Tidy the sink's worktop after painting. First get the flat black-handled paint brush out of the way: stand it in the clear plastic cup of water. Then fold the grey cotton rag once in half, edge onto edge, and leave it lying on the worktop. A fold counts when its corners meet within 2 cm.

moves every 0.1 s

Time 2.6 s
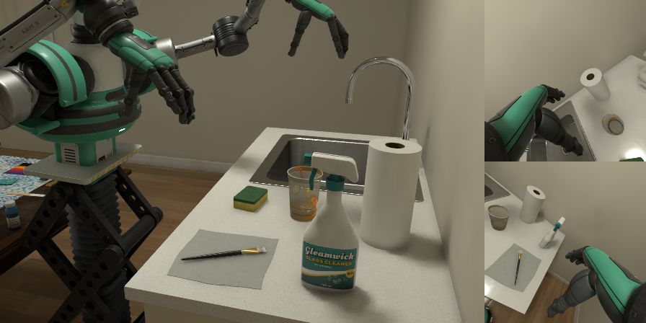C520 R465546439500600500596500472096t515488623i521606624m504606625r487607622l472604602e379544410 L546531521500600500404499528096t515512623i521394624m504394625r487393622l472396602e492526593

hold
Lm500502500
Li498500500m500519499r500511501l500502501
Li496500500m500544485r500542494l502524507
L500500500i495500500m501555462r502563467l506554496
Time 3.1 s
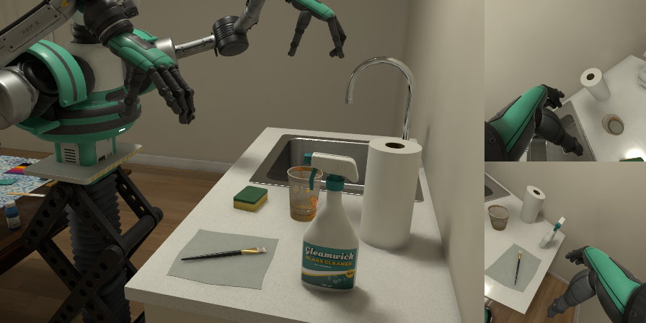C520 R465546439500600500596500472096t515488623i521606624m504606625r487607622l472604602e379544410 L546531521500600500404499528085t515512623i518395624m504428617r487423620l473411608e492526594

Lm502540456r503550448l507561468
Li498500500r502523457l505538455
Lm501504488l501511465
Lm501501494l500500486
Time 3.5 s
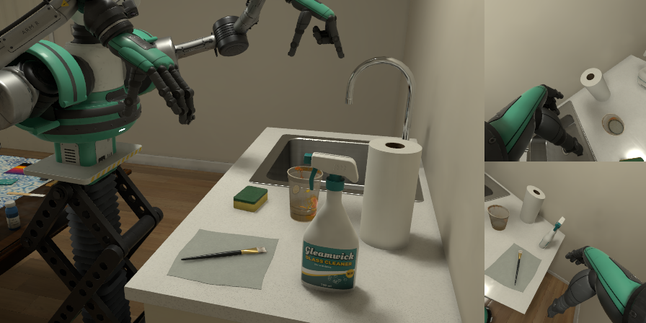C520 R465546438500600500596500472096t515488623i521606624m504606625r487607622l472604602e379544410 L546531521500600500404499528071t515512623i515395624m506456579r490461570l478462564e492527593

Li500501500m500500495r500499495l500499494
L496504497500502500500t500494501i500506501
L489512491500505499500t500489501i500511501
L482522484501508499500t500488501i500514498
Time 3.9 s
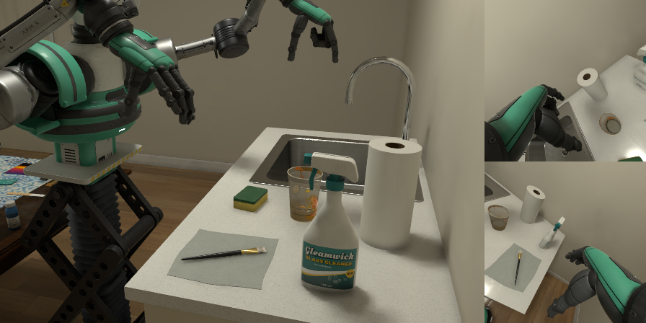C520 R465546438500600500596500472096t515488623i521606624m504606625r487607622l472604602e379544410 L543534519500600501405500532058t515504624i516404625m506456574r490460566l478461560e493528594

L476529478501511499500t500489499i500514492
L472534474501513499500t500489493i500513484
L470536472501513499500t500488485i500511485
L470537472501514499500t501490484i501510491
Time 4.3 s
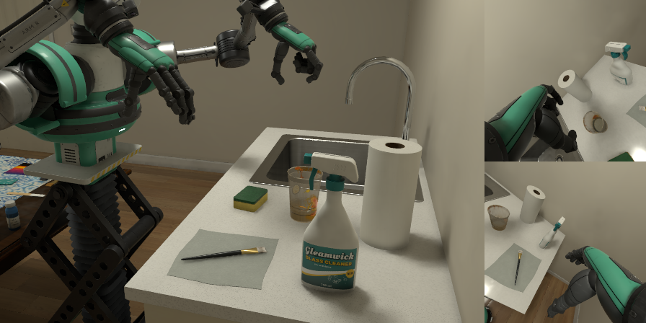C520 R465546438500600500596500472096t515488623i521606624m504606625r487607622l472604602e379544410 L532548508503600503413501549033t516488614i516422609m506456574r490460566l478461560e494536594

L470537472501514499500t501491489i502511498e502516495
L470537473501514499500t501488495i501511500
L470536473501514499500t501490498i501505500
L471536473501514499500t501489500i501505500
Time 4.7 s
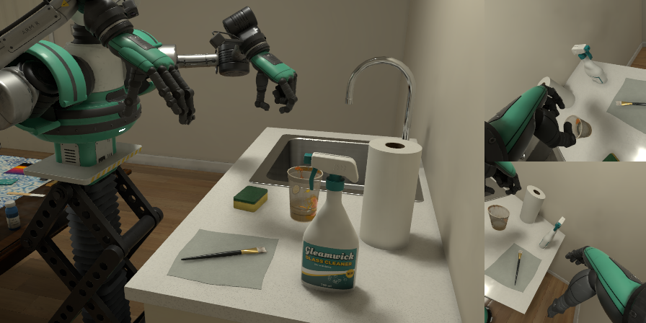C520 R465546438500600500596500472096t515488623i521606624m504606625r487607622l472604602e379544410 L520564496505600504424502566016t517476606i517433608m506457574r490460566l478461560e495543591

L471536473501514499500t501493500
L470536472501513499500t499500500i500501499
L470536472501513499500t500502499i501506498m500500499r500500499l501500498
L470536473501514499500t500502500i500501500m501500500r501500500l501500500e498514485
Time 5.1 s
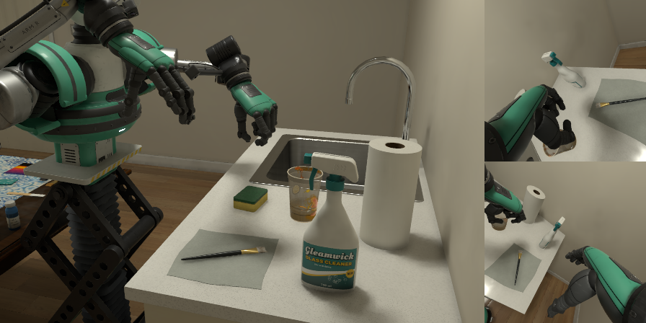C520 R465546438500600500596500472096t515488623i521606624m504606625r487607622l472604602e379544410 L507579484507600505439501579011t517473606i518438607m506457573r490460566l479461559e494550585

L470537473501514499500t500499499r501500500e497514484
L470536473501514498500t500493498i500504498m500500499r500500499l500499499e496515482
L471537473501513498500t500498500i499499500m500500501r499500500l500499500e495516480
L471537474500513499500t500498500i500502500m499500500e494516480
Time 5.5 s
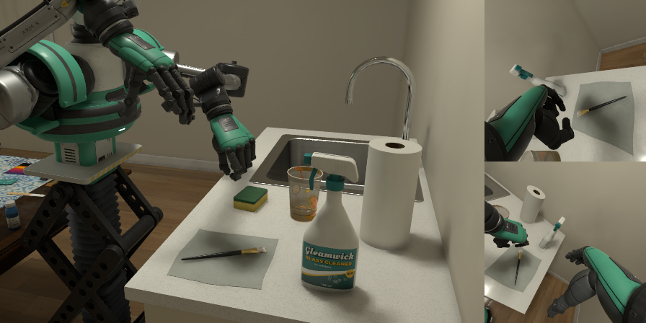C520 R465546438500600500596500472096t515488623i521606624m504606625r487607622l472604602e379544410 L495595473511599505456500590006t517469605i518438607m507457574r490460565l479460559e493556577

L472537475500512499500t500501501i499497501m500500501r500500501l500500501
L474537477500511499500
L476537478500509499500
L478537479500508499500
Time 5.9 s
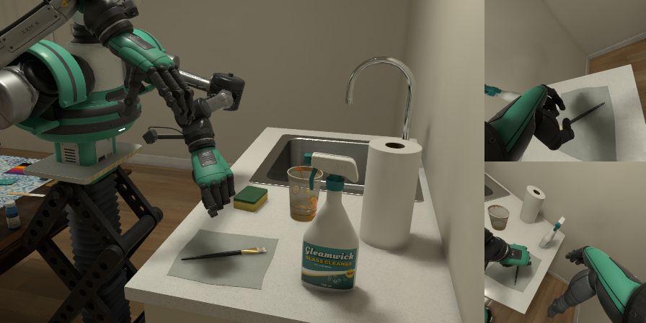C520 R465546438500600500596500472096t515488623i521606624m504606625r487607622l472604602e379544410 L485611463513599504470500595008t517470606i518436607m506457574r490460566l479461560e489563569

L480537481500507499500
L484532485500505500500
L488524490500503500500
L493513494
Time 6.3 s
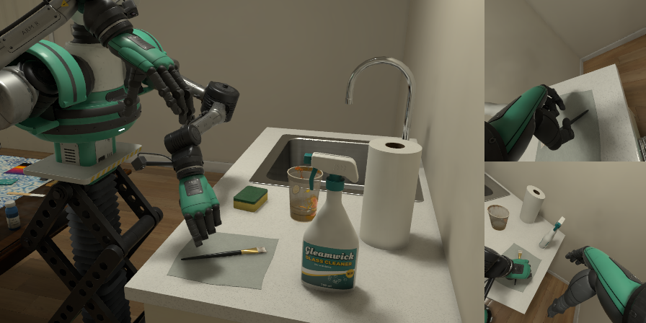C520 R465546438500600500596500472096t515488623i521606624m504606625r487607622l472604602e379544410 L478623457513599504476500597008t517470606i518436607m506457574r490460566l479461560e485569562

R500499501 L497505498
hold
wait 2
L500500500
hold
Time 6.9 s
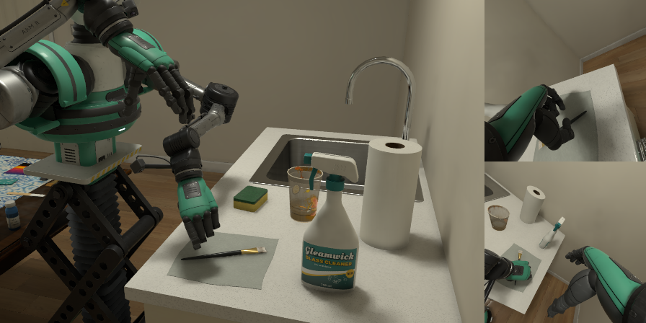C520 R465546439500600500596500472096t515488623i521606624m504606625r487607622l472604602e379543410 L478623457513599503476500597008t517470606i518436607m506457574r490460566l479461560e485570562

L499502501e501497500
L499504502
L499505502
L499506502
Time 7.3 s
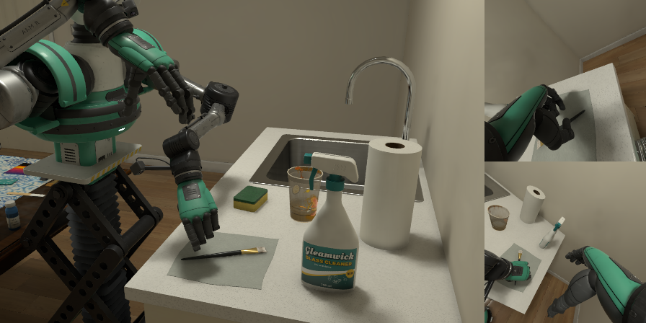C520 R465546439500600500596500472096t515488623i521606624m504606625r487607622l472604602e379543410 L478625457513599503476500597008t517470606i518436607m506457574r490460566l479461560e485570562

L499506502
L499506502
L498505501
L498505501
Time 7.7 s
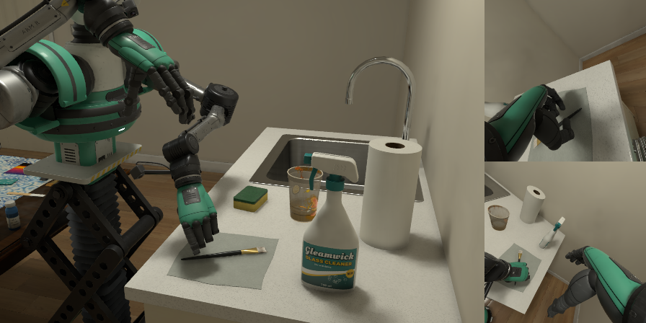C520 R465546439500600500596500472096t515488623i521606624m504606625r487607622l472604602e379543410 L477627458513599503476500597008t517470606i518436607m506457574r490460566l479461560e485571563

L499505501500499500500
L500506501
L500505501
L499504500
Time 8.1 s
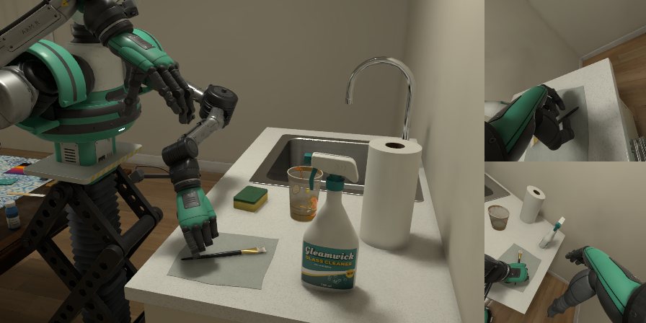C520 R465546439500600500596500472096t515488623i521606624m504606625r487607622l472604602e379543410 L477630458513599503475500597008t517470606i518436607m506457574r490460566l479461560e484572563

L499504500
L500504500
L500504501
L500504501
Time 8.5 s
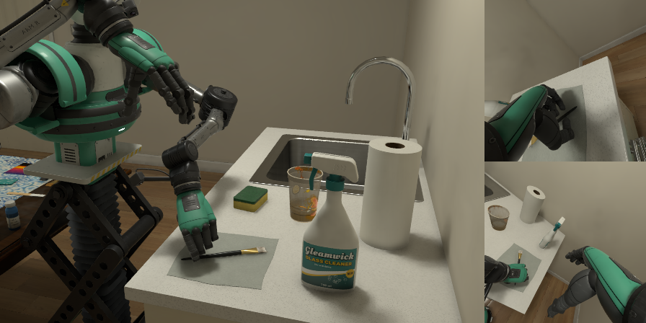C520 R465546438500600500596500472096t515488623i521606624m504606625r487607622l472604602e379543410 L477631458513599503475500597008t517470606i518436607m506457574r490460566l479461560e484573563

L500504500
L500504500
L500504500
L500504500
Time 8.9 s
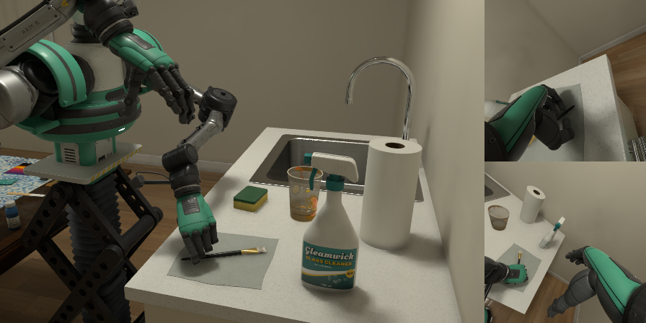C520 R465546439500600500596500472096t515488623i521606624m504606625r487607622l472604602e379543410 L477633458513599504475500597008t517470606i518436607m506457574r490460566l479461560e483574563

L500504500
L500503500
L500503500
L500504500i500500501
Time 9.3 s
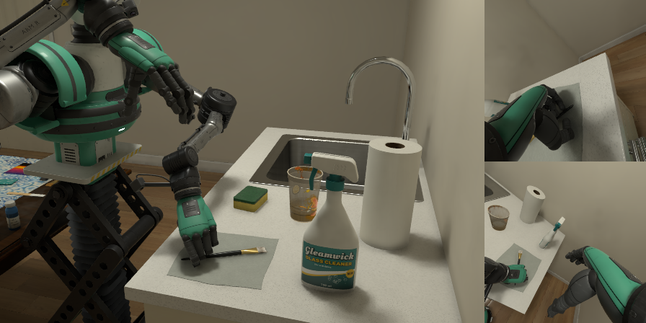C520 R465546439500600500596500472096t515488623i521606624m504606625r487607622l472604602e379543410 L477635458513599503475500597008t517470606i518437607m506457574r490460566l479461560e483575563

L500500500
hold
L500500500
hold
hold
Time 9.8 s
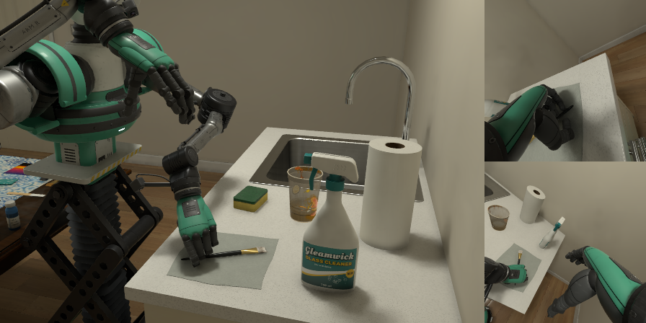C520 R465546439500600500596500472096t515488623i521606624m504606625r487607622l472604602e379543410 L477634458513599503475500597008t517470606i518437607m506457574r490460566l479461560e483575562

hold
L500500501
L500499501i499499501
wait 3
Lt500495500i500505500
Li501505500
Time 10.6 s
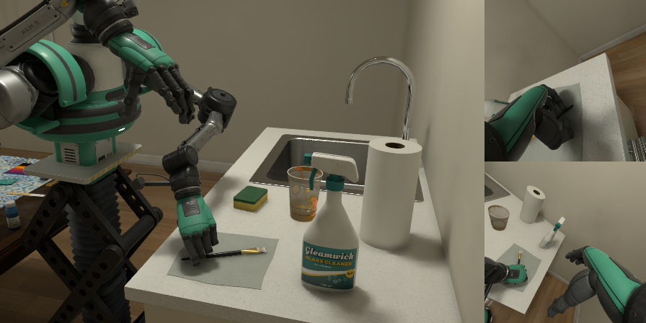C520 R465546439500600500596500472096t515488623i521606624m504606625r487607622l472604602e379543410 L477634458513599503475500597005t517467606i518438608m506457574r490460566l479461560e483575563

Li501506499
Li501506499
Li500505500
Lt500499500i500505500
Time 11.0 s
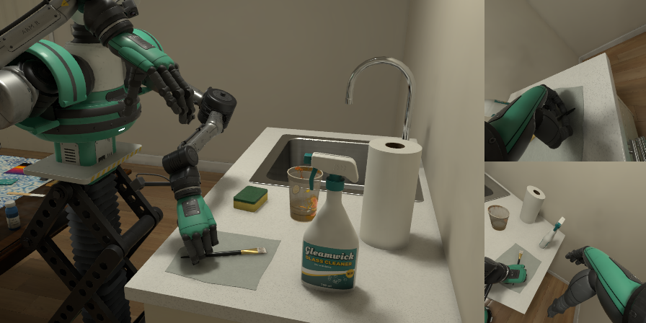C520 R465546439500600500596500472096t515488623i521606624m504606625r487607622l472604602e379543410 L477634458513599503475500597000t517464606i519445608m507457574r490460566l479461560e483575563

Lt500498500i500505500
Lt501497500i501505499
Lt501500500i500501500
Lt501497498i501503498m500500499r500500499l500500499
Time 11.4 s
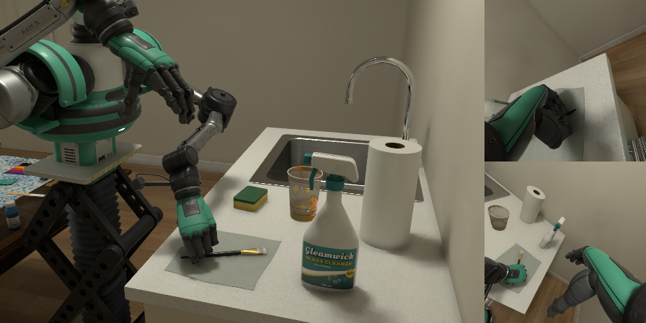C520 R465546439500600500596500472096t515488623i521606624m504606625r487607622l472604602e379543410 L477634458513599503475500597000t518464607i519448608m507457574r490460566l479461560e483575563

Lt501494497i501505497m500500497r500500497l501500497
hold
Lt500495498m500500497r500500497l501500497
Lm500500497r500500497l500500498
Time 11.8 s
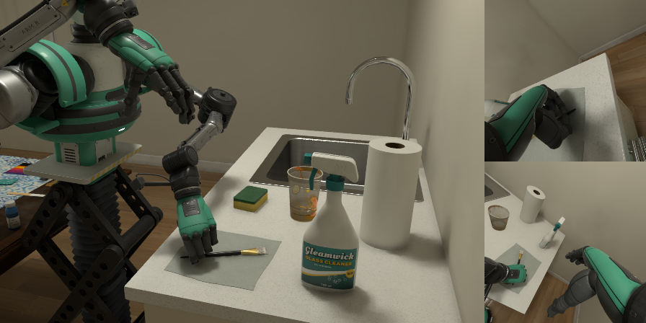C520 R465546439500600500596500472096t515488623i521606624m504606625r487607622l472604602e379543410 L477634458513599503475500597000t518463606i519448608m507457571r490460563l479460556e483575563

L500500500m500500497r500500497l500500498
Lm500500497r500500497l500500498
hold
L500497500m500500497r500499497l500499498
L500492500
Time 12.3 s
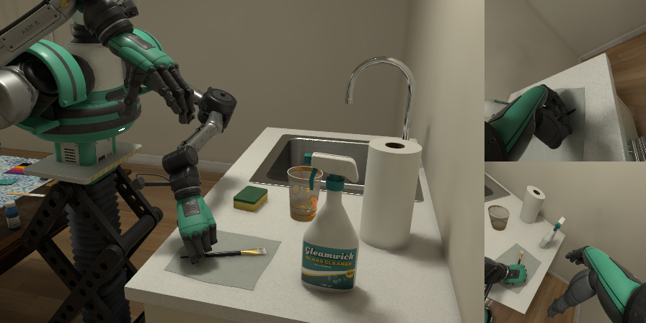C520 R465546439500600500596500472096t515488623i521606624m504606625r487607622l472604602e379543410 L477634458513599503475500597000t517463606i519448608m507456567r490460559l479460554e483575563

L500487500m500500497l500499498
L500483500m500499498r499499498
L500481500
L500482500m500499499r500499499l500499499
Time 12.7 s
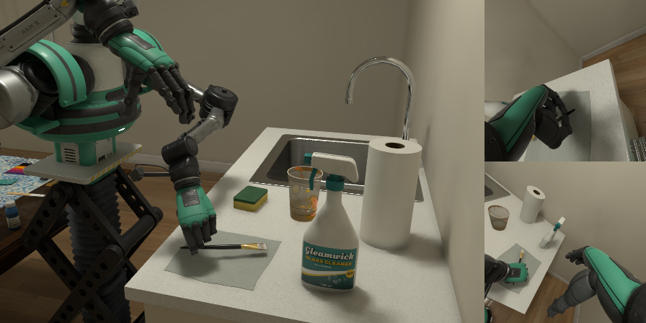C520 R465546439500600500596500472096t515488623i521606624m504606625r487607622l472604602e379543410 L477627458513599503475500597000t517463606i519448608m507456564r490459556l478459552e484572563

L500487501
Lr500498499
hold
hold
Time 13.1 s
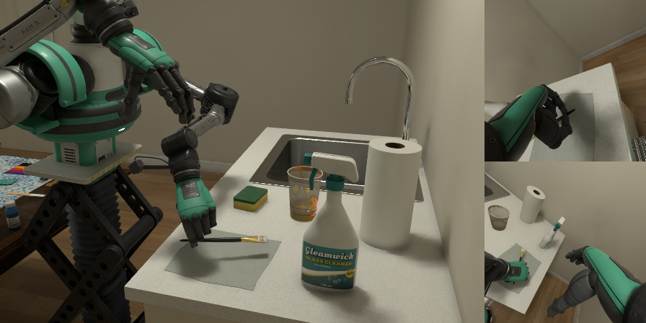C520 R465546439500600500596500472096t515488623i521606624m504606625r487607622l472604602e379543410 L477624458513599503475500597000t517463606i519448608m507455563r490457556l478458551e485571563

L503490502498498502500
L507480505495495505500
L512469508492493508500e509495520
L515463511490491511500e510494524
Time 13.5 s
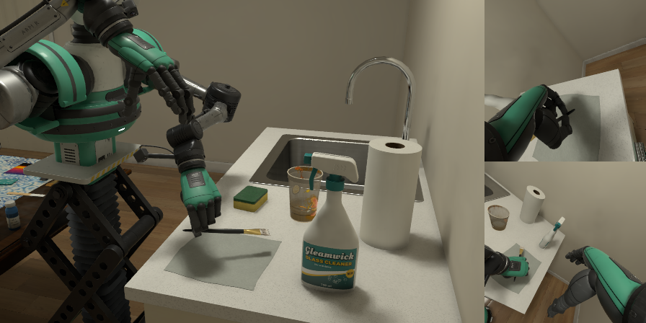C520 R465546438500600500596500472096t515488623i521606624m504606625r487607622l472604602e379543410 L479617460507600498469504595000t517463606i519448608m507455563r490457556l478458551e487570568

L516459511489490512500
L516459511489489512500
L517460512489489512500
L519462513489490512500
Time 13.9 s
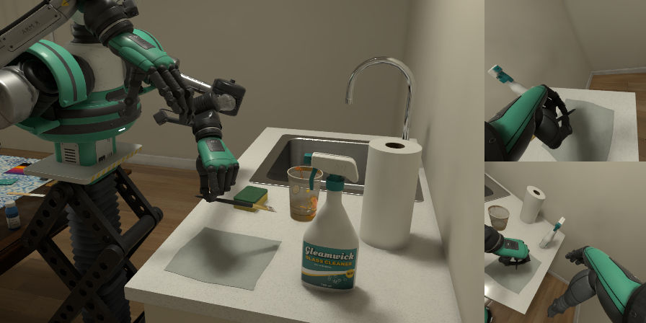C520 R465546439500600500596500472096t515488623i521606624m504606625r487607622l472604602e379543410 L486600464492598481454513588000t517463606i519448608m507455563r490457556l478458551e490569578

L520465514489490512500
L521467515489490512500e502499524
L522469516489489512500e501499524
L523470516489489512500
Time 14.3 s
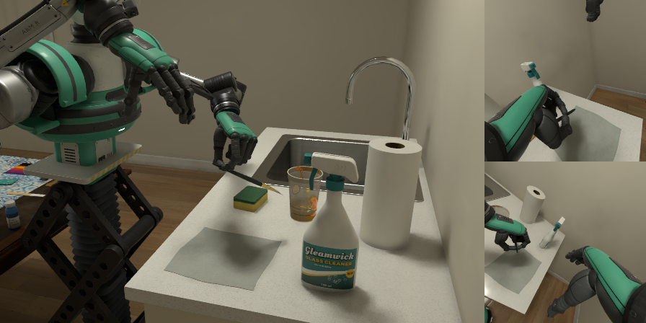C520 R465546439500600500596500472096t515488623i521606624m504606625r487607622l472604602e379543410 L494585469480591463438517577000t517463606i519448608m507455563r490457556l478458551e490569588

L524473517489490512500
L525475518489490511500
L526476518489489511500
L526476518489489512500
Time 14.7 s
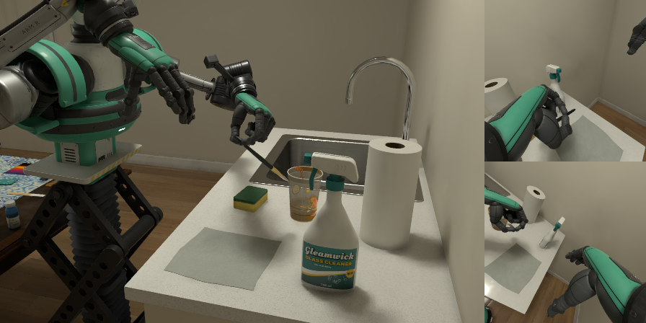C520 R465546439500600500596500472096t515488623i521606624m504606625r487607622l472604602e379543410 L504574476473579445424518563000t517463606i519448608m507455563r490457556l478458551e489570597

L526476518488490512500
L526477518488490512500
L525480518489490512500
L525483518490490511500e496501515
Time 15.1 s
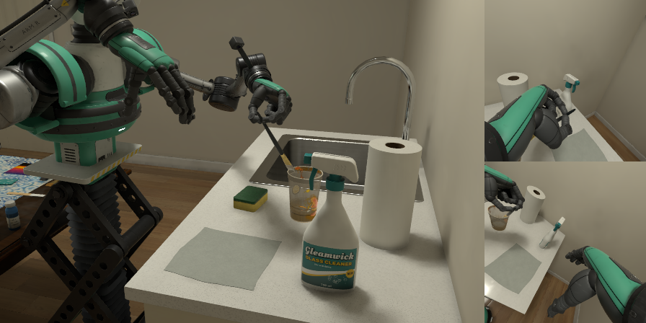C520 R465546439500600500596500472096t515488623i521606624m504606625r487607622l472604602e379543410 L515564483470564429413513548000t517463606i519448608m507455563r490457556l478458551e487572604

L526488518490490510500
L526492518490491510500
L525498518490491510500
L524500517491492509500
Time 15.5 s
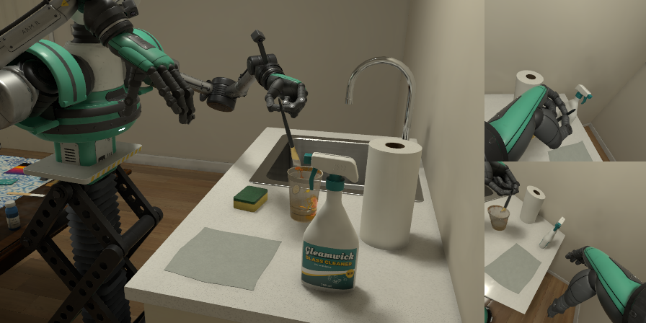C520 R465546439500600500596500472096t515488623i521606624m504606625r487607622l472604602e379543410 L525560490472548417406505535000t517463606i519448608m507455563r490457556l478458551e485574610

L520502513493493508500
L514502509495495506500
L507501505
hold
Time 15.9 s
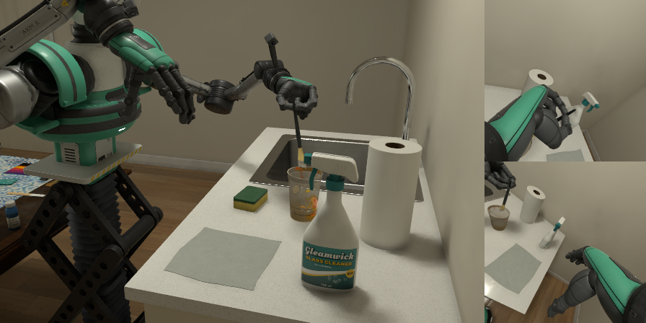C520 R465546439500600500596500472096t515488623i521606624m504606625r487607622l472604602e379543410 L532560494475539412404500527000t517463606i519448608m507455563r490457556l478458551e483576612

hold
hold
L505503510
L510508518
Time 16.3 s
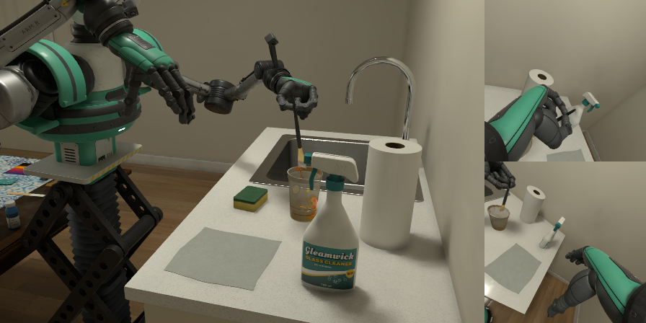C520 R465546438500600500596500472096t515488623i521606624m504606625r487607622l472604602e379543410 L532561495475540412404500527000t517463606i519448608m507455563r490457556l478458551e482576613

L510523517
L506537510
L503546506e488513509
L502545504e489512507
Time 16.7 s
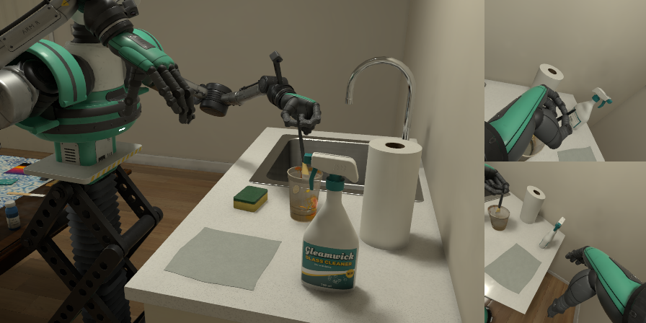C520 R465546439500600500596500472096t515488623i521606624m504606625r487607622l472604602e379543410 L535574501475540412404500528000t517463606i519448608m507455563r490457556l478458551e478580618

L502539503e491511504
L501531502e493509502
L500523502
L501518502
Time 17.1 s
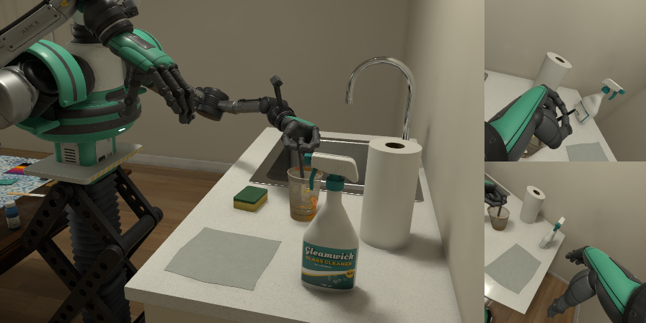C520 R465546439500600500596500472096t515488623i521606624m504606625r487607622l472604602e379543410 L536588502475540412404500528000t517463606i519448608m507455563r490457556l478458551e475584619

L501515501
L500512500
L500508501
hold
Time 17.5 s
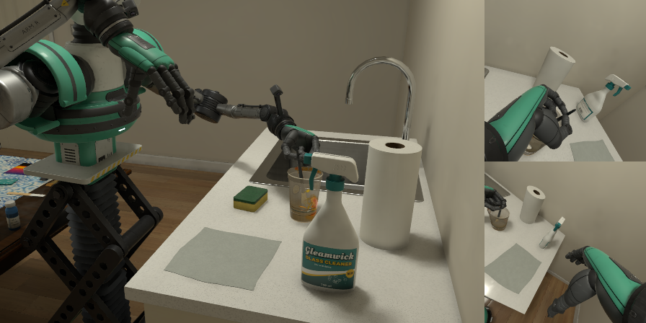C520 R465546439500600500596500472096t515488623i521606624m504606625r487607622l472604602e379543410 L536593502475540412404500528000t517463606i519448608m507455563r490457556l478458551e474586619

hold
L500499500
hold
hold
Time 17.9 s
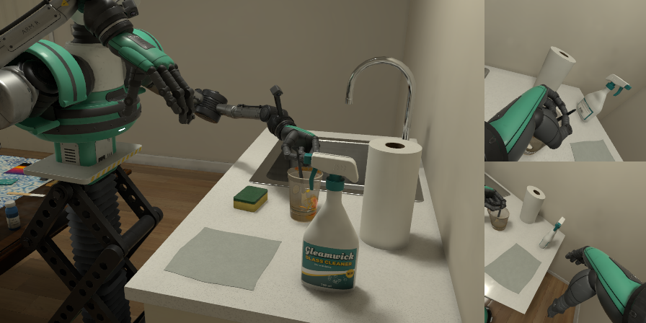C520 R465546439500600500596500472096t515488623i521606624m504606625r487607622l472604602e379543410 L536594502475540412404500527000t517463606i519448608m507455563r490457556l478458551e474586619

L500499500
hold
hold
L500499500
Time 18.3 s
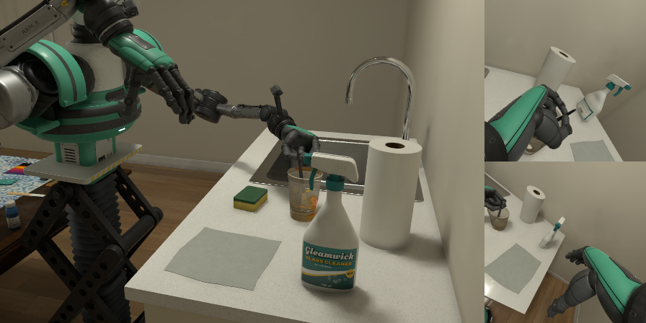C520 R465546439500600500596500472096t515488623i521606624m504606625r487607622l472604602e379543410 L536593502475540412404500527000t517463606i519448608m507455563r490457556l478458551e474586619

hold
hold
Lt501496499i500503500
Lt501503507i498492511m499503510r500500501
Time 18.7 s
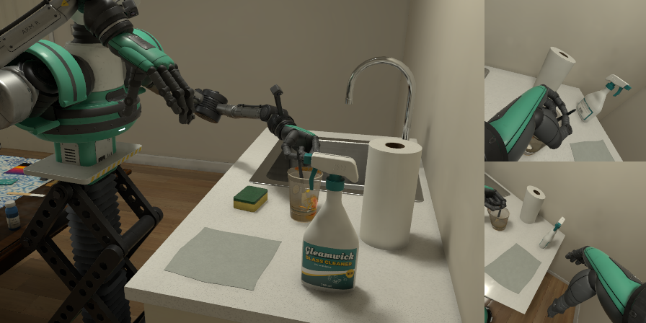C520 R465546439500600500596500472096t515488623i521606624m504606625r487607622l472604602e379543410 L536593502475540412404500527000t517463606i519448608m507455563r490457556l478458551e474585619

Lt500523518i497472518m498494539r500501502l501501501
Lt497541517i501456515m497461558r500502506l501502503
Lt499539509i505463506m498439548r500501506l501502506
Lt499527500i506475498m501446522r500501504l500501504
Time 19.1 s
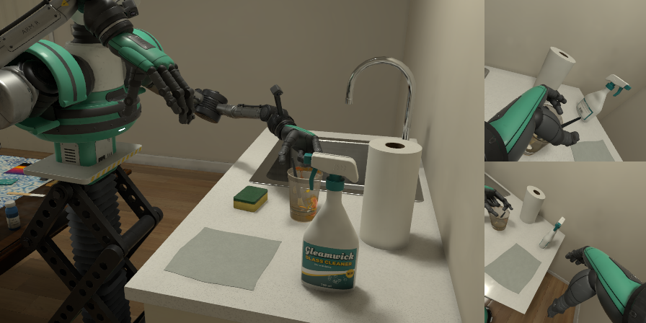C520 R465546439500600500596500472096t515488623i521606624m504606625r487607622l472604602e379543410 L536593502475540412404500527069t516499625i519406627m503423622r490459561l479460554e474585619

Lt499513498i505488497m503475504r500500502
Lm502490499r500500502l500500502
Lt499502499
Lr500500502
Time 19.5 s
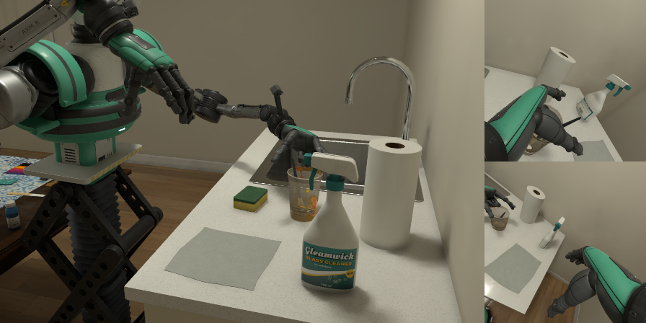C520 R465546439500600500596500472096t515488623i521606624m504606625r487607622l472604602e379543410 L536593502475540412404500527096t515511623i524394624m506395625r490459564l479461558e474585619

Ll500500502
Ri501500500r500492501l500499501 Lr500501501
Ri502500500m501500500r500462496l502480507 Lr500501501
Rm502500500r502437471l505448498
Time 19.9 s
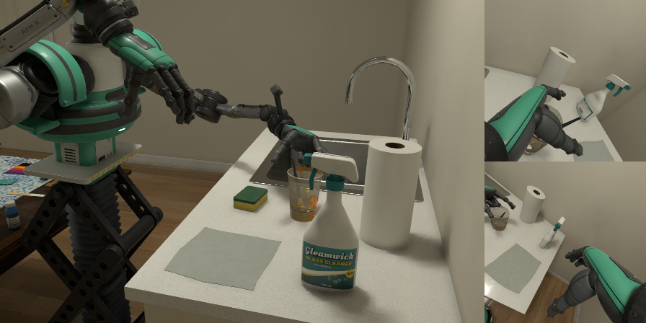C520 R465546439500600500596500472096t515488623i522605624m504606625r487592623l472599605e379543410 L536593502475540412404500527096t515512623i524394624m506394625r490459565l478461559e474585619

Rm502500500r502447450l507438471
Ri501500500r502475452l505460452 Lr500500501
Rl502487464
Rr501500492l500500483
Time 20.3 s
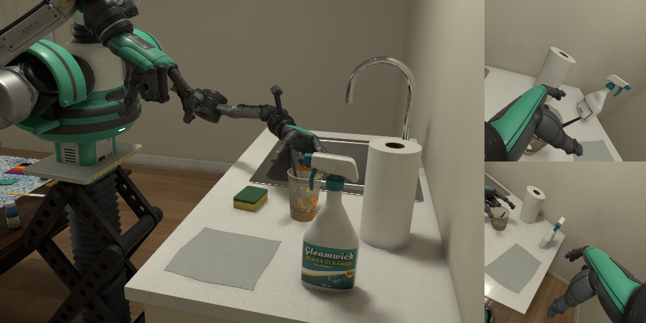C520 R465546439500600500596500472096t515488623i524605624m506606625r489540569l478538565e379543410 L536593502475540412404500527096t515512623i524394624m506394625r490460566l478461560e474585619

Rr501500498
Rr500500498l500501497
Rl501501499
hold
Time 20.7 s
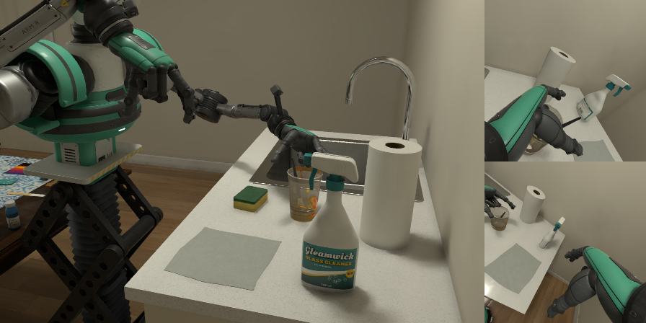C520 R465546439500600500596500472096t515488623i524605624m506606625r490540566l479539560e379543410 L536593502475540412404500527096t515512623i524394624m506394625r490460566l478461560e474585619

hold
hold
hold
hold
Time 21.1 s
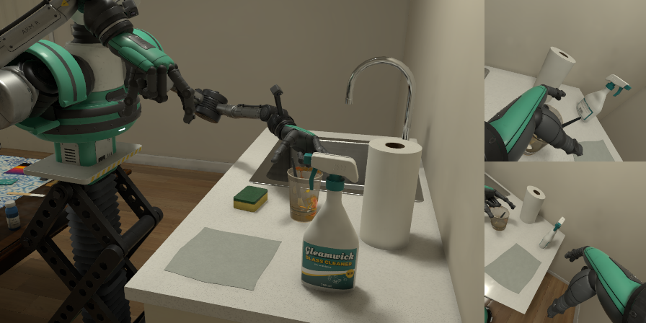C520 R465546439500600500596500472096t515488623i524605624m506606625r490540566l479539560e379543410 L536593502475540412404500527096t515512623i524394624m506394625r490460566l478461560e474585619

hold
hold
hold
hold
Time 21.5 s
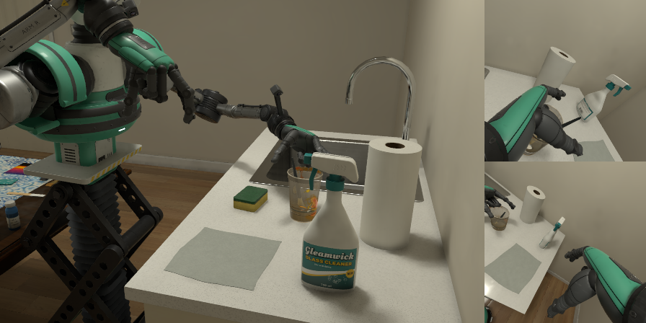C520 R465546439500600500596500472096t515488623i524605624m506606625r490540566l479539560e379543410 L536593502475540412404500527096t515512623i524394624m506394625r490460566l478461560e474585619

R500503502500497500500t500503501i500494501m500497500 L501490506t500491502i500503501m500504500
R500508502500494500500t500509501i500488501m500491500 L503479512t500485502i500509501m500509500
R500513503500492500500t500512501i500486501m500488500 L502471516501503497500t500484501i500511501m500512500
R500516504500490500500t500511500i500488500m500488500 L499471515502507495500t500488500i500512500m500512500
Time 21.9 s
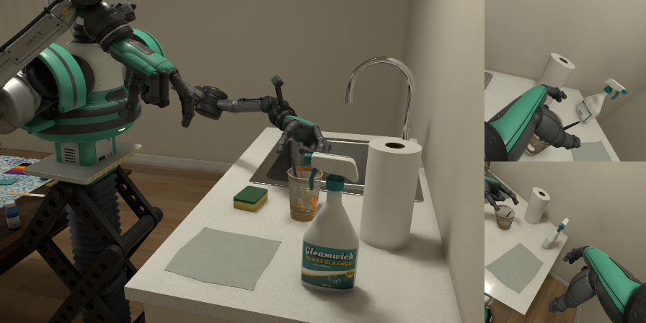C520 R465549439500600500598500479084t515496624i524594626m506598625r490540566l479539560e383552410 L537586506474540412404501529080t515498625i524403626m506403625r490460566l478461560e474583622

R500519504500488500500t500511500i500489500m500488500 L495477509504511492500t500490500i500511500m500512500
R500520504500486500500t500513500i500489500m500488500 L491487503505513490500t500488500i500511500m500512500
R500521505500486500500t500514500i500489500m500488500 L489494497505514489500t500485500i500511500m500512500
R501520505500486500500t500512500i500488500m500488500 L488498495505514489500i500511500m500512500
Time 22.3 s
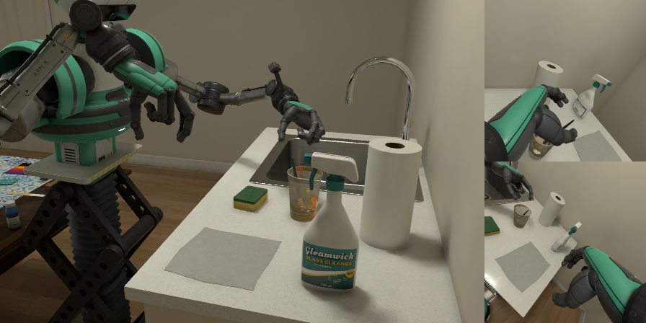C520 R465557441501600500600499498055t515511624i524579626m506583625r490540566l479539560e386567412 L533580509466550420411511545051t515484625i524417626m506418625r490460566l478461560e476580622

R501520505500486500500t500510500i500488500m500488500 L488499494506514488500t500491500i500512500m500512500
R500521505499486500500t500509500i500494500m500488500 L487500494506514488500t500493500i500512500m500512500
R500521505499486500500t500509500i500495500m500495500 L487500494506514489500t500497500i500506500m500505500
R500521505500486500500t500503500m500495500 L487500494506514489500
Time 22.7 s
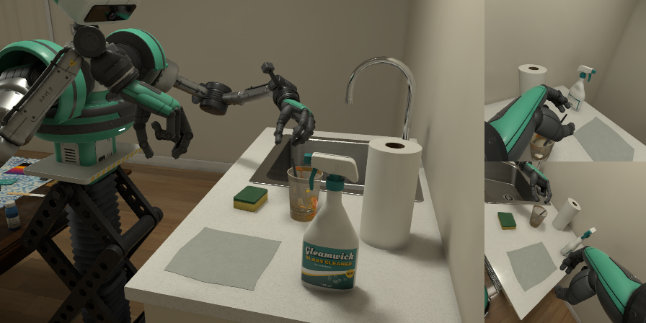C520 R466566443501600500598500518031t515523624i524569626m506569625r490540566l479539560e386577416 L528581507460562433425520563028t515474625i524431626m506432625r490460566l478461560e479579618

R501520505500486500500t500503500 L487499493506515488500t501496499i500503499m500502499r500500499
R501521505500487501500t500502499i500497499m500497499l500500499 L487500493506514488500t500498500i500503500m500502500r500501500
R501521505500487501500t500508499i500496499m500496499r500500498l500500498 L486500494505514489500t500497500i500502500r500500499
R500521506500486500500t500501500i500499500m500499500r501500500l500500499 L486501494505514489500t500501500r500500501
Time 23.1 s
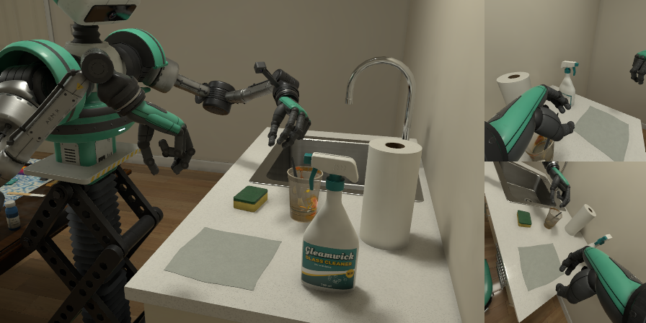C520 R466575445500600500593500537022t515528624i524565625m506565625r490540565l479539559e384583420 L522581504459574447444525579024t515472624i524433625m506433625r490460566l478461560e482577614

R500521506500486500500t500503500i500499500m500498500r500500499 L485502493506514489500r499500500
R500521505500486500500t500498501i500502501m500502501r500500501l500500501 L484503493506514488500t500501500r500500501
R500521505500486500500i500502500 L483503493506514488500
R500522506500486500500t500498500 L482504492506515489500
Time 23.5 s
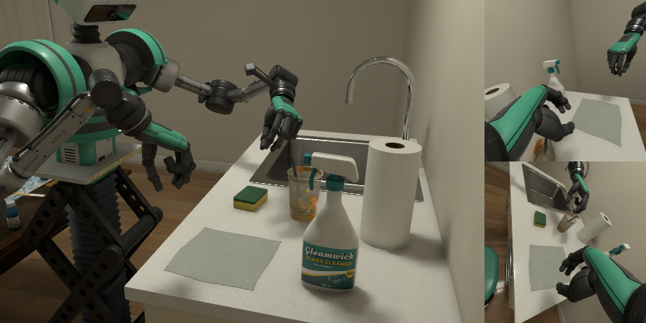C520 R466584448500600500583500556023t515528625i524566626m506566626r490540566l478539559e383587423 L516583502463585462466526590024t515473624i524433625m506433625r490460566l478461560e484576609

R501522506500486500500 L482506492506514489500
R501522505500486500500 L481508492506514489500r500500499
R501521505500486500500 L478510491506514488500e505494491
R500522506501487500500 L476512490505514488500
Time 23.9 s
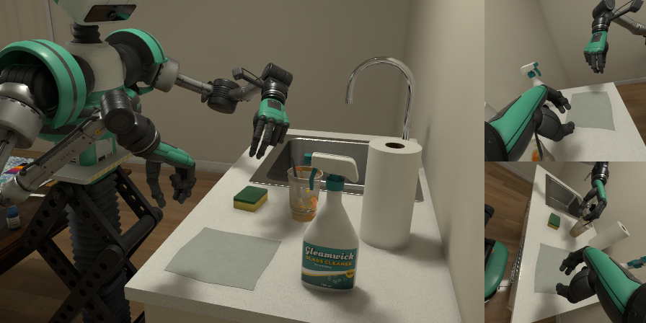C520 R467594450500600500570501571024t515527624i524566625m506566626r490540566l478539560e382589425 L508586499471593477489521597024t515473624i524433625m506433625r490460566l478461560e487574605

R500522505501487500500 L473516489505514489500
R500523505500486500500 L469521488506514489500
R501524505500486499500e499499500 L465527486506514489500
R501525505500487499500e498499499 L463533486505513490500
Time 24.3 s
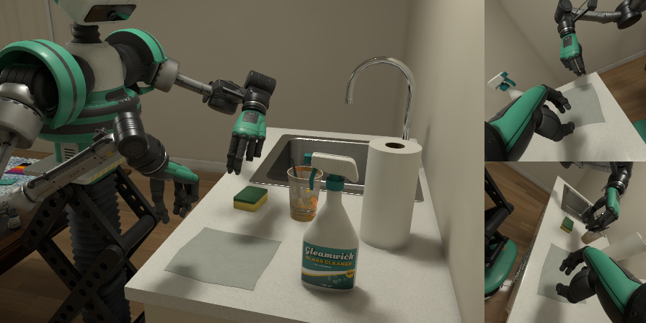C520 R467604452500600500554500584024t515527624i524566625m506566626r490540566l478539560e381590426 L496595494483598489512513598024t515473624i524433625m506433625r490460566l478461560e487574600

R500528504500488500500e500501501 L462537486504512491500
R500530504500488500500e501505504 L465539487504511491500
R500529503500490500500 L473540490504509492500
R500527502500493500500 L482540493503508493500
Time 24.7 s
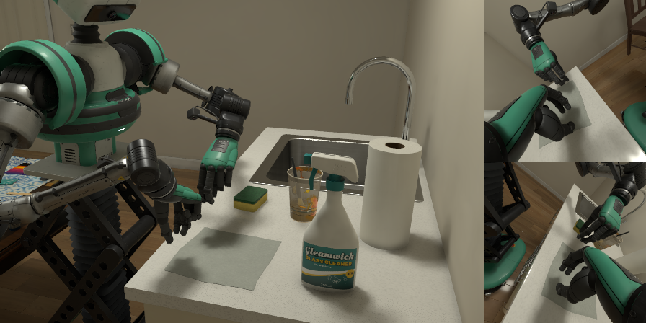C520 R467616454500600500539500592024t515527624i524566625m506566626r490540566l478539560e381592427 L482612489495600498529504596024t515473624i524433625m506433625r490460566l478461560e486579594

R500522501500496500500 L491534497502506495500
R500515501500498500500 L497525499501504497500
R500508501500499500500 L500513500
hold
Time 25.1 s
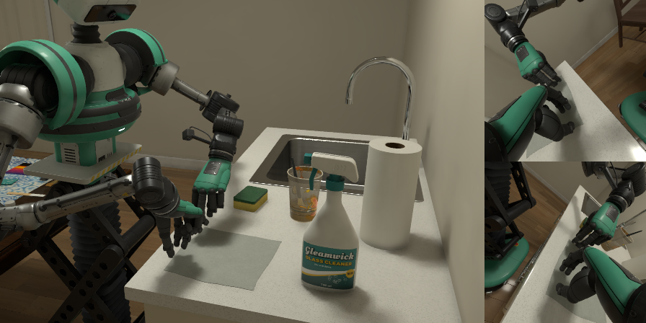C520 R467623454500600500535500593024t515527624i524566625m506566626r490540566l478539560e381593428 L480623488500600500535500594024t515473624i524433625m506433625r490460566l478461560e484582592

hold
hold
hold
R499505496 L498505498
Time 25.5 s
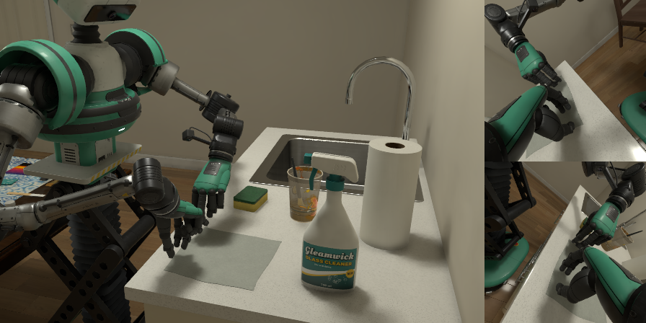C520 R467623454500600500535500593024t515527624i524566625m506566626r490540566l478539560e381593428 L480623488500600500535500594024t515473624i524433625m506433625r490460566l478461560e484582593

R499510492 L497511497
R499512493 L497513497
R499511496 L499510498
R499507499 L499506499
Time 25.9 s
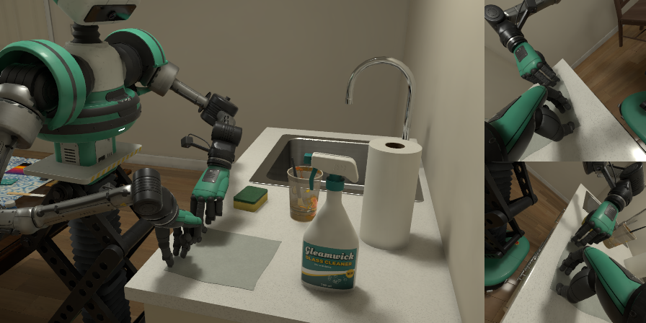C520 R467628452500600500536500593024t515527624i524566625m506566626r490540566l478539560e380593429 L479627487500600500535500594024t515473624i524433625m506433625r490460566l478461560e483584592

hold
hold
hold
R500500500 L500500500
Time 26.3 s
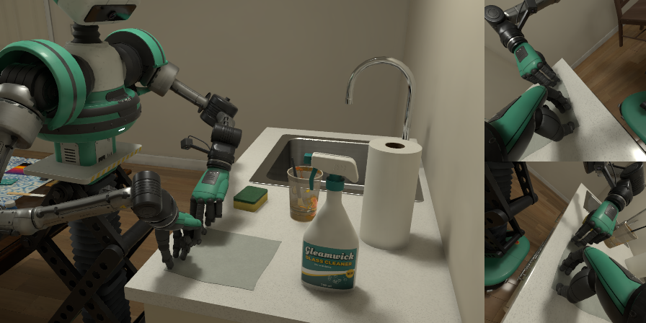C520 R467628452500600500536500593024t515527624i524566625m506566626r490540566l478539560e380593429 L479628487500600500535500594024t515473624i524433625m506433625r490460566l478461560e483584592

R500501500 L500502500
R500503500 L500503500
R500503500 L500503500
R500503500 L500503500
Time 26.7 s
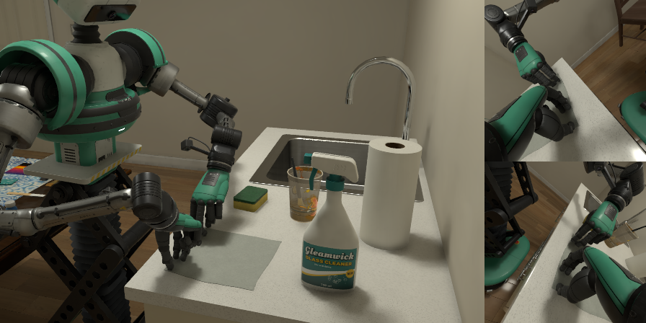C520 R467629452500600500536500593024t515527624i524566625m506566625r490540566l478539560e380593429 L479629487500600500535500594024t515473624i524433625m506433625r490460566l478461560e482585592

R500503500500499500500 L500503500
L500503500
Rm501501500
R500503500
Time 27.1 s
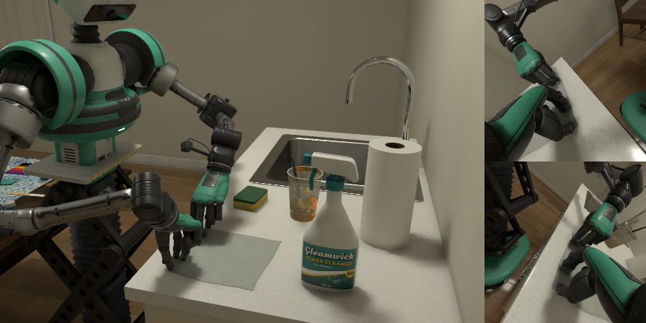C520 R467629452500600500535500594024t515527624i524566625m506566625r490540566l478539560e380593429 L479630487500600500535500594024t515473624i524434625m506433625r490460566l478461560e482585592

hold
R500503500500500500500
Rt500504500i500496500m500495500 Lt500495500i500505500m500505500
R501503502 L500502499501500499500
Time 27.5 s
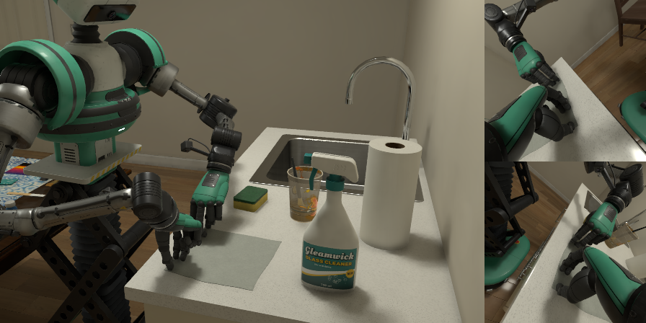C520 R467629452500600500535500594023t515527624i524566625m507565625r490540566l478539560e380593429 L479630487500600500535500594023t515472624i524434625m506434625r490460566l478461560e482585592

R501503503t500504500i500496500m499495500 L499503497t500495500i500505500m500505500
R501503502t500504500i500495500m499495500 L499503497t500496500i500506500m500505500
R501502502i500496500m500495500 L500503498t500496500i500505500m500505500
R501503503t500504500i500495500m500495500 L500503498t500496500i500505500m500505500
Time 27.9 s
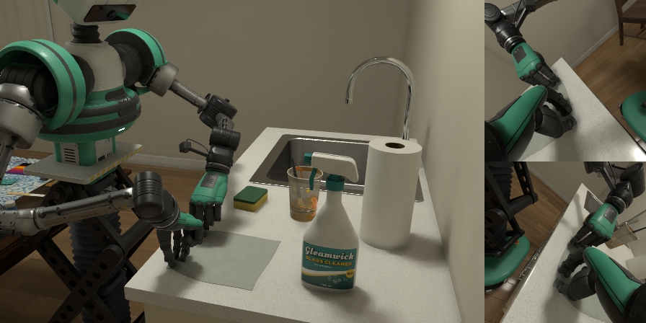C520 R467629453500600500535500594013t515532624i524561625m506559625r490540566l478539560e380594429 L479630486500600500535500594010t515466624i524440626m506441625r490460566l478461560e482585590

R501503503t500504500i500495500m500495500 L500504498t500496500i500506500m500505500
R501503502t500504500i500495500m500495500 L500504499t500495500i500506500m500505500
R501503502t500504500i500495500m500495500 L500504499t500495500i500506500m500505500
R501502502t500504500i500494500m500494500 L500504499t500495500i500506499m500505500
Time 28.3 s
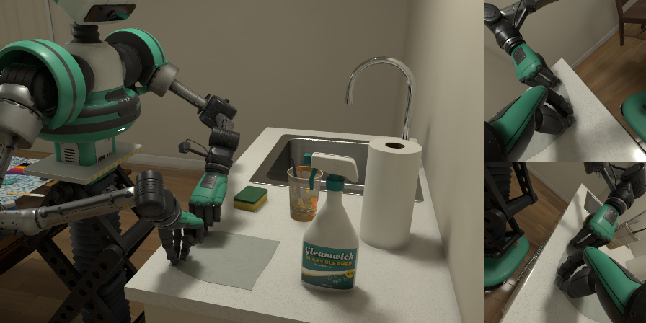C520 R468629454500600500535500594003t515536624i524555626m506553626r490540566l478539560e381594429 L478630485500600500535500594000t515461625i524446626m506447626r490460566l478461560e482585589

R500503502t500504500i500494500m500494500 L500504499t500494500i500501499m500506500
Rt500504500i500494499 Li499501499m500504499
Rt500505500i500495499m500499500 L500504500t501492497i499505499m500503498
R500503499t501506498i499497499m500496498 Lt501487495i498508498m500505496r500500497l501500498
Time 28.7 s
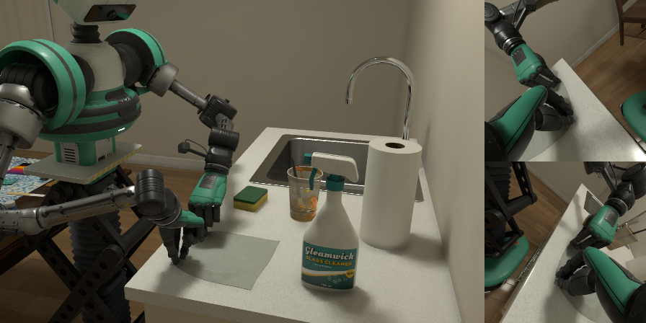C520 R468629455500600500535500594000t515537625i525550626m507550626r490540566l478539560e381594429 L478630484501600500535500594000t515461626i524448626m506448626r490460566l478461560e482585589

Rt501511497i498494498m499493497r500500498l501500498 Lt501484494i498509497m499507496
Rt501515495i497492497m499491496r500500497 Lr500500497l501500497
Rl501500497 Lt501485495r500500497
R502498497500502501500r500500497 L503498500500498501500r500500497l500500498
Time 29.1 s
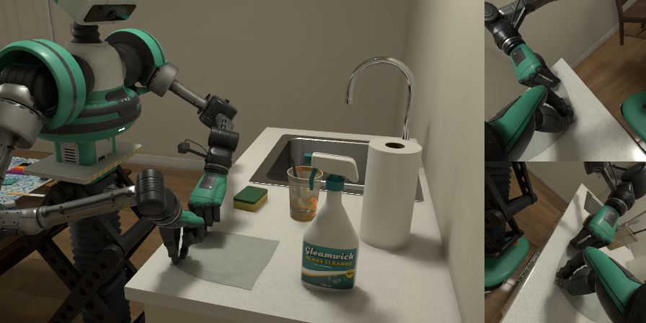C520 R468629455500600500535500594000t515538625i524549625m507549626r490540563l479539557e381594429 L478630484501600500535499594000t515461625i524451625m506448626r490460562l479460556e482585588

R506488494501506502500r500500497l501500497 L508489500500494502500r500500497l500500498
R510481492501508503500r500500497 L512481500499492503500r500500497l500500498
R509479493501508503500r500500497l500500498 L512479500499492503500l500499498
R506484495501506502500r500501497l500500498 L509484501500494502500r500499498l500499498
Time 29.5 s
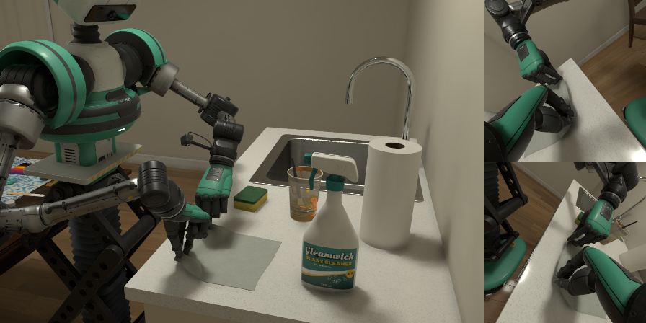C520 R471623452497600502544500590000t515538625i525549625m507549627r490540560l479539554e384593428 L482624484497600499526502597000t515460625i524450626m506448626r491460559l479460554e483584589

R503492497l500500498 L504492501l500499498
Rr500501498l500501498 Lr499499498l500499498
Lr499499499
Rr499501499 L501500501l500499499
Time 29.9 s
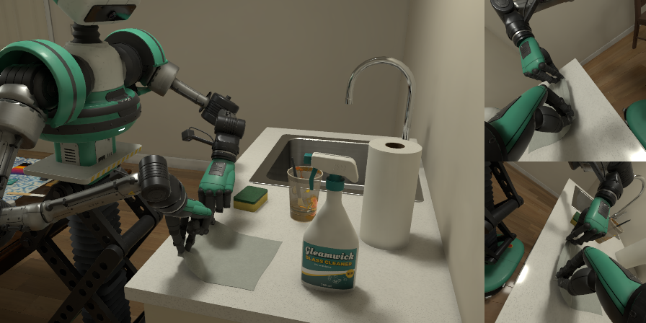C520 R472621452496600502546500589000t515538625i525549625m507549627r491541557l479540552e385593428 L483622484496600499523501597000t515460625i524450626m506448626r490459557l478459552e484583589

Rl500501499 L501500501r500498499
Rr499501499
Rr500501499l500501499
Rr500502499
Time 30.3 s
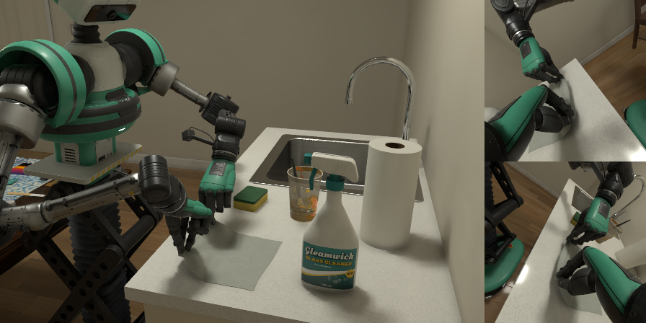C520 R472621452496600502546500589000t515538625i525549625m507549627r490542556l478541551e385593428 L483621484496600499523501597000t515460625i524450626m506448626r490457556l478458551e484583589

hold
hold
R501499498500502502500 L502499501500497501500
R504497497501506503500 L504497500499493502500
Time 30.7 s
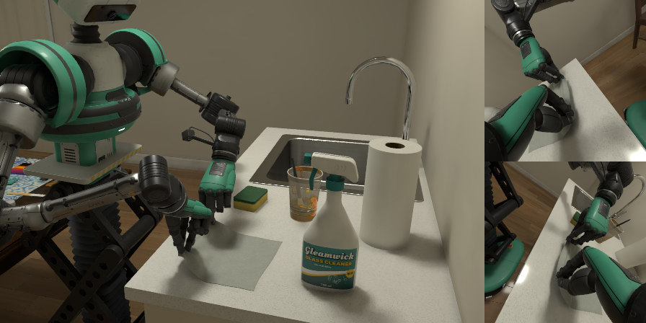C520 R472620452495600503547500588000t515538625i525549625m507550627r490543556l478542551e385593427 L483621484496600499522502598000t515460625i524450626m506448626r490457556l478458551e484583590

R506495496502510504500 L507495499499489503500
R507494496502513505500 L509494499499487504500
R508493495502515505500 L510493498500485505500
R509493495502515505500 L510493498500484505500
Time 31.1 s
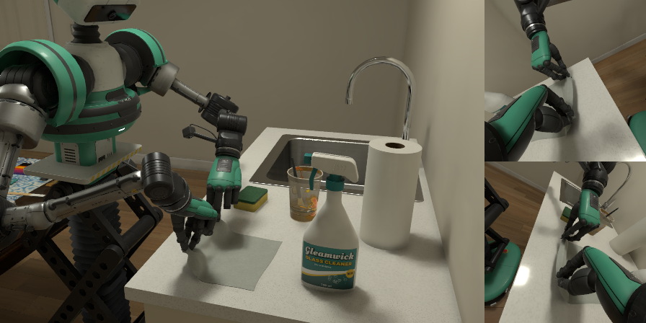C520 R475618450490599507561501579000t515538625i525549625m507549627r490543556l478542551e387593427 L486619483490599497504504600000t515460625i524450626m506448626r490457556l478458551e483583591

R509493495503515506500 L509493498499484505500
R509493495503515506500 L509494499499484505500
R509493495502515505500 L510493499499485505500
R509493495502515505500 L510493499499485504500
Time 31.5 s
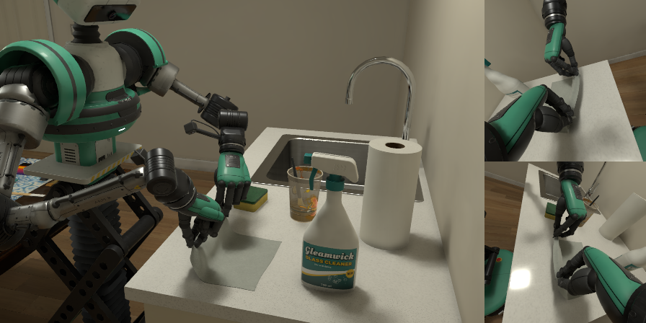C520 R478615449484598514577503564000t515538625i525549625m507549627r490543556l478542551e390593427 L490616482484598493481504598000t515460625i524450626m506448626r490457556l478458551e483584591

R509493495503515505500 L509493498499484504500
R508494495503515505500 L509493498499484505500
R508493495502515505500 L509493498499485505500
R509493495502515506500 L509494498499485505500
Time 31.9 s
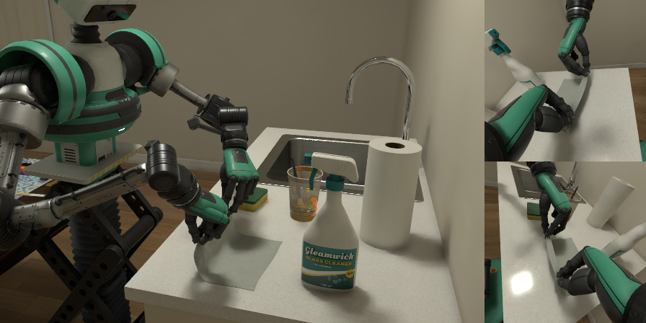C520 R482612447480596522588507546000t515538625i525549625m507549627r490543556l478542551e392592427 L494613481480597487459504591000t515460625i524450626m506448626r490457556l478458551e482585591

R509495495503515506500 L509494498499485505500e501499499
R509496495503514505500 L510495498499484505500
R510498495502514505500 L511497498499484504500
R511499495502515505500 L511499498499485504500
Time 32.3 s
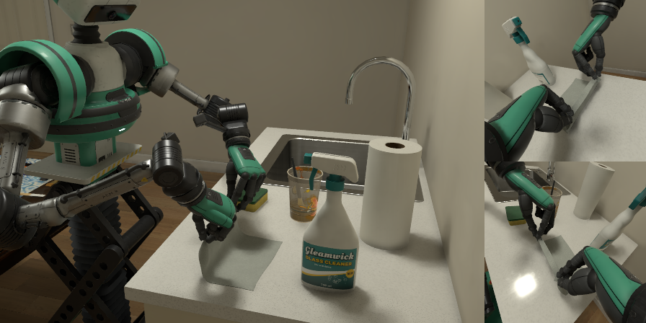C520 R486610445478593530595514527000t515538625i525549625m507549627r490543556l478542551e395592427 L498611480476595480440501580000t515460625i524450626m506448626r490457556l478458551e482585591

R511501494503515506500 L512502497499485505500
R512503493503515505500 L513504497499485505500
R514507493502515505500 L515506496499485505500
R515510493502514505500 L516508496499484505500
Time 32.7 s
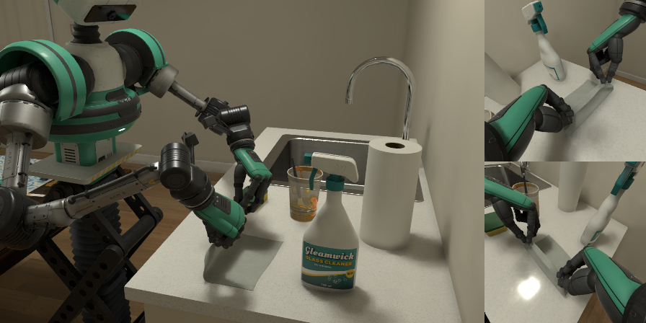C520 R491612443478590539598521507000t515538625i525549625m507549627r490543556l478542551e399593427 L503613478474593474424497565000t515460625i524450626m506448626r490457556l478458551e481587588

R515512493502514505500 L516511495500485505500
R515514493502513505500 L516514495500486504500
R517518492502512504500 L517518495499487503500
R518521492502510504500 L518521495499489503500
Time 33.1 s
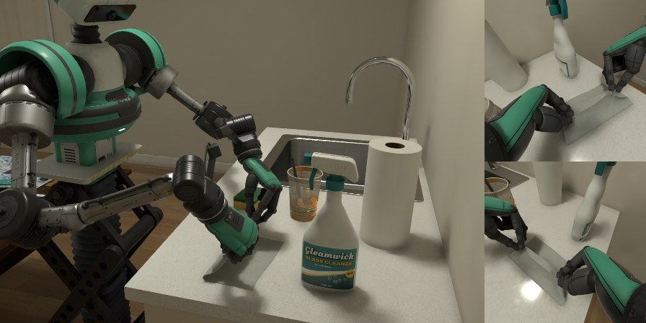C520 R498618440480586546595528489000t515538625i525549625m507549627r490543556l478542551e403594429 L510619475474591468413493548000t515460625i524450626m506448626r490457556l478458551e479589584

R516521493501508503500 L517521495500492502500
R513519494500506502500 L515519496500494502500
R508513496 L509513497500496501500
R502505498500501500500
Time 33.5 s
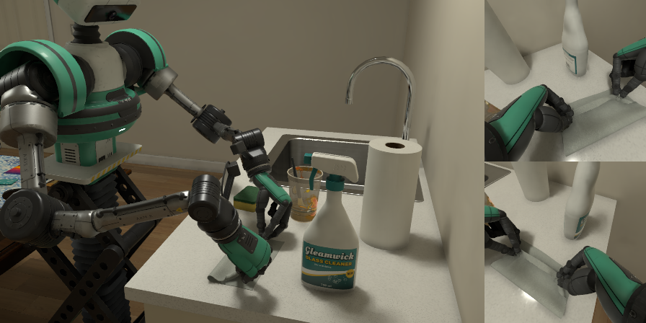C520 R503625438481585549593532481000t515538625i525549625m507549627r490543556l478542551e408595432 L515626473474590465409489540000t515460625i524450625m506448626r490457556l478458551e478591581

hold
L500499501
R500500500
hold
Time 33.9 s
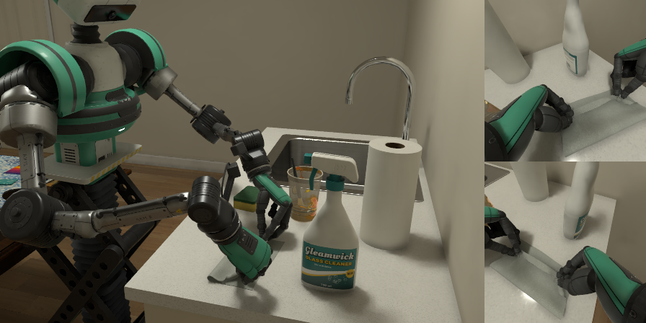C520 R503626438482585550593531481000t515538625i525549625m507549627r490543556l478542551e408595432 L515627473475590465409490539000t515460625i524450625m506448626r490457556l478458551e478591580

hold
hold
hold
R500499499t501513496i498494498m498493496 L501499501t501488496i498506498m500506497
Rt501506497i499503500m499501497r500498504l500499501 L502499501t501495497i499499499m500500498r500500503l501502502
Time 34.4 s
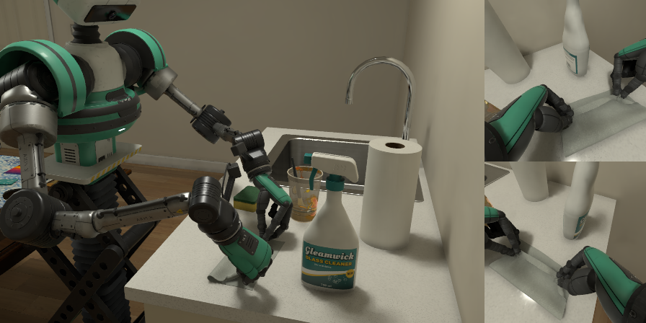C520 R504626438482585550593531481000t515538625i525549625m506549627r490543556l478542551e408595432 L516627473475590465409490539000t515460625i524450626m506448626r490457556l478458551e478591580

R501500498t500497499i500509501m500509499r500496505l501498506 L503499501t500505499i500490501m500492499r500503505l501502506
R501500498t500493499i500512500m500513499r500498509l501497506 L503499501t500509499i499492499m500490499r500502509l501502507
R502499498t501491500i500514500l501499506 L502499500t501509500i500486499m500490500
Rt500494500i499509499r500500504 L502498500i500492499m500495501r500500504l500501503
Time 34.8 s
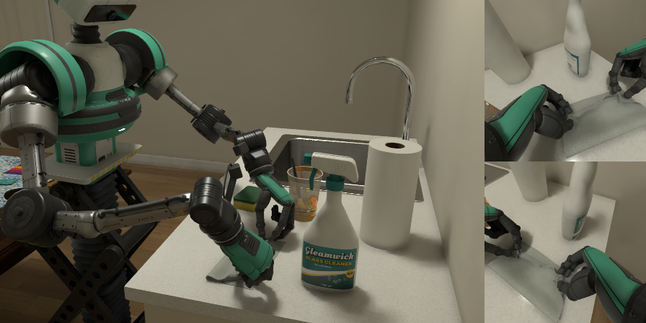C520 R504626437482585549593531481015t515532624i524561626m506561625r490540565l479539558e409594432 L517627474475590465409490539014t515468624i523440625m506438625r490459565l479461558e478591580

R500495500498499497500t500498500i499504499r500500502l500500502 L501495500499502498500t500502500r500500502
R499491501497498494500 L500491500499504496500i500499500m500501500l500500501
R499488502496496492500l500500501 L498489499500506495500
R499489503496495490500 L497490497500507494500
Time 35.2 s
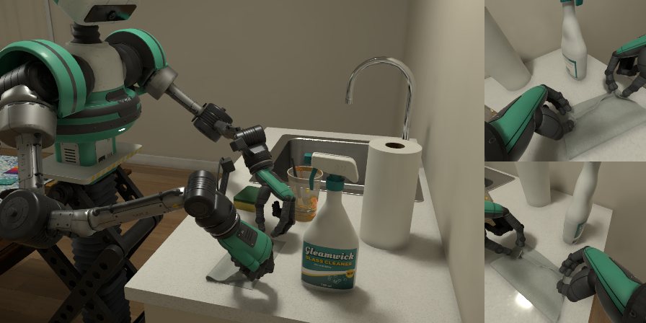C520 R505622438487589545596522484017t515531624i523563625m506562625r490540566l479539559e406595431 L517623473478591466411495545016t515469624i523438625m506438625r490460566l479461560e479590581

R499492505496495489500 L496493495499508494500e504495502
R499496508495495489500 L495496494499508493500
R500497509495495489500 L494497493499508493500
R500498509495495489500 L494498493500507494500
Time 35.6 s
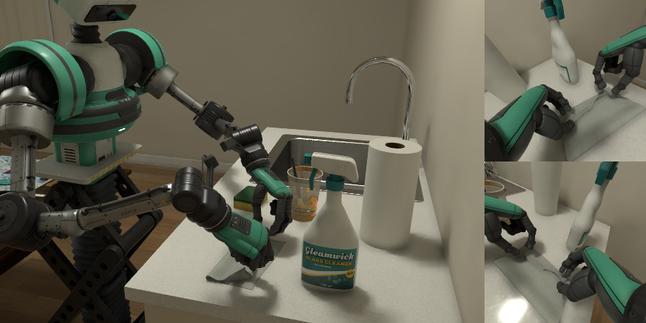C520 R505620440499593538599505490017t515531624i523563625m506562625r490540566l479539560e401596431 L515622471483593467416504555016t515469624i523438625m506438625r490460566l479461560e480588582

R500499509496495489500 L494498493500507494500
R499499509496495489500 L495498493499507494500
R499498508496496491500 L496499494499506495500
R500499506497497493500 L497499496500504496500
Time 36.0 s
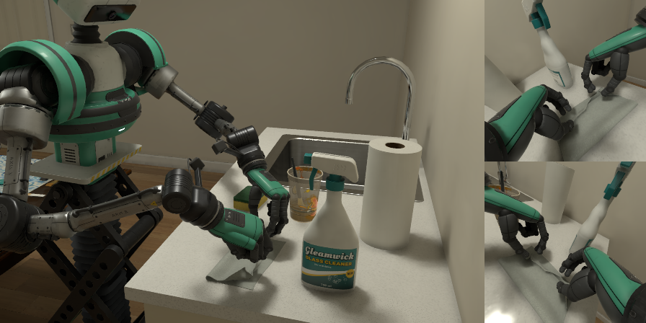C520 R505620443510594532600491496017t515531624i523563625m506562625r490540566l479539560e395598433 L514621468487594468422510562016t515469624i523438625m506438625r490460566l479461560e480588581

R500499504 L498499498500502498500
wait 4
R500500500
L500500501
hold
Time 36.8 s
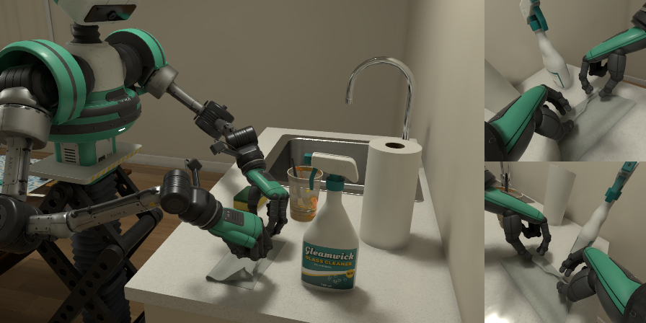C520 R505620444512594532599489497017t515531624i523563625m506562625r490540566l479539560e394599433 L513621468488594468423511563016t515469624i523437625m506438625r490460566l479461560e480588581

hold
hold
L497498494501500499500
L494496488503500499500
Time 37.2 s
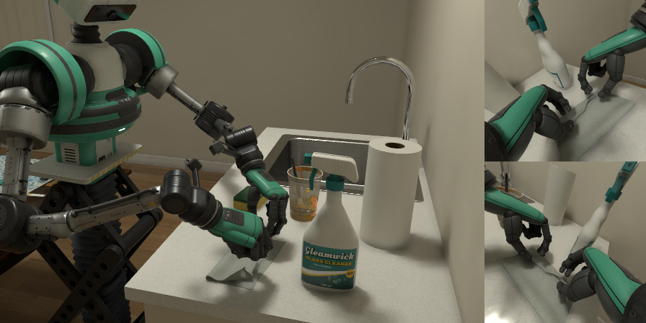C520 R505620444511594532599489497017t515531624i523563625m506562625r490540566l479539560e394599433 L513621466489595469423511563016t515469624i523438625m506438625r490460566l479461560e480588580

L492497485505500498500
L493500487505500498500
L496501492
hold
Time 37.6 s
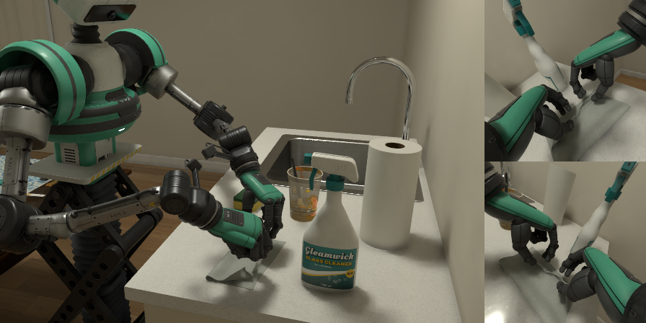C520 R505620444512594532599489497017t515531624i523563625m506562625r490540566l479539560e394599433 L511621462490596475423509564016t515469624i523437625m506438625r490460566l479461560e480586574

hold
hold
R501506504t500501500i500499500m500498500 L500509500t500498500i500502500m500502500
R501513508t500504500i500496500m500495500 L500517501t500496500i500504500m500504500
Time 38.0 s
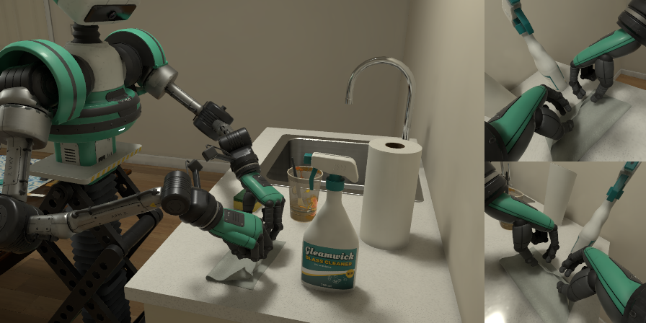C520 R505622445511594532599489497016t515531624i523562625m506561625r490540566l479539560e394599434 L511623462490596474423509564014t515468624i523438625m506439625r490460566l479461560e479587573

R500518505498500500500 L502520504501500500500m500504500
R499517498496500501500t500503500i500496500 L505516509t500497500i500504500m500503500
R498511492495500502500i500499500m501500500 L508509514502500499500t500501500i500501500m501500500
R498504489493500503500t500503499i500499499m500498499r500500499l500500499 L510503517503500498500t500496499i500502499m500502499r500500499l500500499
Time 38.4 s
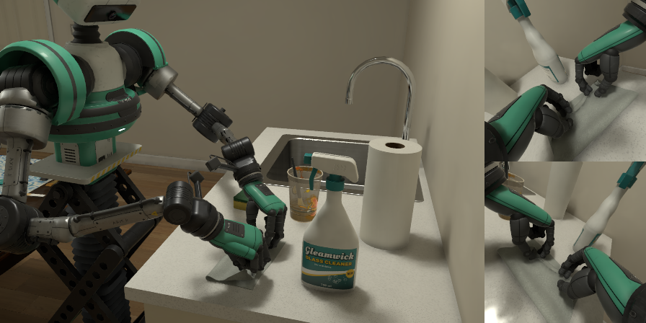C520 R505628444510596527600491498008t515535624i523558625m507558625r490540566l479539560e393600435 L513629467491597477424508564008t515466624i523442625m506442625r490460566l479461560e479589576

R498500488492500503500t500501500i500499500m500499500r500500499l501500500 L511500516505500498500t500500501i500499500m500499500r500501500l501500500e507493509
R498500488492500503500i501500500 L510500514507500498500t500497500i500501500m500502500r500500499
R498500488492500503500t501504499i500498500m500498499r500500499l500500499 L509500511508500497500t501494498i499503499m500503499r500500497l500500498
R499500489492500503500t500500501i500499500m500500501r500500501l500500501 L507501509507500497500t501490496i499506498m500506498l500500497
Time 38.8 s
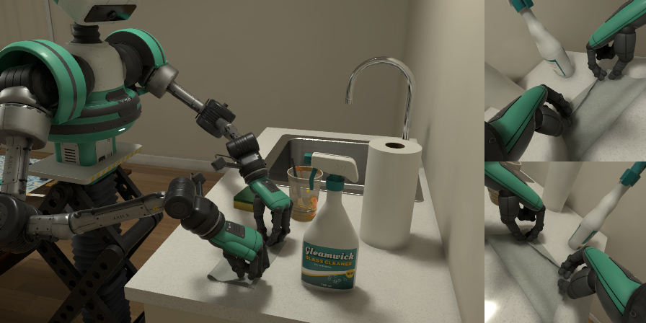C520 R504628438505599515600495499004t515538623i524557625m506556624r490540565l479539559e394598432 L517629472495599486424505565001t516460623i523445624m506445624r490460564l479461558e481586578

R499500491493500503500t500501500i500501500m500499500r500500501l500500501 L506500507507500498500t501492497r500500497
R500500493493500502500t500504499i500499500m500498499r500500499l500500499 L505501507506500498500i500503500r500500497l501499497
R500501494494500502500t500500501i500500501m500501500r500501500l501500500 L504502505505500498500
R500502495495500502500t500499501r500500501l501500500 L503503504504500498500r500500497l501499498
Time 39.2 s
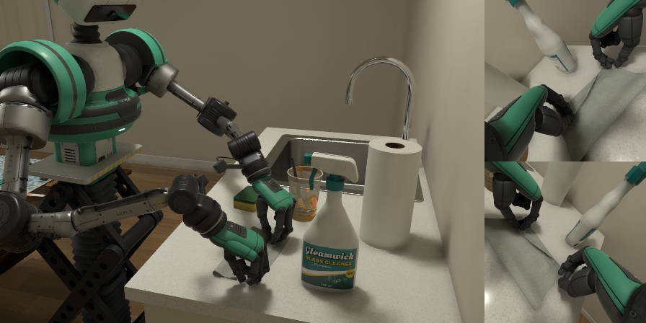C520 R504628435502600506600498499003t515538624i524557625m506556625r490541566l479539559e396596431 L519630475497600494424502565000t516459622i523447624m506446624r490460561l479460555e482584577

R499502497r500500501l500500501 L502501502503500499500t500496499r500500497l500500498
Lt500498500i500501500m500501500l500500498
Lt499499500r500499498l500500498
Lt499500500l500499499
Ri500499499 Lt499501500i500499500r499498500l500499500
R500501500 L500501500t499502501m500500501r499499502l500500502
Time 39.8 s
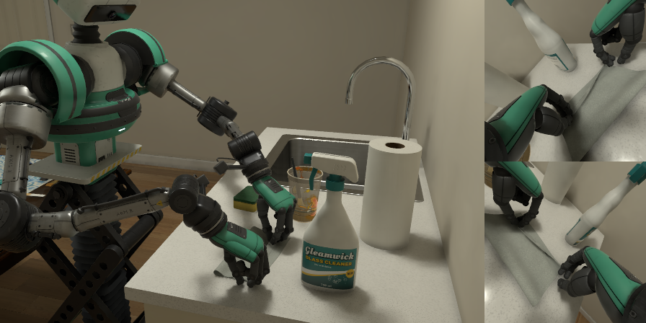C520 R504629434502600505600499499005t515537625i524557626m506557625r490540566l479539560e396596430 L520630476498600496424501565000t516459623i523447625m506446624r490459558l479459552e482584577

R500502500 L500502500t499502501r500500503l500501503
R500502500 Lt499502501r500501504l500501503
R500502500i500501500 L500503501r500501503l501501503
Lr500500503
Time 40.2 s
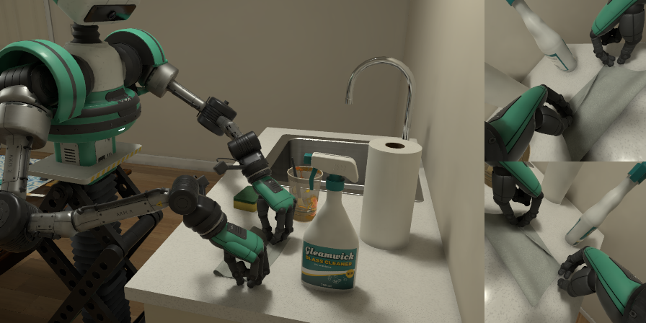C520 R504629434502600505600498499004t515537625i524556625m506557625r490540566l479539560e396596431 L520630476498600495424502565000t516461624i523446625m506447625r490459562l478460556e482584577

Rt500499500i500501501 Lr500500502l501500502
hold
Lr500500501l500500501
R500501500 L500501500
R500495501 L500493500
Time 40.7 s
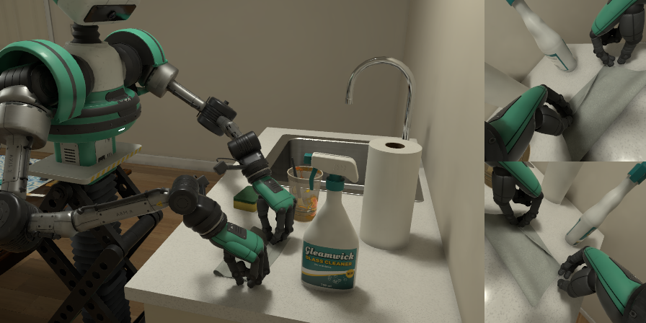C520 R504629434502600505600498499005t515536625i523556625m506557625r490540566l479539560e396596431 L520630476498600496424501565000t515461624i523446625m506446625r490459564l479461558e482584577

R499487501 L498483501499500501500
R496477499502501499500 L493474506497499501500t500501500r500500501l500500501
R492470498504502499500 L485470513495498502500
R486468497507503498500 L479469519493497503500
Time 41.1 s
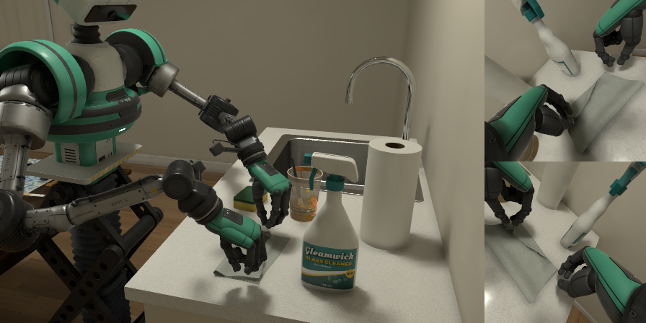C520 R502619434503600509600497497006t515536625i524557626m506557625r490540566l479539560e395594429 L516619479496599490422503563001t515462624i523446625m506446625r490459565l479461559e483583581

R481468495509503497500 L475472522492497504500t500501501i500497501m500497500r500501501l500500501
R481472494510504497500 L475474522492496505500e498503530
R486479494508503498500 L480480518494497504500e499501523
R493490497 L490489509497499502500
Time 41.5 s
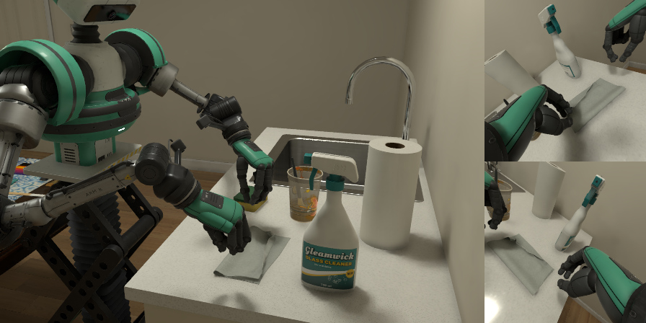C520 R495609432508598520599494492006t515536625i524557626m506557625r490540566l479539560e388592427 L506609486493598480419506559005t515463625i523443626m506443625r490460566l478461560e483584593

hold
R501500500
R500500500 L500500500500500500500
R498496499501501500500 L497496502499500500500
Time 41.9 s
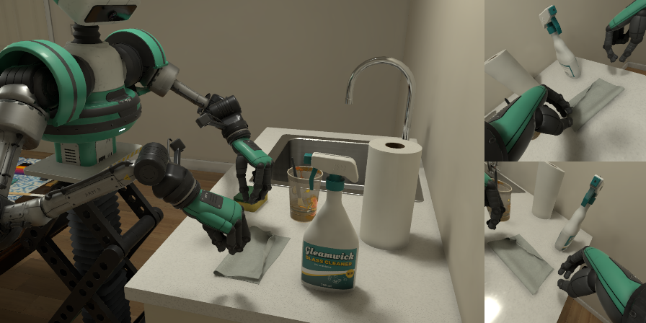C520 R495609432507598521599494492006t515536625i524557626m506557625r490540566l479539560e388592427 L506609486492598479419506559005t515463625i523443626m506443625r490460566l478461560e483585594

R495492499502501499500 L494492505498499501500
R494490499503501499500 L493491507497499501500
R495491498503501499500 L493492506498499501500
R497494499 L496494503499499501500
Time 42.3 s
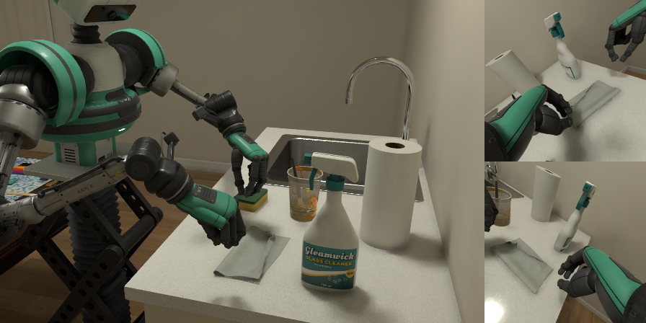C520 R493605431509597524599493490006t515536625i524557626m506557625r490540566l479539560e386592426 L503606489491597476419507558005t515463625i523443626m506443625r490460566l478461560e482585596

L499497501
hold
hold
R501501502499496500500m500501500 L501501499500499499500
R502502505498492500500t500494500i500506500m500506500 L501502498499498497500t500506500i500495500m500494500
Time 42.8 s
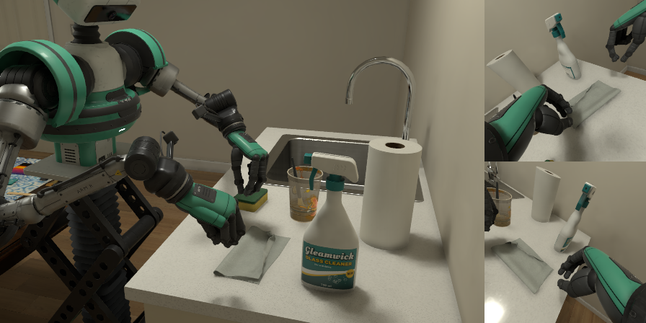C520 R493605432509597524599493492006t515536625i524557626m506557625r490540566l479539560e387592426 L504606489491597476418507557005t515463625i523443626m506443625r490460566l478461560e482585596

R504504508497488499500t500492500i500508500m500508500 L502504496499497496500t500511500i500489500m500489500
R505505510497485499500 L503505495500496495500t500513499i500487500m500487500
R505506511497483499500 L504506494500495494500
R505506511497483499500 L504506493499494494500
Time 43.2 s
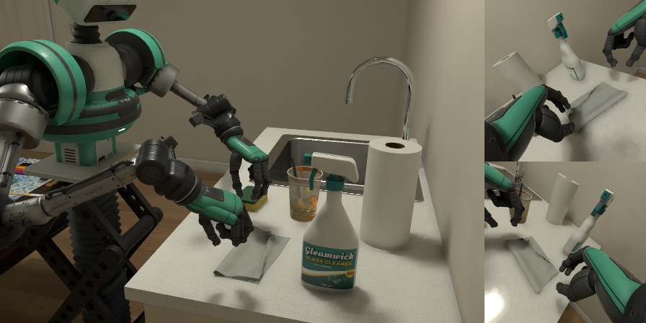C520 R495607435505598521599492513021t515529625i524565626m506565625r490540566l479539560e390591425 L505608487500597475416513552030t515475624i523430626m506430625r490460566l478461560e481586594

R505506511496483499500 L504506493499494494500t500502500
R505505511496483499500 L504506494499494494500
R505505511497483499500 L504506494499495493500
R504506511497483499500 L504506494500495493500
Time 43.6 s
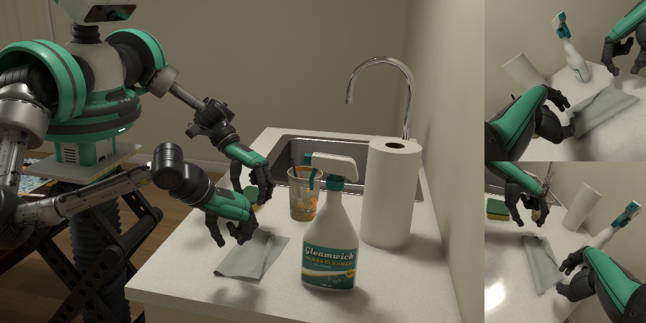C520 R497609440501599517593492537022t515529625i524565626m506565625r490540566l479539560e395591425 L508610484510596474413521545033t515478624i523429626m506429625r490460566l478461560e480589591

R504506511496484498500 L504506493500494493500
R505506511496484498500 L504506493499494494500
R505505511497483499500 L505507494499494494500
R505505511497483499500 L504506494499495493500
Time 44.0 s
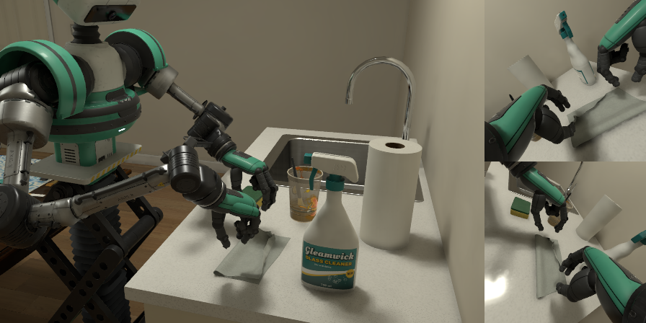C520 R498612444500599512581493559022t515529625i524565626m506565625r490540566l479539560e401591426 L510613481521595475412530538033t515478624i523429626m506429625r490460566l478461560e479590587

R505506511496483499500 L504507494500495493500
R504506512496483499500 L504507493500494494500
R504505512496484499500 L505508494499494494500
R504506511497484499500 L505509494499495494500
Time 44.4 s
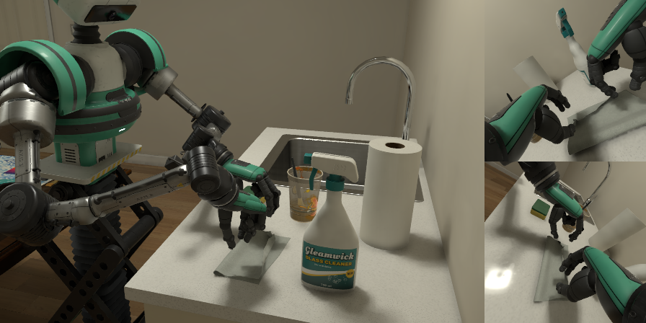C520 R500615449499600506564496577022t515529625i524565626m506565625r490540566l479539560e408590427 L512616479532592477413538530033t515478624i523429626m506429625r490460566l478461560e477592582

R505508511497484499500 L505512495500496495500e498501492
R505510511497485499500 L505514496500497496500
R504515513497487499500 L505514498500498497500
R504519513498490499500 L504513499
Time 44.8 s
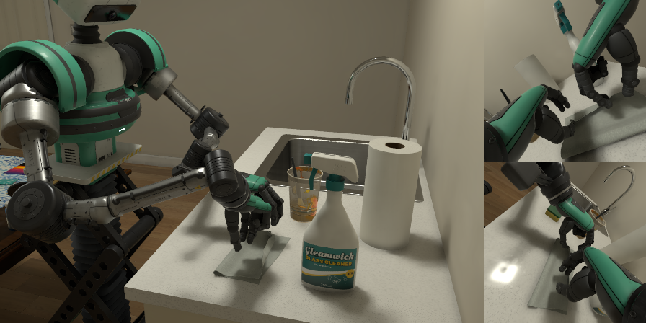C520 R502619453500600501546499589022t515529625i524565626m506565625r490540566l479539560e413590430 L515621477538590479414543526033t515478624i523429626m506429625r490460566l478461560e476593580

R503520511499494500500 L503511500
R502518507499498500500 L502508500
R501511503 L501504500
R500504501 L500501500
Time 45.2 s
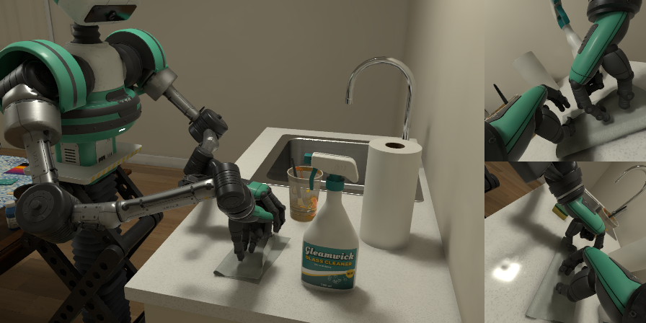C520 R503627457500600500541500591022t515529625i524565626m506565625r490540566l479539560e415592432 L516625477539590479414543526033t515478624i523429626m506429625r490460566l478461560e475594580

hold
hold
R500499500
hold
hold
R500499500
hold
R500499500
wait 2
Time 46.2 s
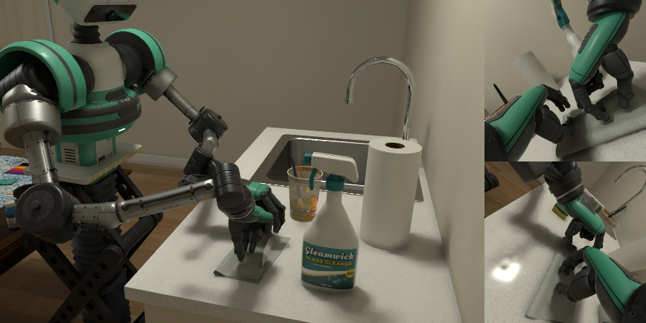C520 R503626456500600500541500591022t515529625i524565626m506565625r490540566l479539560e415592432 L516625477539590479414543526033t515478624i523429626m506429625r490460566l478461560e475594580

L500500500
R500501500 L500501500
R500502500 L500502500
R500502500
R500502500 L499501500
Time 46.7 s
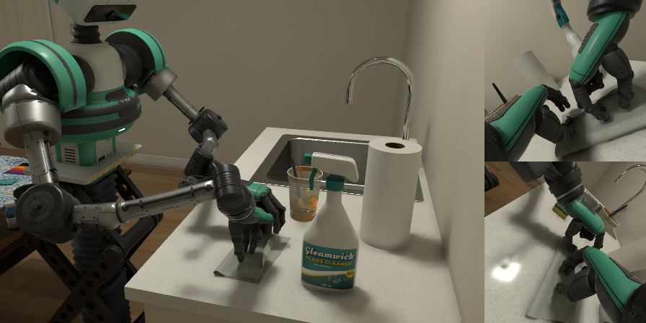C520 R503627456500600500541500591022t515529625i524565626m506565625r490540566l479539560e415592432 L516626477539590479414543526033t515478624i523429626m506429625r490460566l478461560e475594580

R500502500 L499502500
hold
hold
hold
R499500500 L500500500
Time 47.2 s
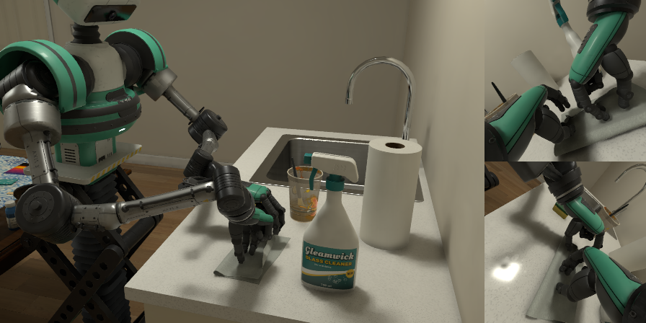C520 R503628456500600500541500591022t515529625i524565626m506565625r490540566l479539560e415593432 L516626477539590479414543526033t515478624i523429626m506429625r490460566l478461560e474594580

R499501500 L500501500
R500502500 L500502500
R500502500 L500502500
R500502501
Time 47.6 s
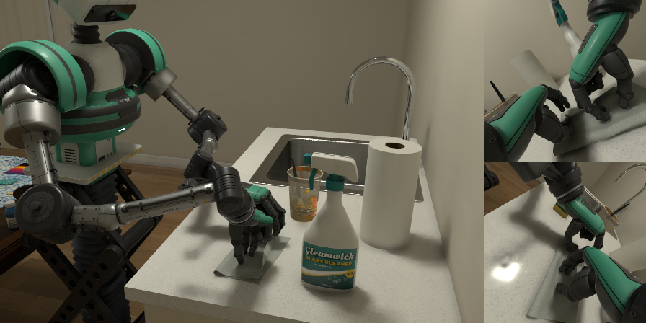C520 R503629456500600500541500591022t515529625i524565626m506565625r490540566l479539560e415593432 L516627477539590479414543526033t515478624i523429626m506429625r490460566l478461560e474595580

hold
L500500501
R500500500
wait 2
Ri500501499 L500500500
R500501500 L500501500
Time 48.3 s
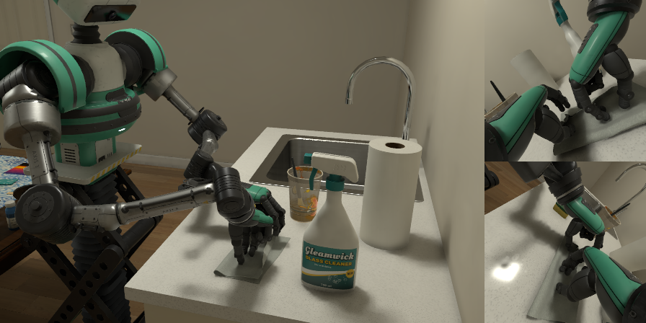C520 R503629456500600500541500591022t515528625i524565625m506565625r490540566l479539560e415593432 L516627477539590479414543526033t515477624i523429626m506429625r490460566l478461560e474595580

L500502500
R500502500 L500502500
Ri500500501 L500502500
hold
Rt500499499 Lt500502501
hold
Lt500503501
L501501500
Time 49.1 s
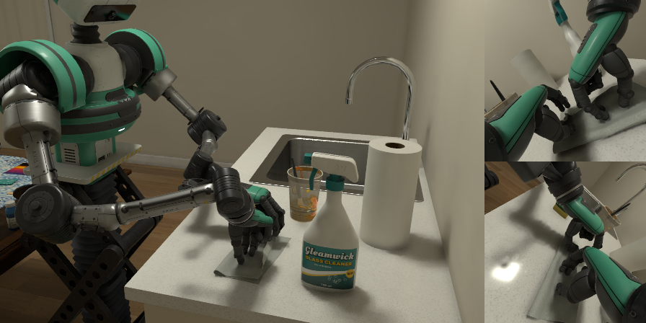C520 R503629457500600500541500591022t515528624i523565625m506565625r490540566l479539560e415593433 L516628477539590478414543526032t515476624i523429626m506429625r490460566l478461560e474595580

Ri500499500 L501499500t500504500
Rt500504499i500497499m500498499r500500499l500500499 L503499500
Rt501507499i500496499m500496499r500500497l501500497 L506499499t500504500
L509500499
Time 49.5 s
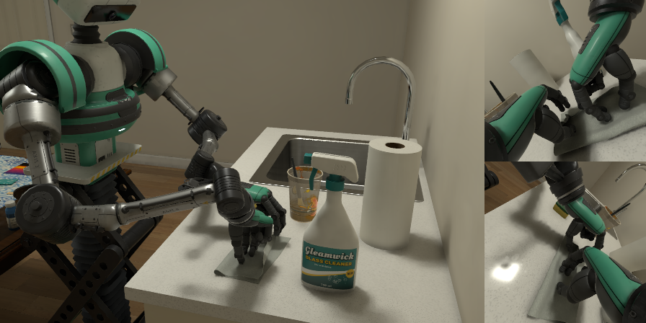C520 R503629457500600500541500591018t515531623i524563625m506563624r490540565l479539559e415593433 L517627477539590478414543526035t516479624i523429626m506429625r490460566l478461560e474594580

Rr500500497l501501497 L511500499
Rt500501500r500500497l501500497 L512500500
Rt500499501r500500497 L513500502t498500500
Rt500497501l500501498 L513500503t498499500
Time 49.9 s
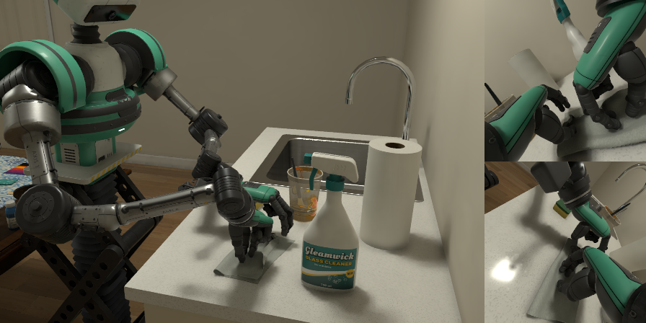C520 R503629457500600500541500591013t516534623i524562625m506561624r490540561l479539555e415593433 L521627477538590479414543526036t516480624i523429626m506429625r490460566l478461560e475594579

Rm500500501r500501499l499501500 L512500503
Rm500501501r500501501 L512500502t498499500
Rt499498501i500499501l500500502 L512500502t498499500
Rr500500502l501499502 L511500502t499499500
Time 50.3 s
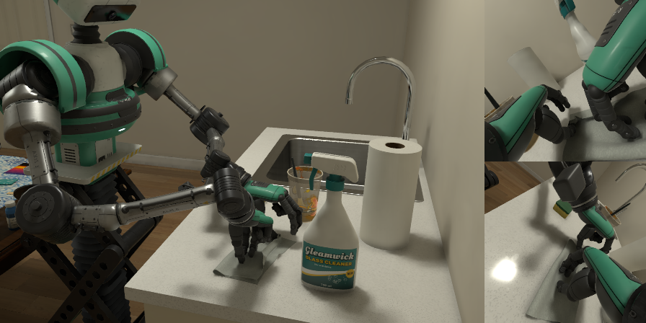C520 R503629457500600500541500591014t516532624i524562625m506561625r490541561l478540555e415593433 L526627478538590479414543526035t515479624i523429626m506429625r490460566l478461560e476593580

Rr500500502l501499502 L510500502t499499500
Ri500499500m500499500r500500502 L509500501t499499500
Rl500500502 L506500501t499499500
Rr500500501 L503500500
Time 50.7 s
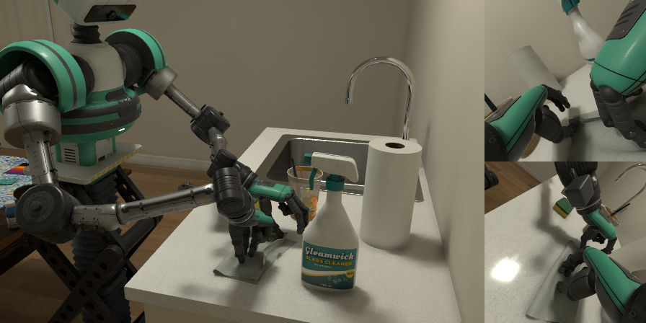C520 R504629457500600500541500591015t515531624i524561626m506561625r490541564l479539557e415593433 L530627479538590479414543526034t515478624i523429626m506429625r490460566l478461560e477592580

Ri500499500
Rr500500501 L501500500
hold
hold
L501497499e503497500
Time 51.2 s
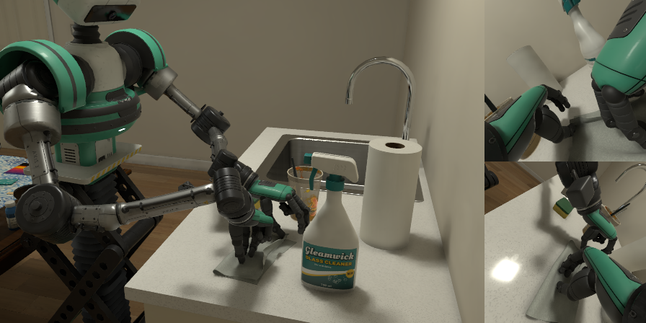C520 R504629457500600500541500591015t515531624i524561626m506560625r490541565l479539558e415593433 L530627479539590478414543526033t514477624i523429626m506429625r490460566l478461560e477592580

L502495498t501500500e504496499
Ri500499500 L503495496t501500500e503496497
L504497495
L506499494
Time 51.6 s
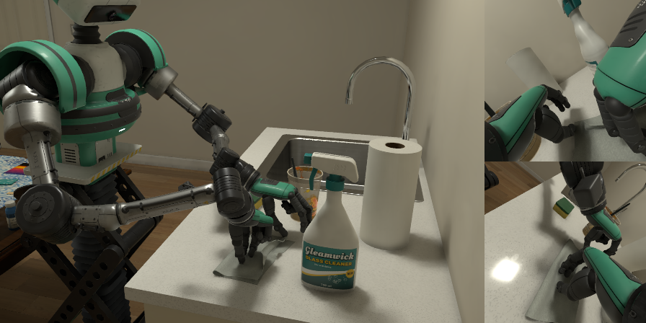C520 R503629457500600500541500591014t515531624i524560626m506560625r490541565l479539558e415593432 L532625477539590479414543526033t515477624i523429626m506429625r490460566l478461560e478590579

L506503495
L504505496
L503506498
hold
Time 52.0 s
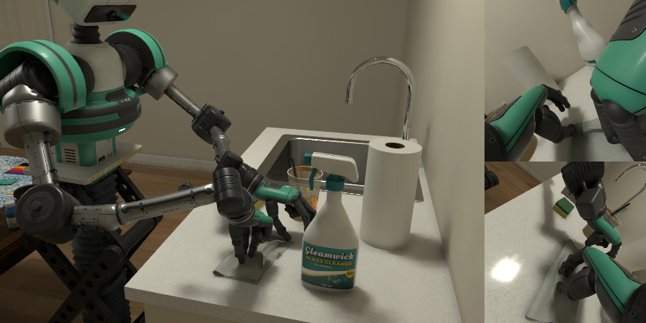C520 R503629457500600500541500591014t515531624i524560626m506560625r490541565l479539558e415593432 L533627476539590479414543526033t515477624i523429626m506429625r490460566l478461560e478590577

hold
hold
L500501500t500501500
L500502500
L500503500
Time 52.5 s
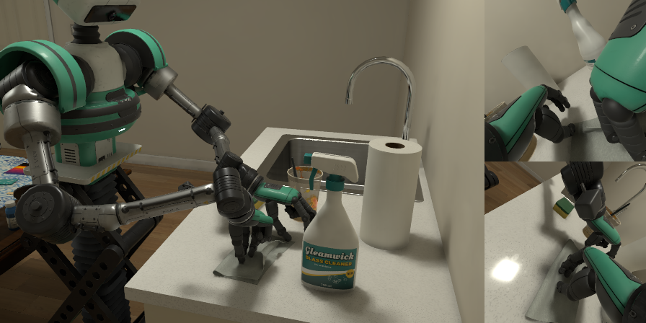C520 R503629457500600500541500591014t515531624i524560626m506560625r490541565l479539558e415593432 L533628476539590478414543526032t515476624i523429626m506429625r490460566l478461560e477590577

hold
Lt500502500
Lt500503500
hold
Lt500504501
hold
R499496498 L500498500t500504501
R497486495 L497490501
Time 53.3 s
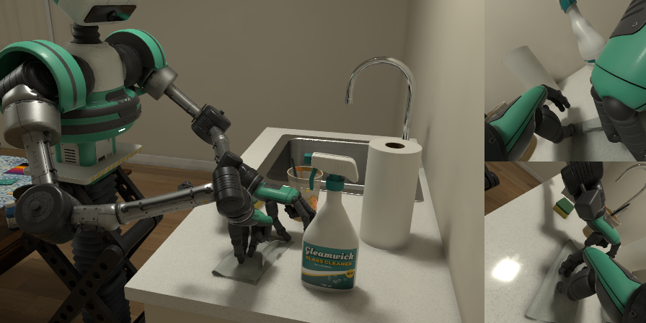C520 R503628456500600500541500591014t515531624i524560626m506560625r490541565l479539559e415593432 L533627476538590479414543526034t515478624i523429626m506429625r490460566l478461560e477591577

R494476489 L491482504t500504501
R488469481t500497500i500506500m500505501r500499501l500500501 L483477508t499500500
R486471478 L479479509t500498500
R488477481t500498500m500504500 L482484507
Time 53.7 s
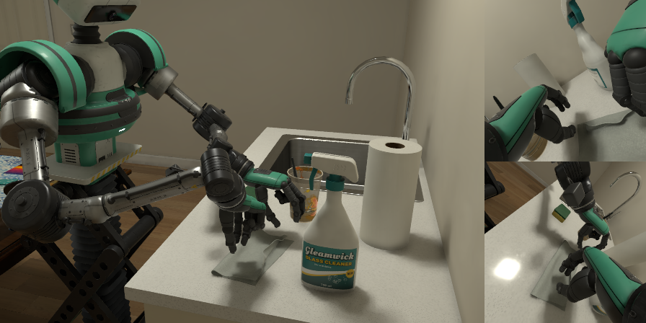C520 R499616449500600500541500591022t515528624i524565626m506565626r490540566l479539559e412589428 L526618479539590478414544526035t515479625i523429626m506429625r490460566l478461560e478591581

R492486488i500501500 L490491504
R497494495 L496497502
hold
L500500500
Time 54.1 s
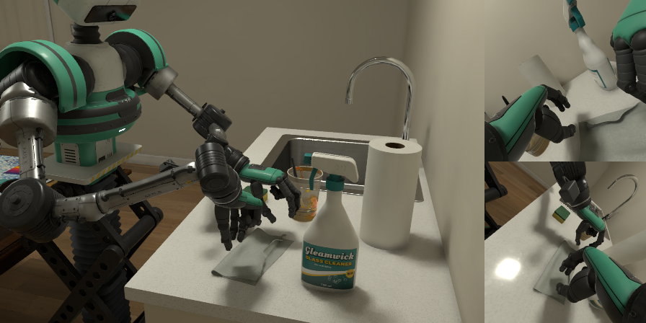C520 R497614447500600500541500591022t515528624i524565626m506565625r490540566l479539559e411588426 L525617480539590479414543526034t515478625i523429626m506429625r490460566l478461560e478591582

R500499500
hold
hold
hold
hold
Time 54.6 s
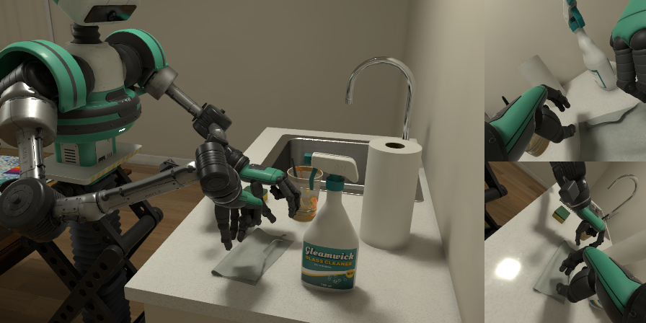C520 R497614446500600500541500591022t515528624i524565626m506565625r490540566l479539559e411588426 L525617480539590479414543526034t515478625i523429626m506429625r490460566l478461560e478591582

R503509506 L496502497497502501500e500500503
R507518512500501500500 L491505494493504502500e498502506
R510525517 L488508493491505503500
R511526518500502500500 L487510493491506504500
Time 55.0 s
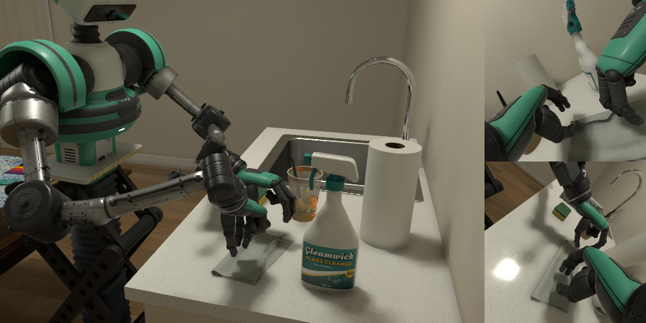C520 R500621452500600500542500591022t515528624i524565626m506565625r490540566l479539559e412590429 L521619477534588468414543527034t515478625i523429626m506429625r490460566l478461560e477592584

R508523514 L489512493491506504500
R504518509 L491515493492505503500
R502513504 L496515495495503502500
R501509502 L499514497
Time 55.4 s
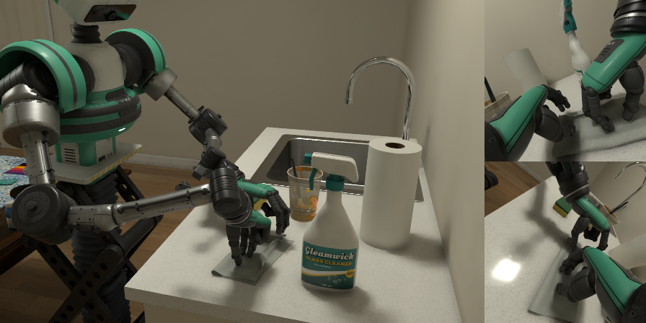C520 R502629455500600500543500590022t515528624i524565626m506565625r490540566l479539559e413593432 L518625474529586458414542528034t515478625i523429626m506429625r490460566l478461560e474595586

R500504501 L501508498
hold
Ri500501500
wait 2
Rt501501500
L501500501
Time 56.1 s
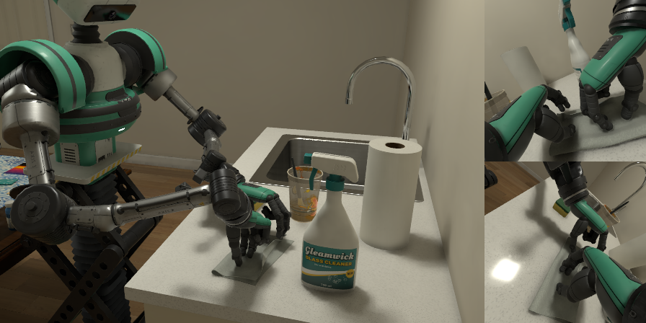C520 R502629455500600500543500590022t515528624i523565625m506565625r490540566l479539559e413593432 L518627473529586458414542528034t515478625i523429626m506429625r490460566l478461560e474596586

Ri501502500
Rm500500501
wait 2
Rm500501500 L504500498
L508500496
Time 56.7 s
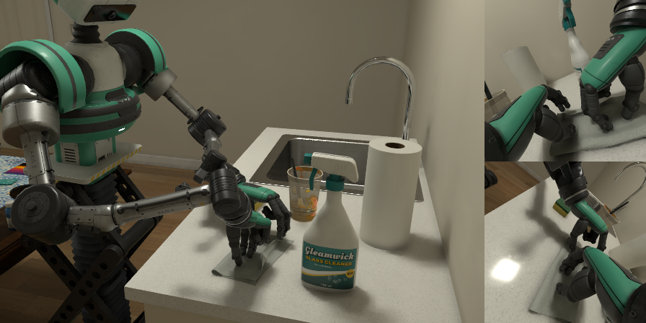C520 R502629455500600500543500590022t515528624i524566625m506565625r490540566l479539559e413593432 L518627473529586458414542528034t515478625i523429626m506429625r490460566l478461560e474596586

L511500494
L511500494
Ri499500501 L511499495e505495494
L511499495
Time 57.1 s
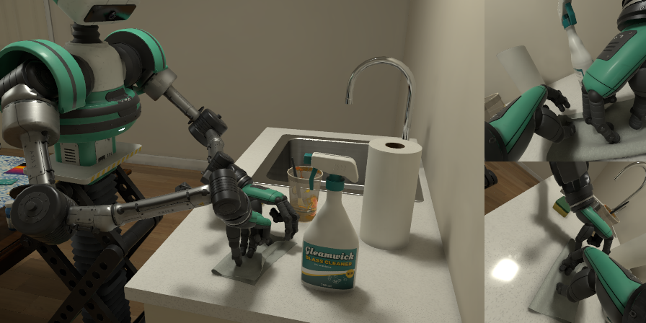C520 R502629455500600500543500590022t515529624i524566625m506565625r490540566l479539559e413593432 L523627471529586458414542528034t515478625i523429626m506429625r490460566l478461560e475594583

L510500495
L510499495
Rt501500500 L509499496
L508500496
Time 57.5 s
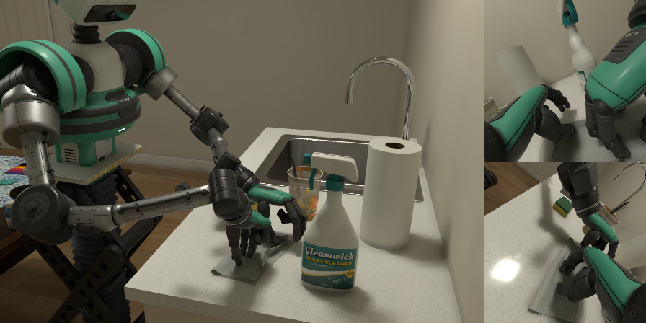C520 R502629455500600500543500590022t515529624i523565626m506565625r490540566l479539559e413593432 L527627469529586458414542528034t515478625i523429626m506429625r490460566l478461560e476593580

L505502497
L502503499
L500503500
Ri501500499
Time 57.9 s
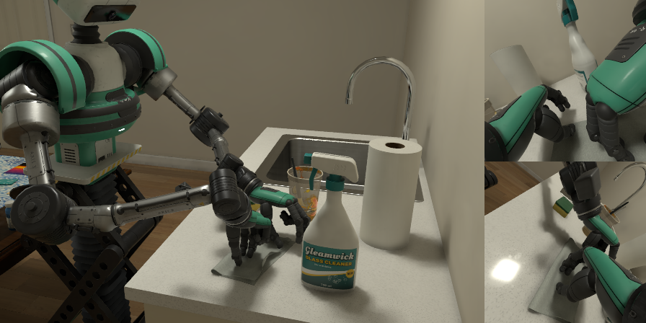C520 R502629455500600500543500590022t515529624i523565626m506565625r490540566l479539559e413593432 L528627469529586458414542528033t515477625i523429626m506429625r490460566l478461560e476593579

Rt500499500 Lt500501500
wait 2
Lt499502500
Rt500499501
Ri500500501 L501502500
L501503500t499503500
hold
Ri499500500
Lt498503500
hold
Lt498504501
R500500499 L500502500
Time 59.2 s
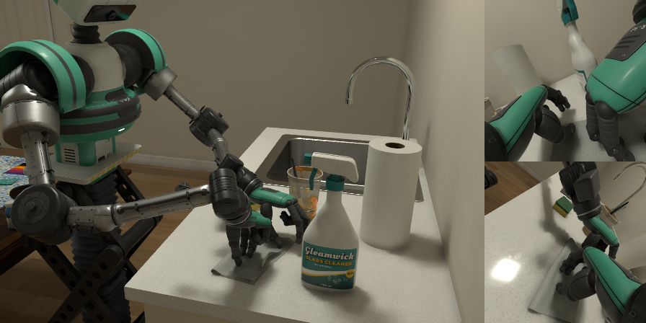C520 R502629455500600500543500590022t515529625i523565626m506565625r490540566l479539559e413593432 L528628469528586458414542528033t516477624i523429626m506429625r490460566l478461560e476593579

R501498499
R504498498t500499500
R508498498 Lt498505500
R512499498
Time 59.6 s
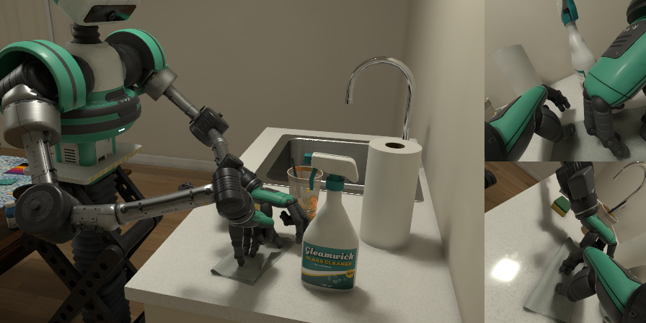C520 R504628455500600500543500590023t515528625i523565626m506566625r490540566l479539559e415593432 L528628469528586458414542528033t515477624i523429626m506429625r490460566l478461560e476593580

R513500497t500501500
R513500497 Lt498505501
R513500498
R511501498
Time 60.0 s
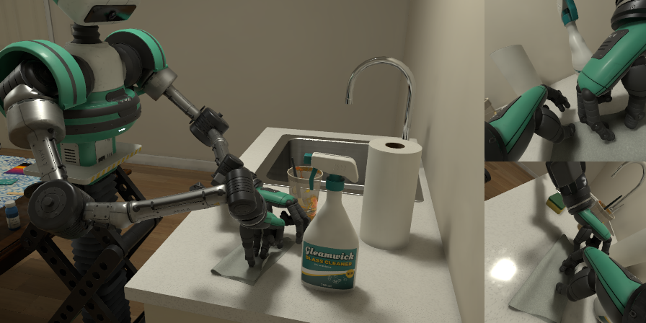C520 R510628454500600500543500590022t515529625i523565626m506566625r490540566l479539559e420591434 L528628469528586458414542528033t515477624i523429626m506429625r490460566l478461560e476593579

R509501497
R505503498
R503503499 Lt497506501
R501503500i501500500
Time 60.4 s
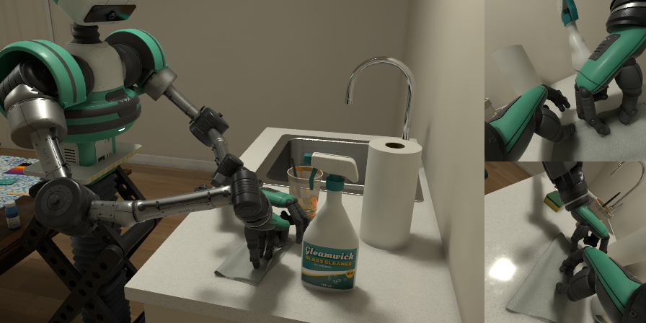C520 R512629453500600500543500590022t516529625i523565626m506566625r490540566l479539559e422591435 L528628469529586458414542528033t515477624i523429626m506429625r490460566l478461560e476593579

Rt499500499
hold
Rt499499499
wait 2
R497493498i500501500 L499496501501500500500t498507500
R492483495t500500501 L497489503502499499500
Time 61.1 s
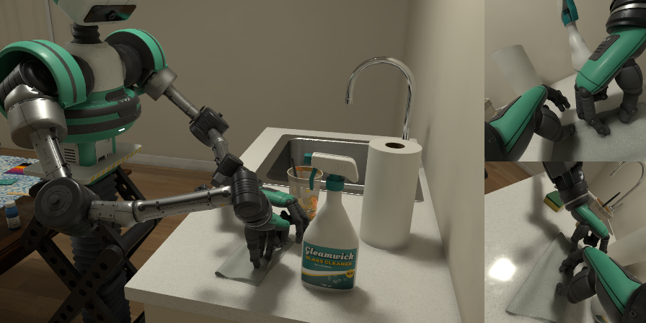C520 R511628453500600500543500590023t515528624i524565625m506566625r490540566l479539559e422591434 L528627469528586458414542528035t514479625i523429626m506429625r490460566l478461560e476593580

R482476489 L493484507505498497500
R472476484 L488482511508497496500t501497500
R466475482 L486483513509496496500t502495500
R467476482 L487485512508497497500t502495500
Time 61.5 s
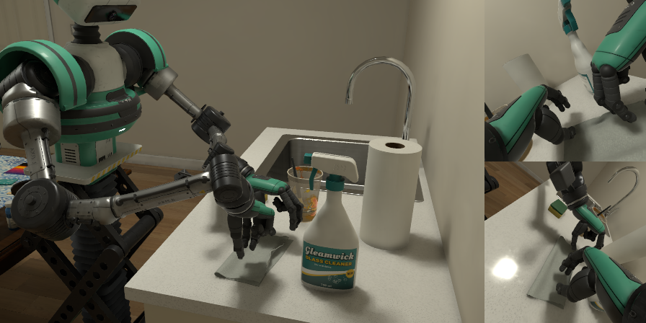C520 R502618447500600500543500590023t515528625i524566625m506566625r490540566l479539559e414589428 L524620473534588468415543529037t514481625i523429626m506429625r490460566l478461560e477592581

R473481485 L490489510507497497500
R481487489 L493493507505498498500e504495500
R490494495 L497497503503499499500e503496500
hold
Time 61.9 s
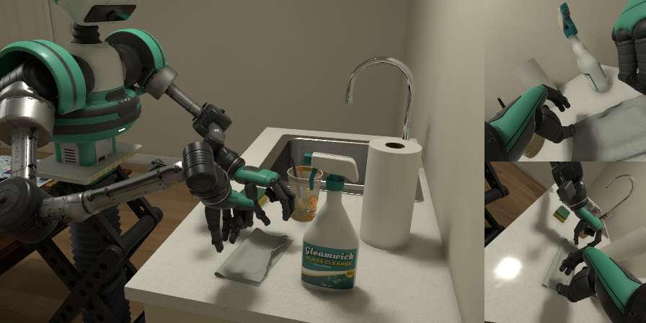C520 R493612442500600500543500590023t515528625i524566625m506566625r490540566l479539559e406587424 L521617476538589475415544530034t515478625i523429626m506429625r490460566l478461560e478590581

R500500500
hold
hold
hold
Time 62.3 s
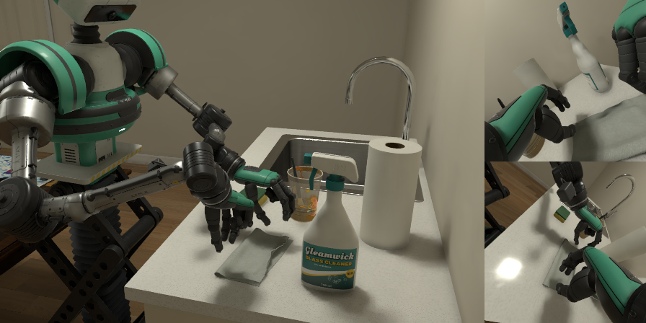C520 R493612442500600500543500590023t515528625i524566625m506566625r490540566l479539559e406587424 L521617476537589475415544530034t515478625i523429626m506429625r490460566l478461560e478590581

R499498498501504501500t500495500i500505500m500505500 L498498503t500504500i500495500m500495500
R498497496501509501500t500489500i500511500m500511500 L497496506500500501500t500510500i500489500m500489500
R497496494502512501500t500485500i500515500m500515500 L495495508t500515500i500485500m500485500
R496495494502514502500t500483500i500517500m500517500 L494495509501500502500t500514500i500487500m500487500
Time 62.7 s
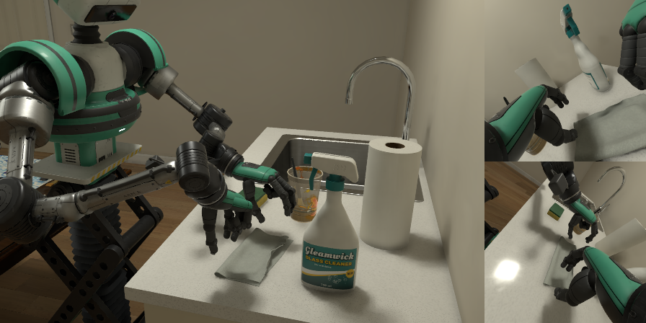C520 R492611440498600503555499584048t515516625i524579626m506579625r490540566l479539559e404586423 L520616479536590475415543530059t515490625i523416626m507416625r490460566l478461560e478591583

R496494493503515503500t500486500i500513500m500513500 L493494511
R496494493503515502500m500508500 L492493512501501502500
R496494493503515502500 L492493513501500503500
R496494492502515502500 L492493513501500503500
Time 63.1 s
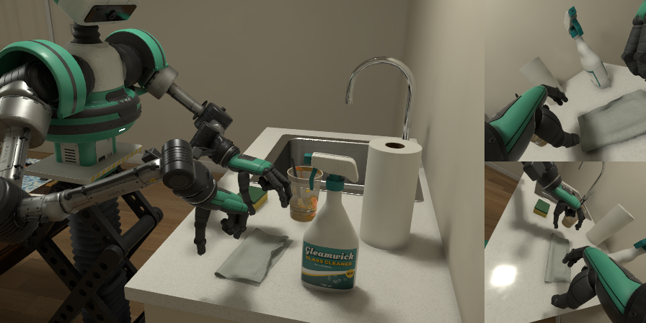C520 R490608437496600507572498570069t515505625i524589626m507589625r490540566l479539559e399586422 L516613484533591476413539530070t515496625i523411626m507411625r490460566l478461560e478591587

R496495493502515503500 L492492513501500502500
R496495493503515502500 L492492513501500502500
R496495492503516502500 L492493513501500502500
R496494492502515502500 L493494511501501502500
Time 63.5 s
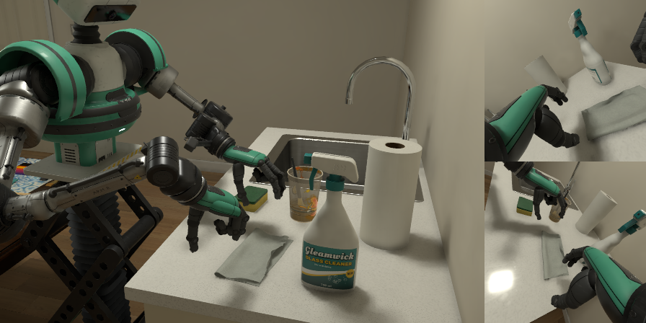C520 R489606434495599512586498552070t515504625i524589626m507589625r490540566l479539559e394585421 L513610489531592477412537531070t515496625i523411626m507411625r490460566l478461560e478590592

R496494493502515503500 L495494509501501502500e503496507
R496495493502514502500 L496495508501500502500e503496505
R497496495502511502500 L496497506
R498497496502508501500 L497498504
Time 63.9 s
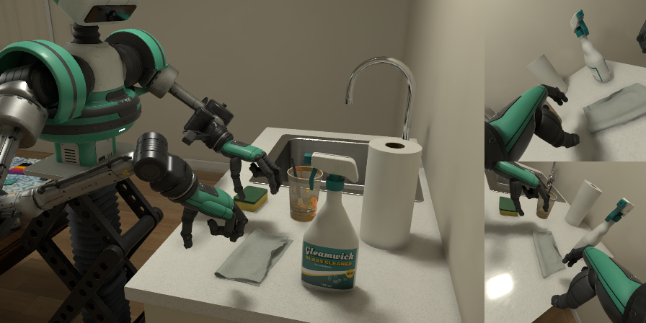C520 R487604432494599516594500535070t515504625i524589626m507589625r490540566l479539559e390584421 L511608492529593478412535532070t515496625i523411626m507411625r490460566l478461560e479589594

hold
R499500499500502500500
hold
hold
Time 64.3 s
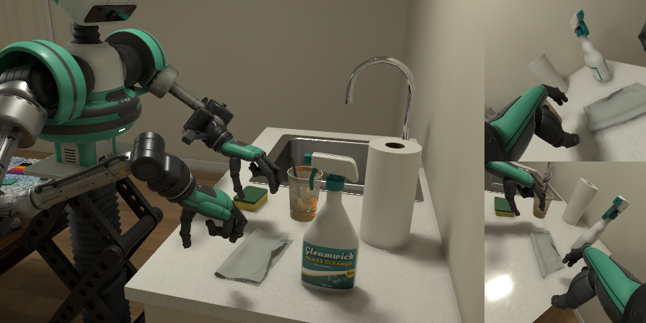C520 R487604431495598517595499532070t515504625i524589626m507589625r490540566l479539559e389584421 L511608492529593478412534532070t515496625i523411626m507411625r490460566l478461560e479589595

hold
hold
hold
hold
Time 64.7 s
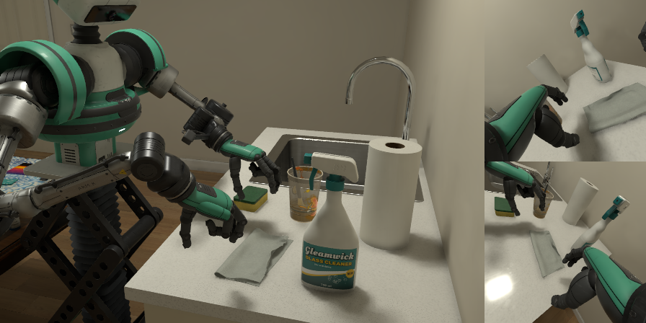C520 R487604431495598517595499532070t515504625i524589626m507589625r490540566l479539559e389584421 L511608492529593478412534532070t515496625i523411626m507411625r490460566l478461560e479589595

hold
hold
hold
hold
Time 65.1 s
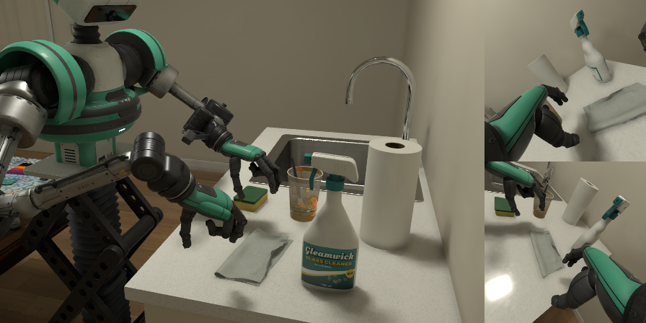C520 R487604431495598517595499532070t515504625i524589626m507589625r490540566l479539559e389584421 L511608492529593478412534532070t515496625i523411626m507411625r490460566l478461560e479589595

done
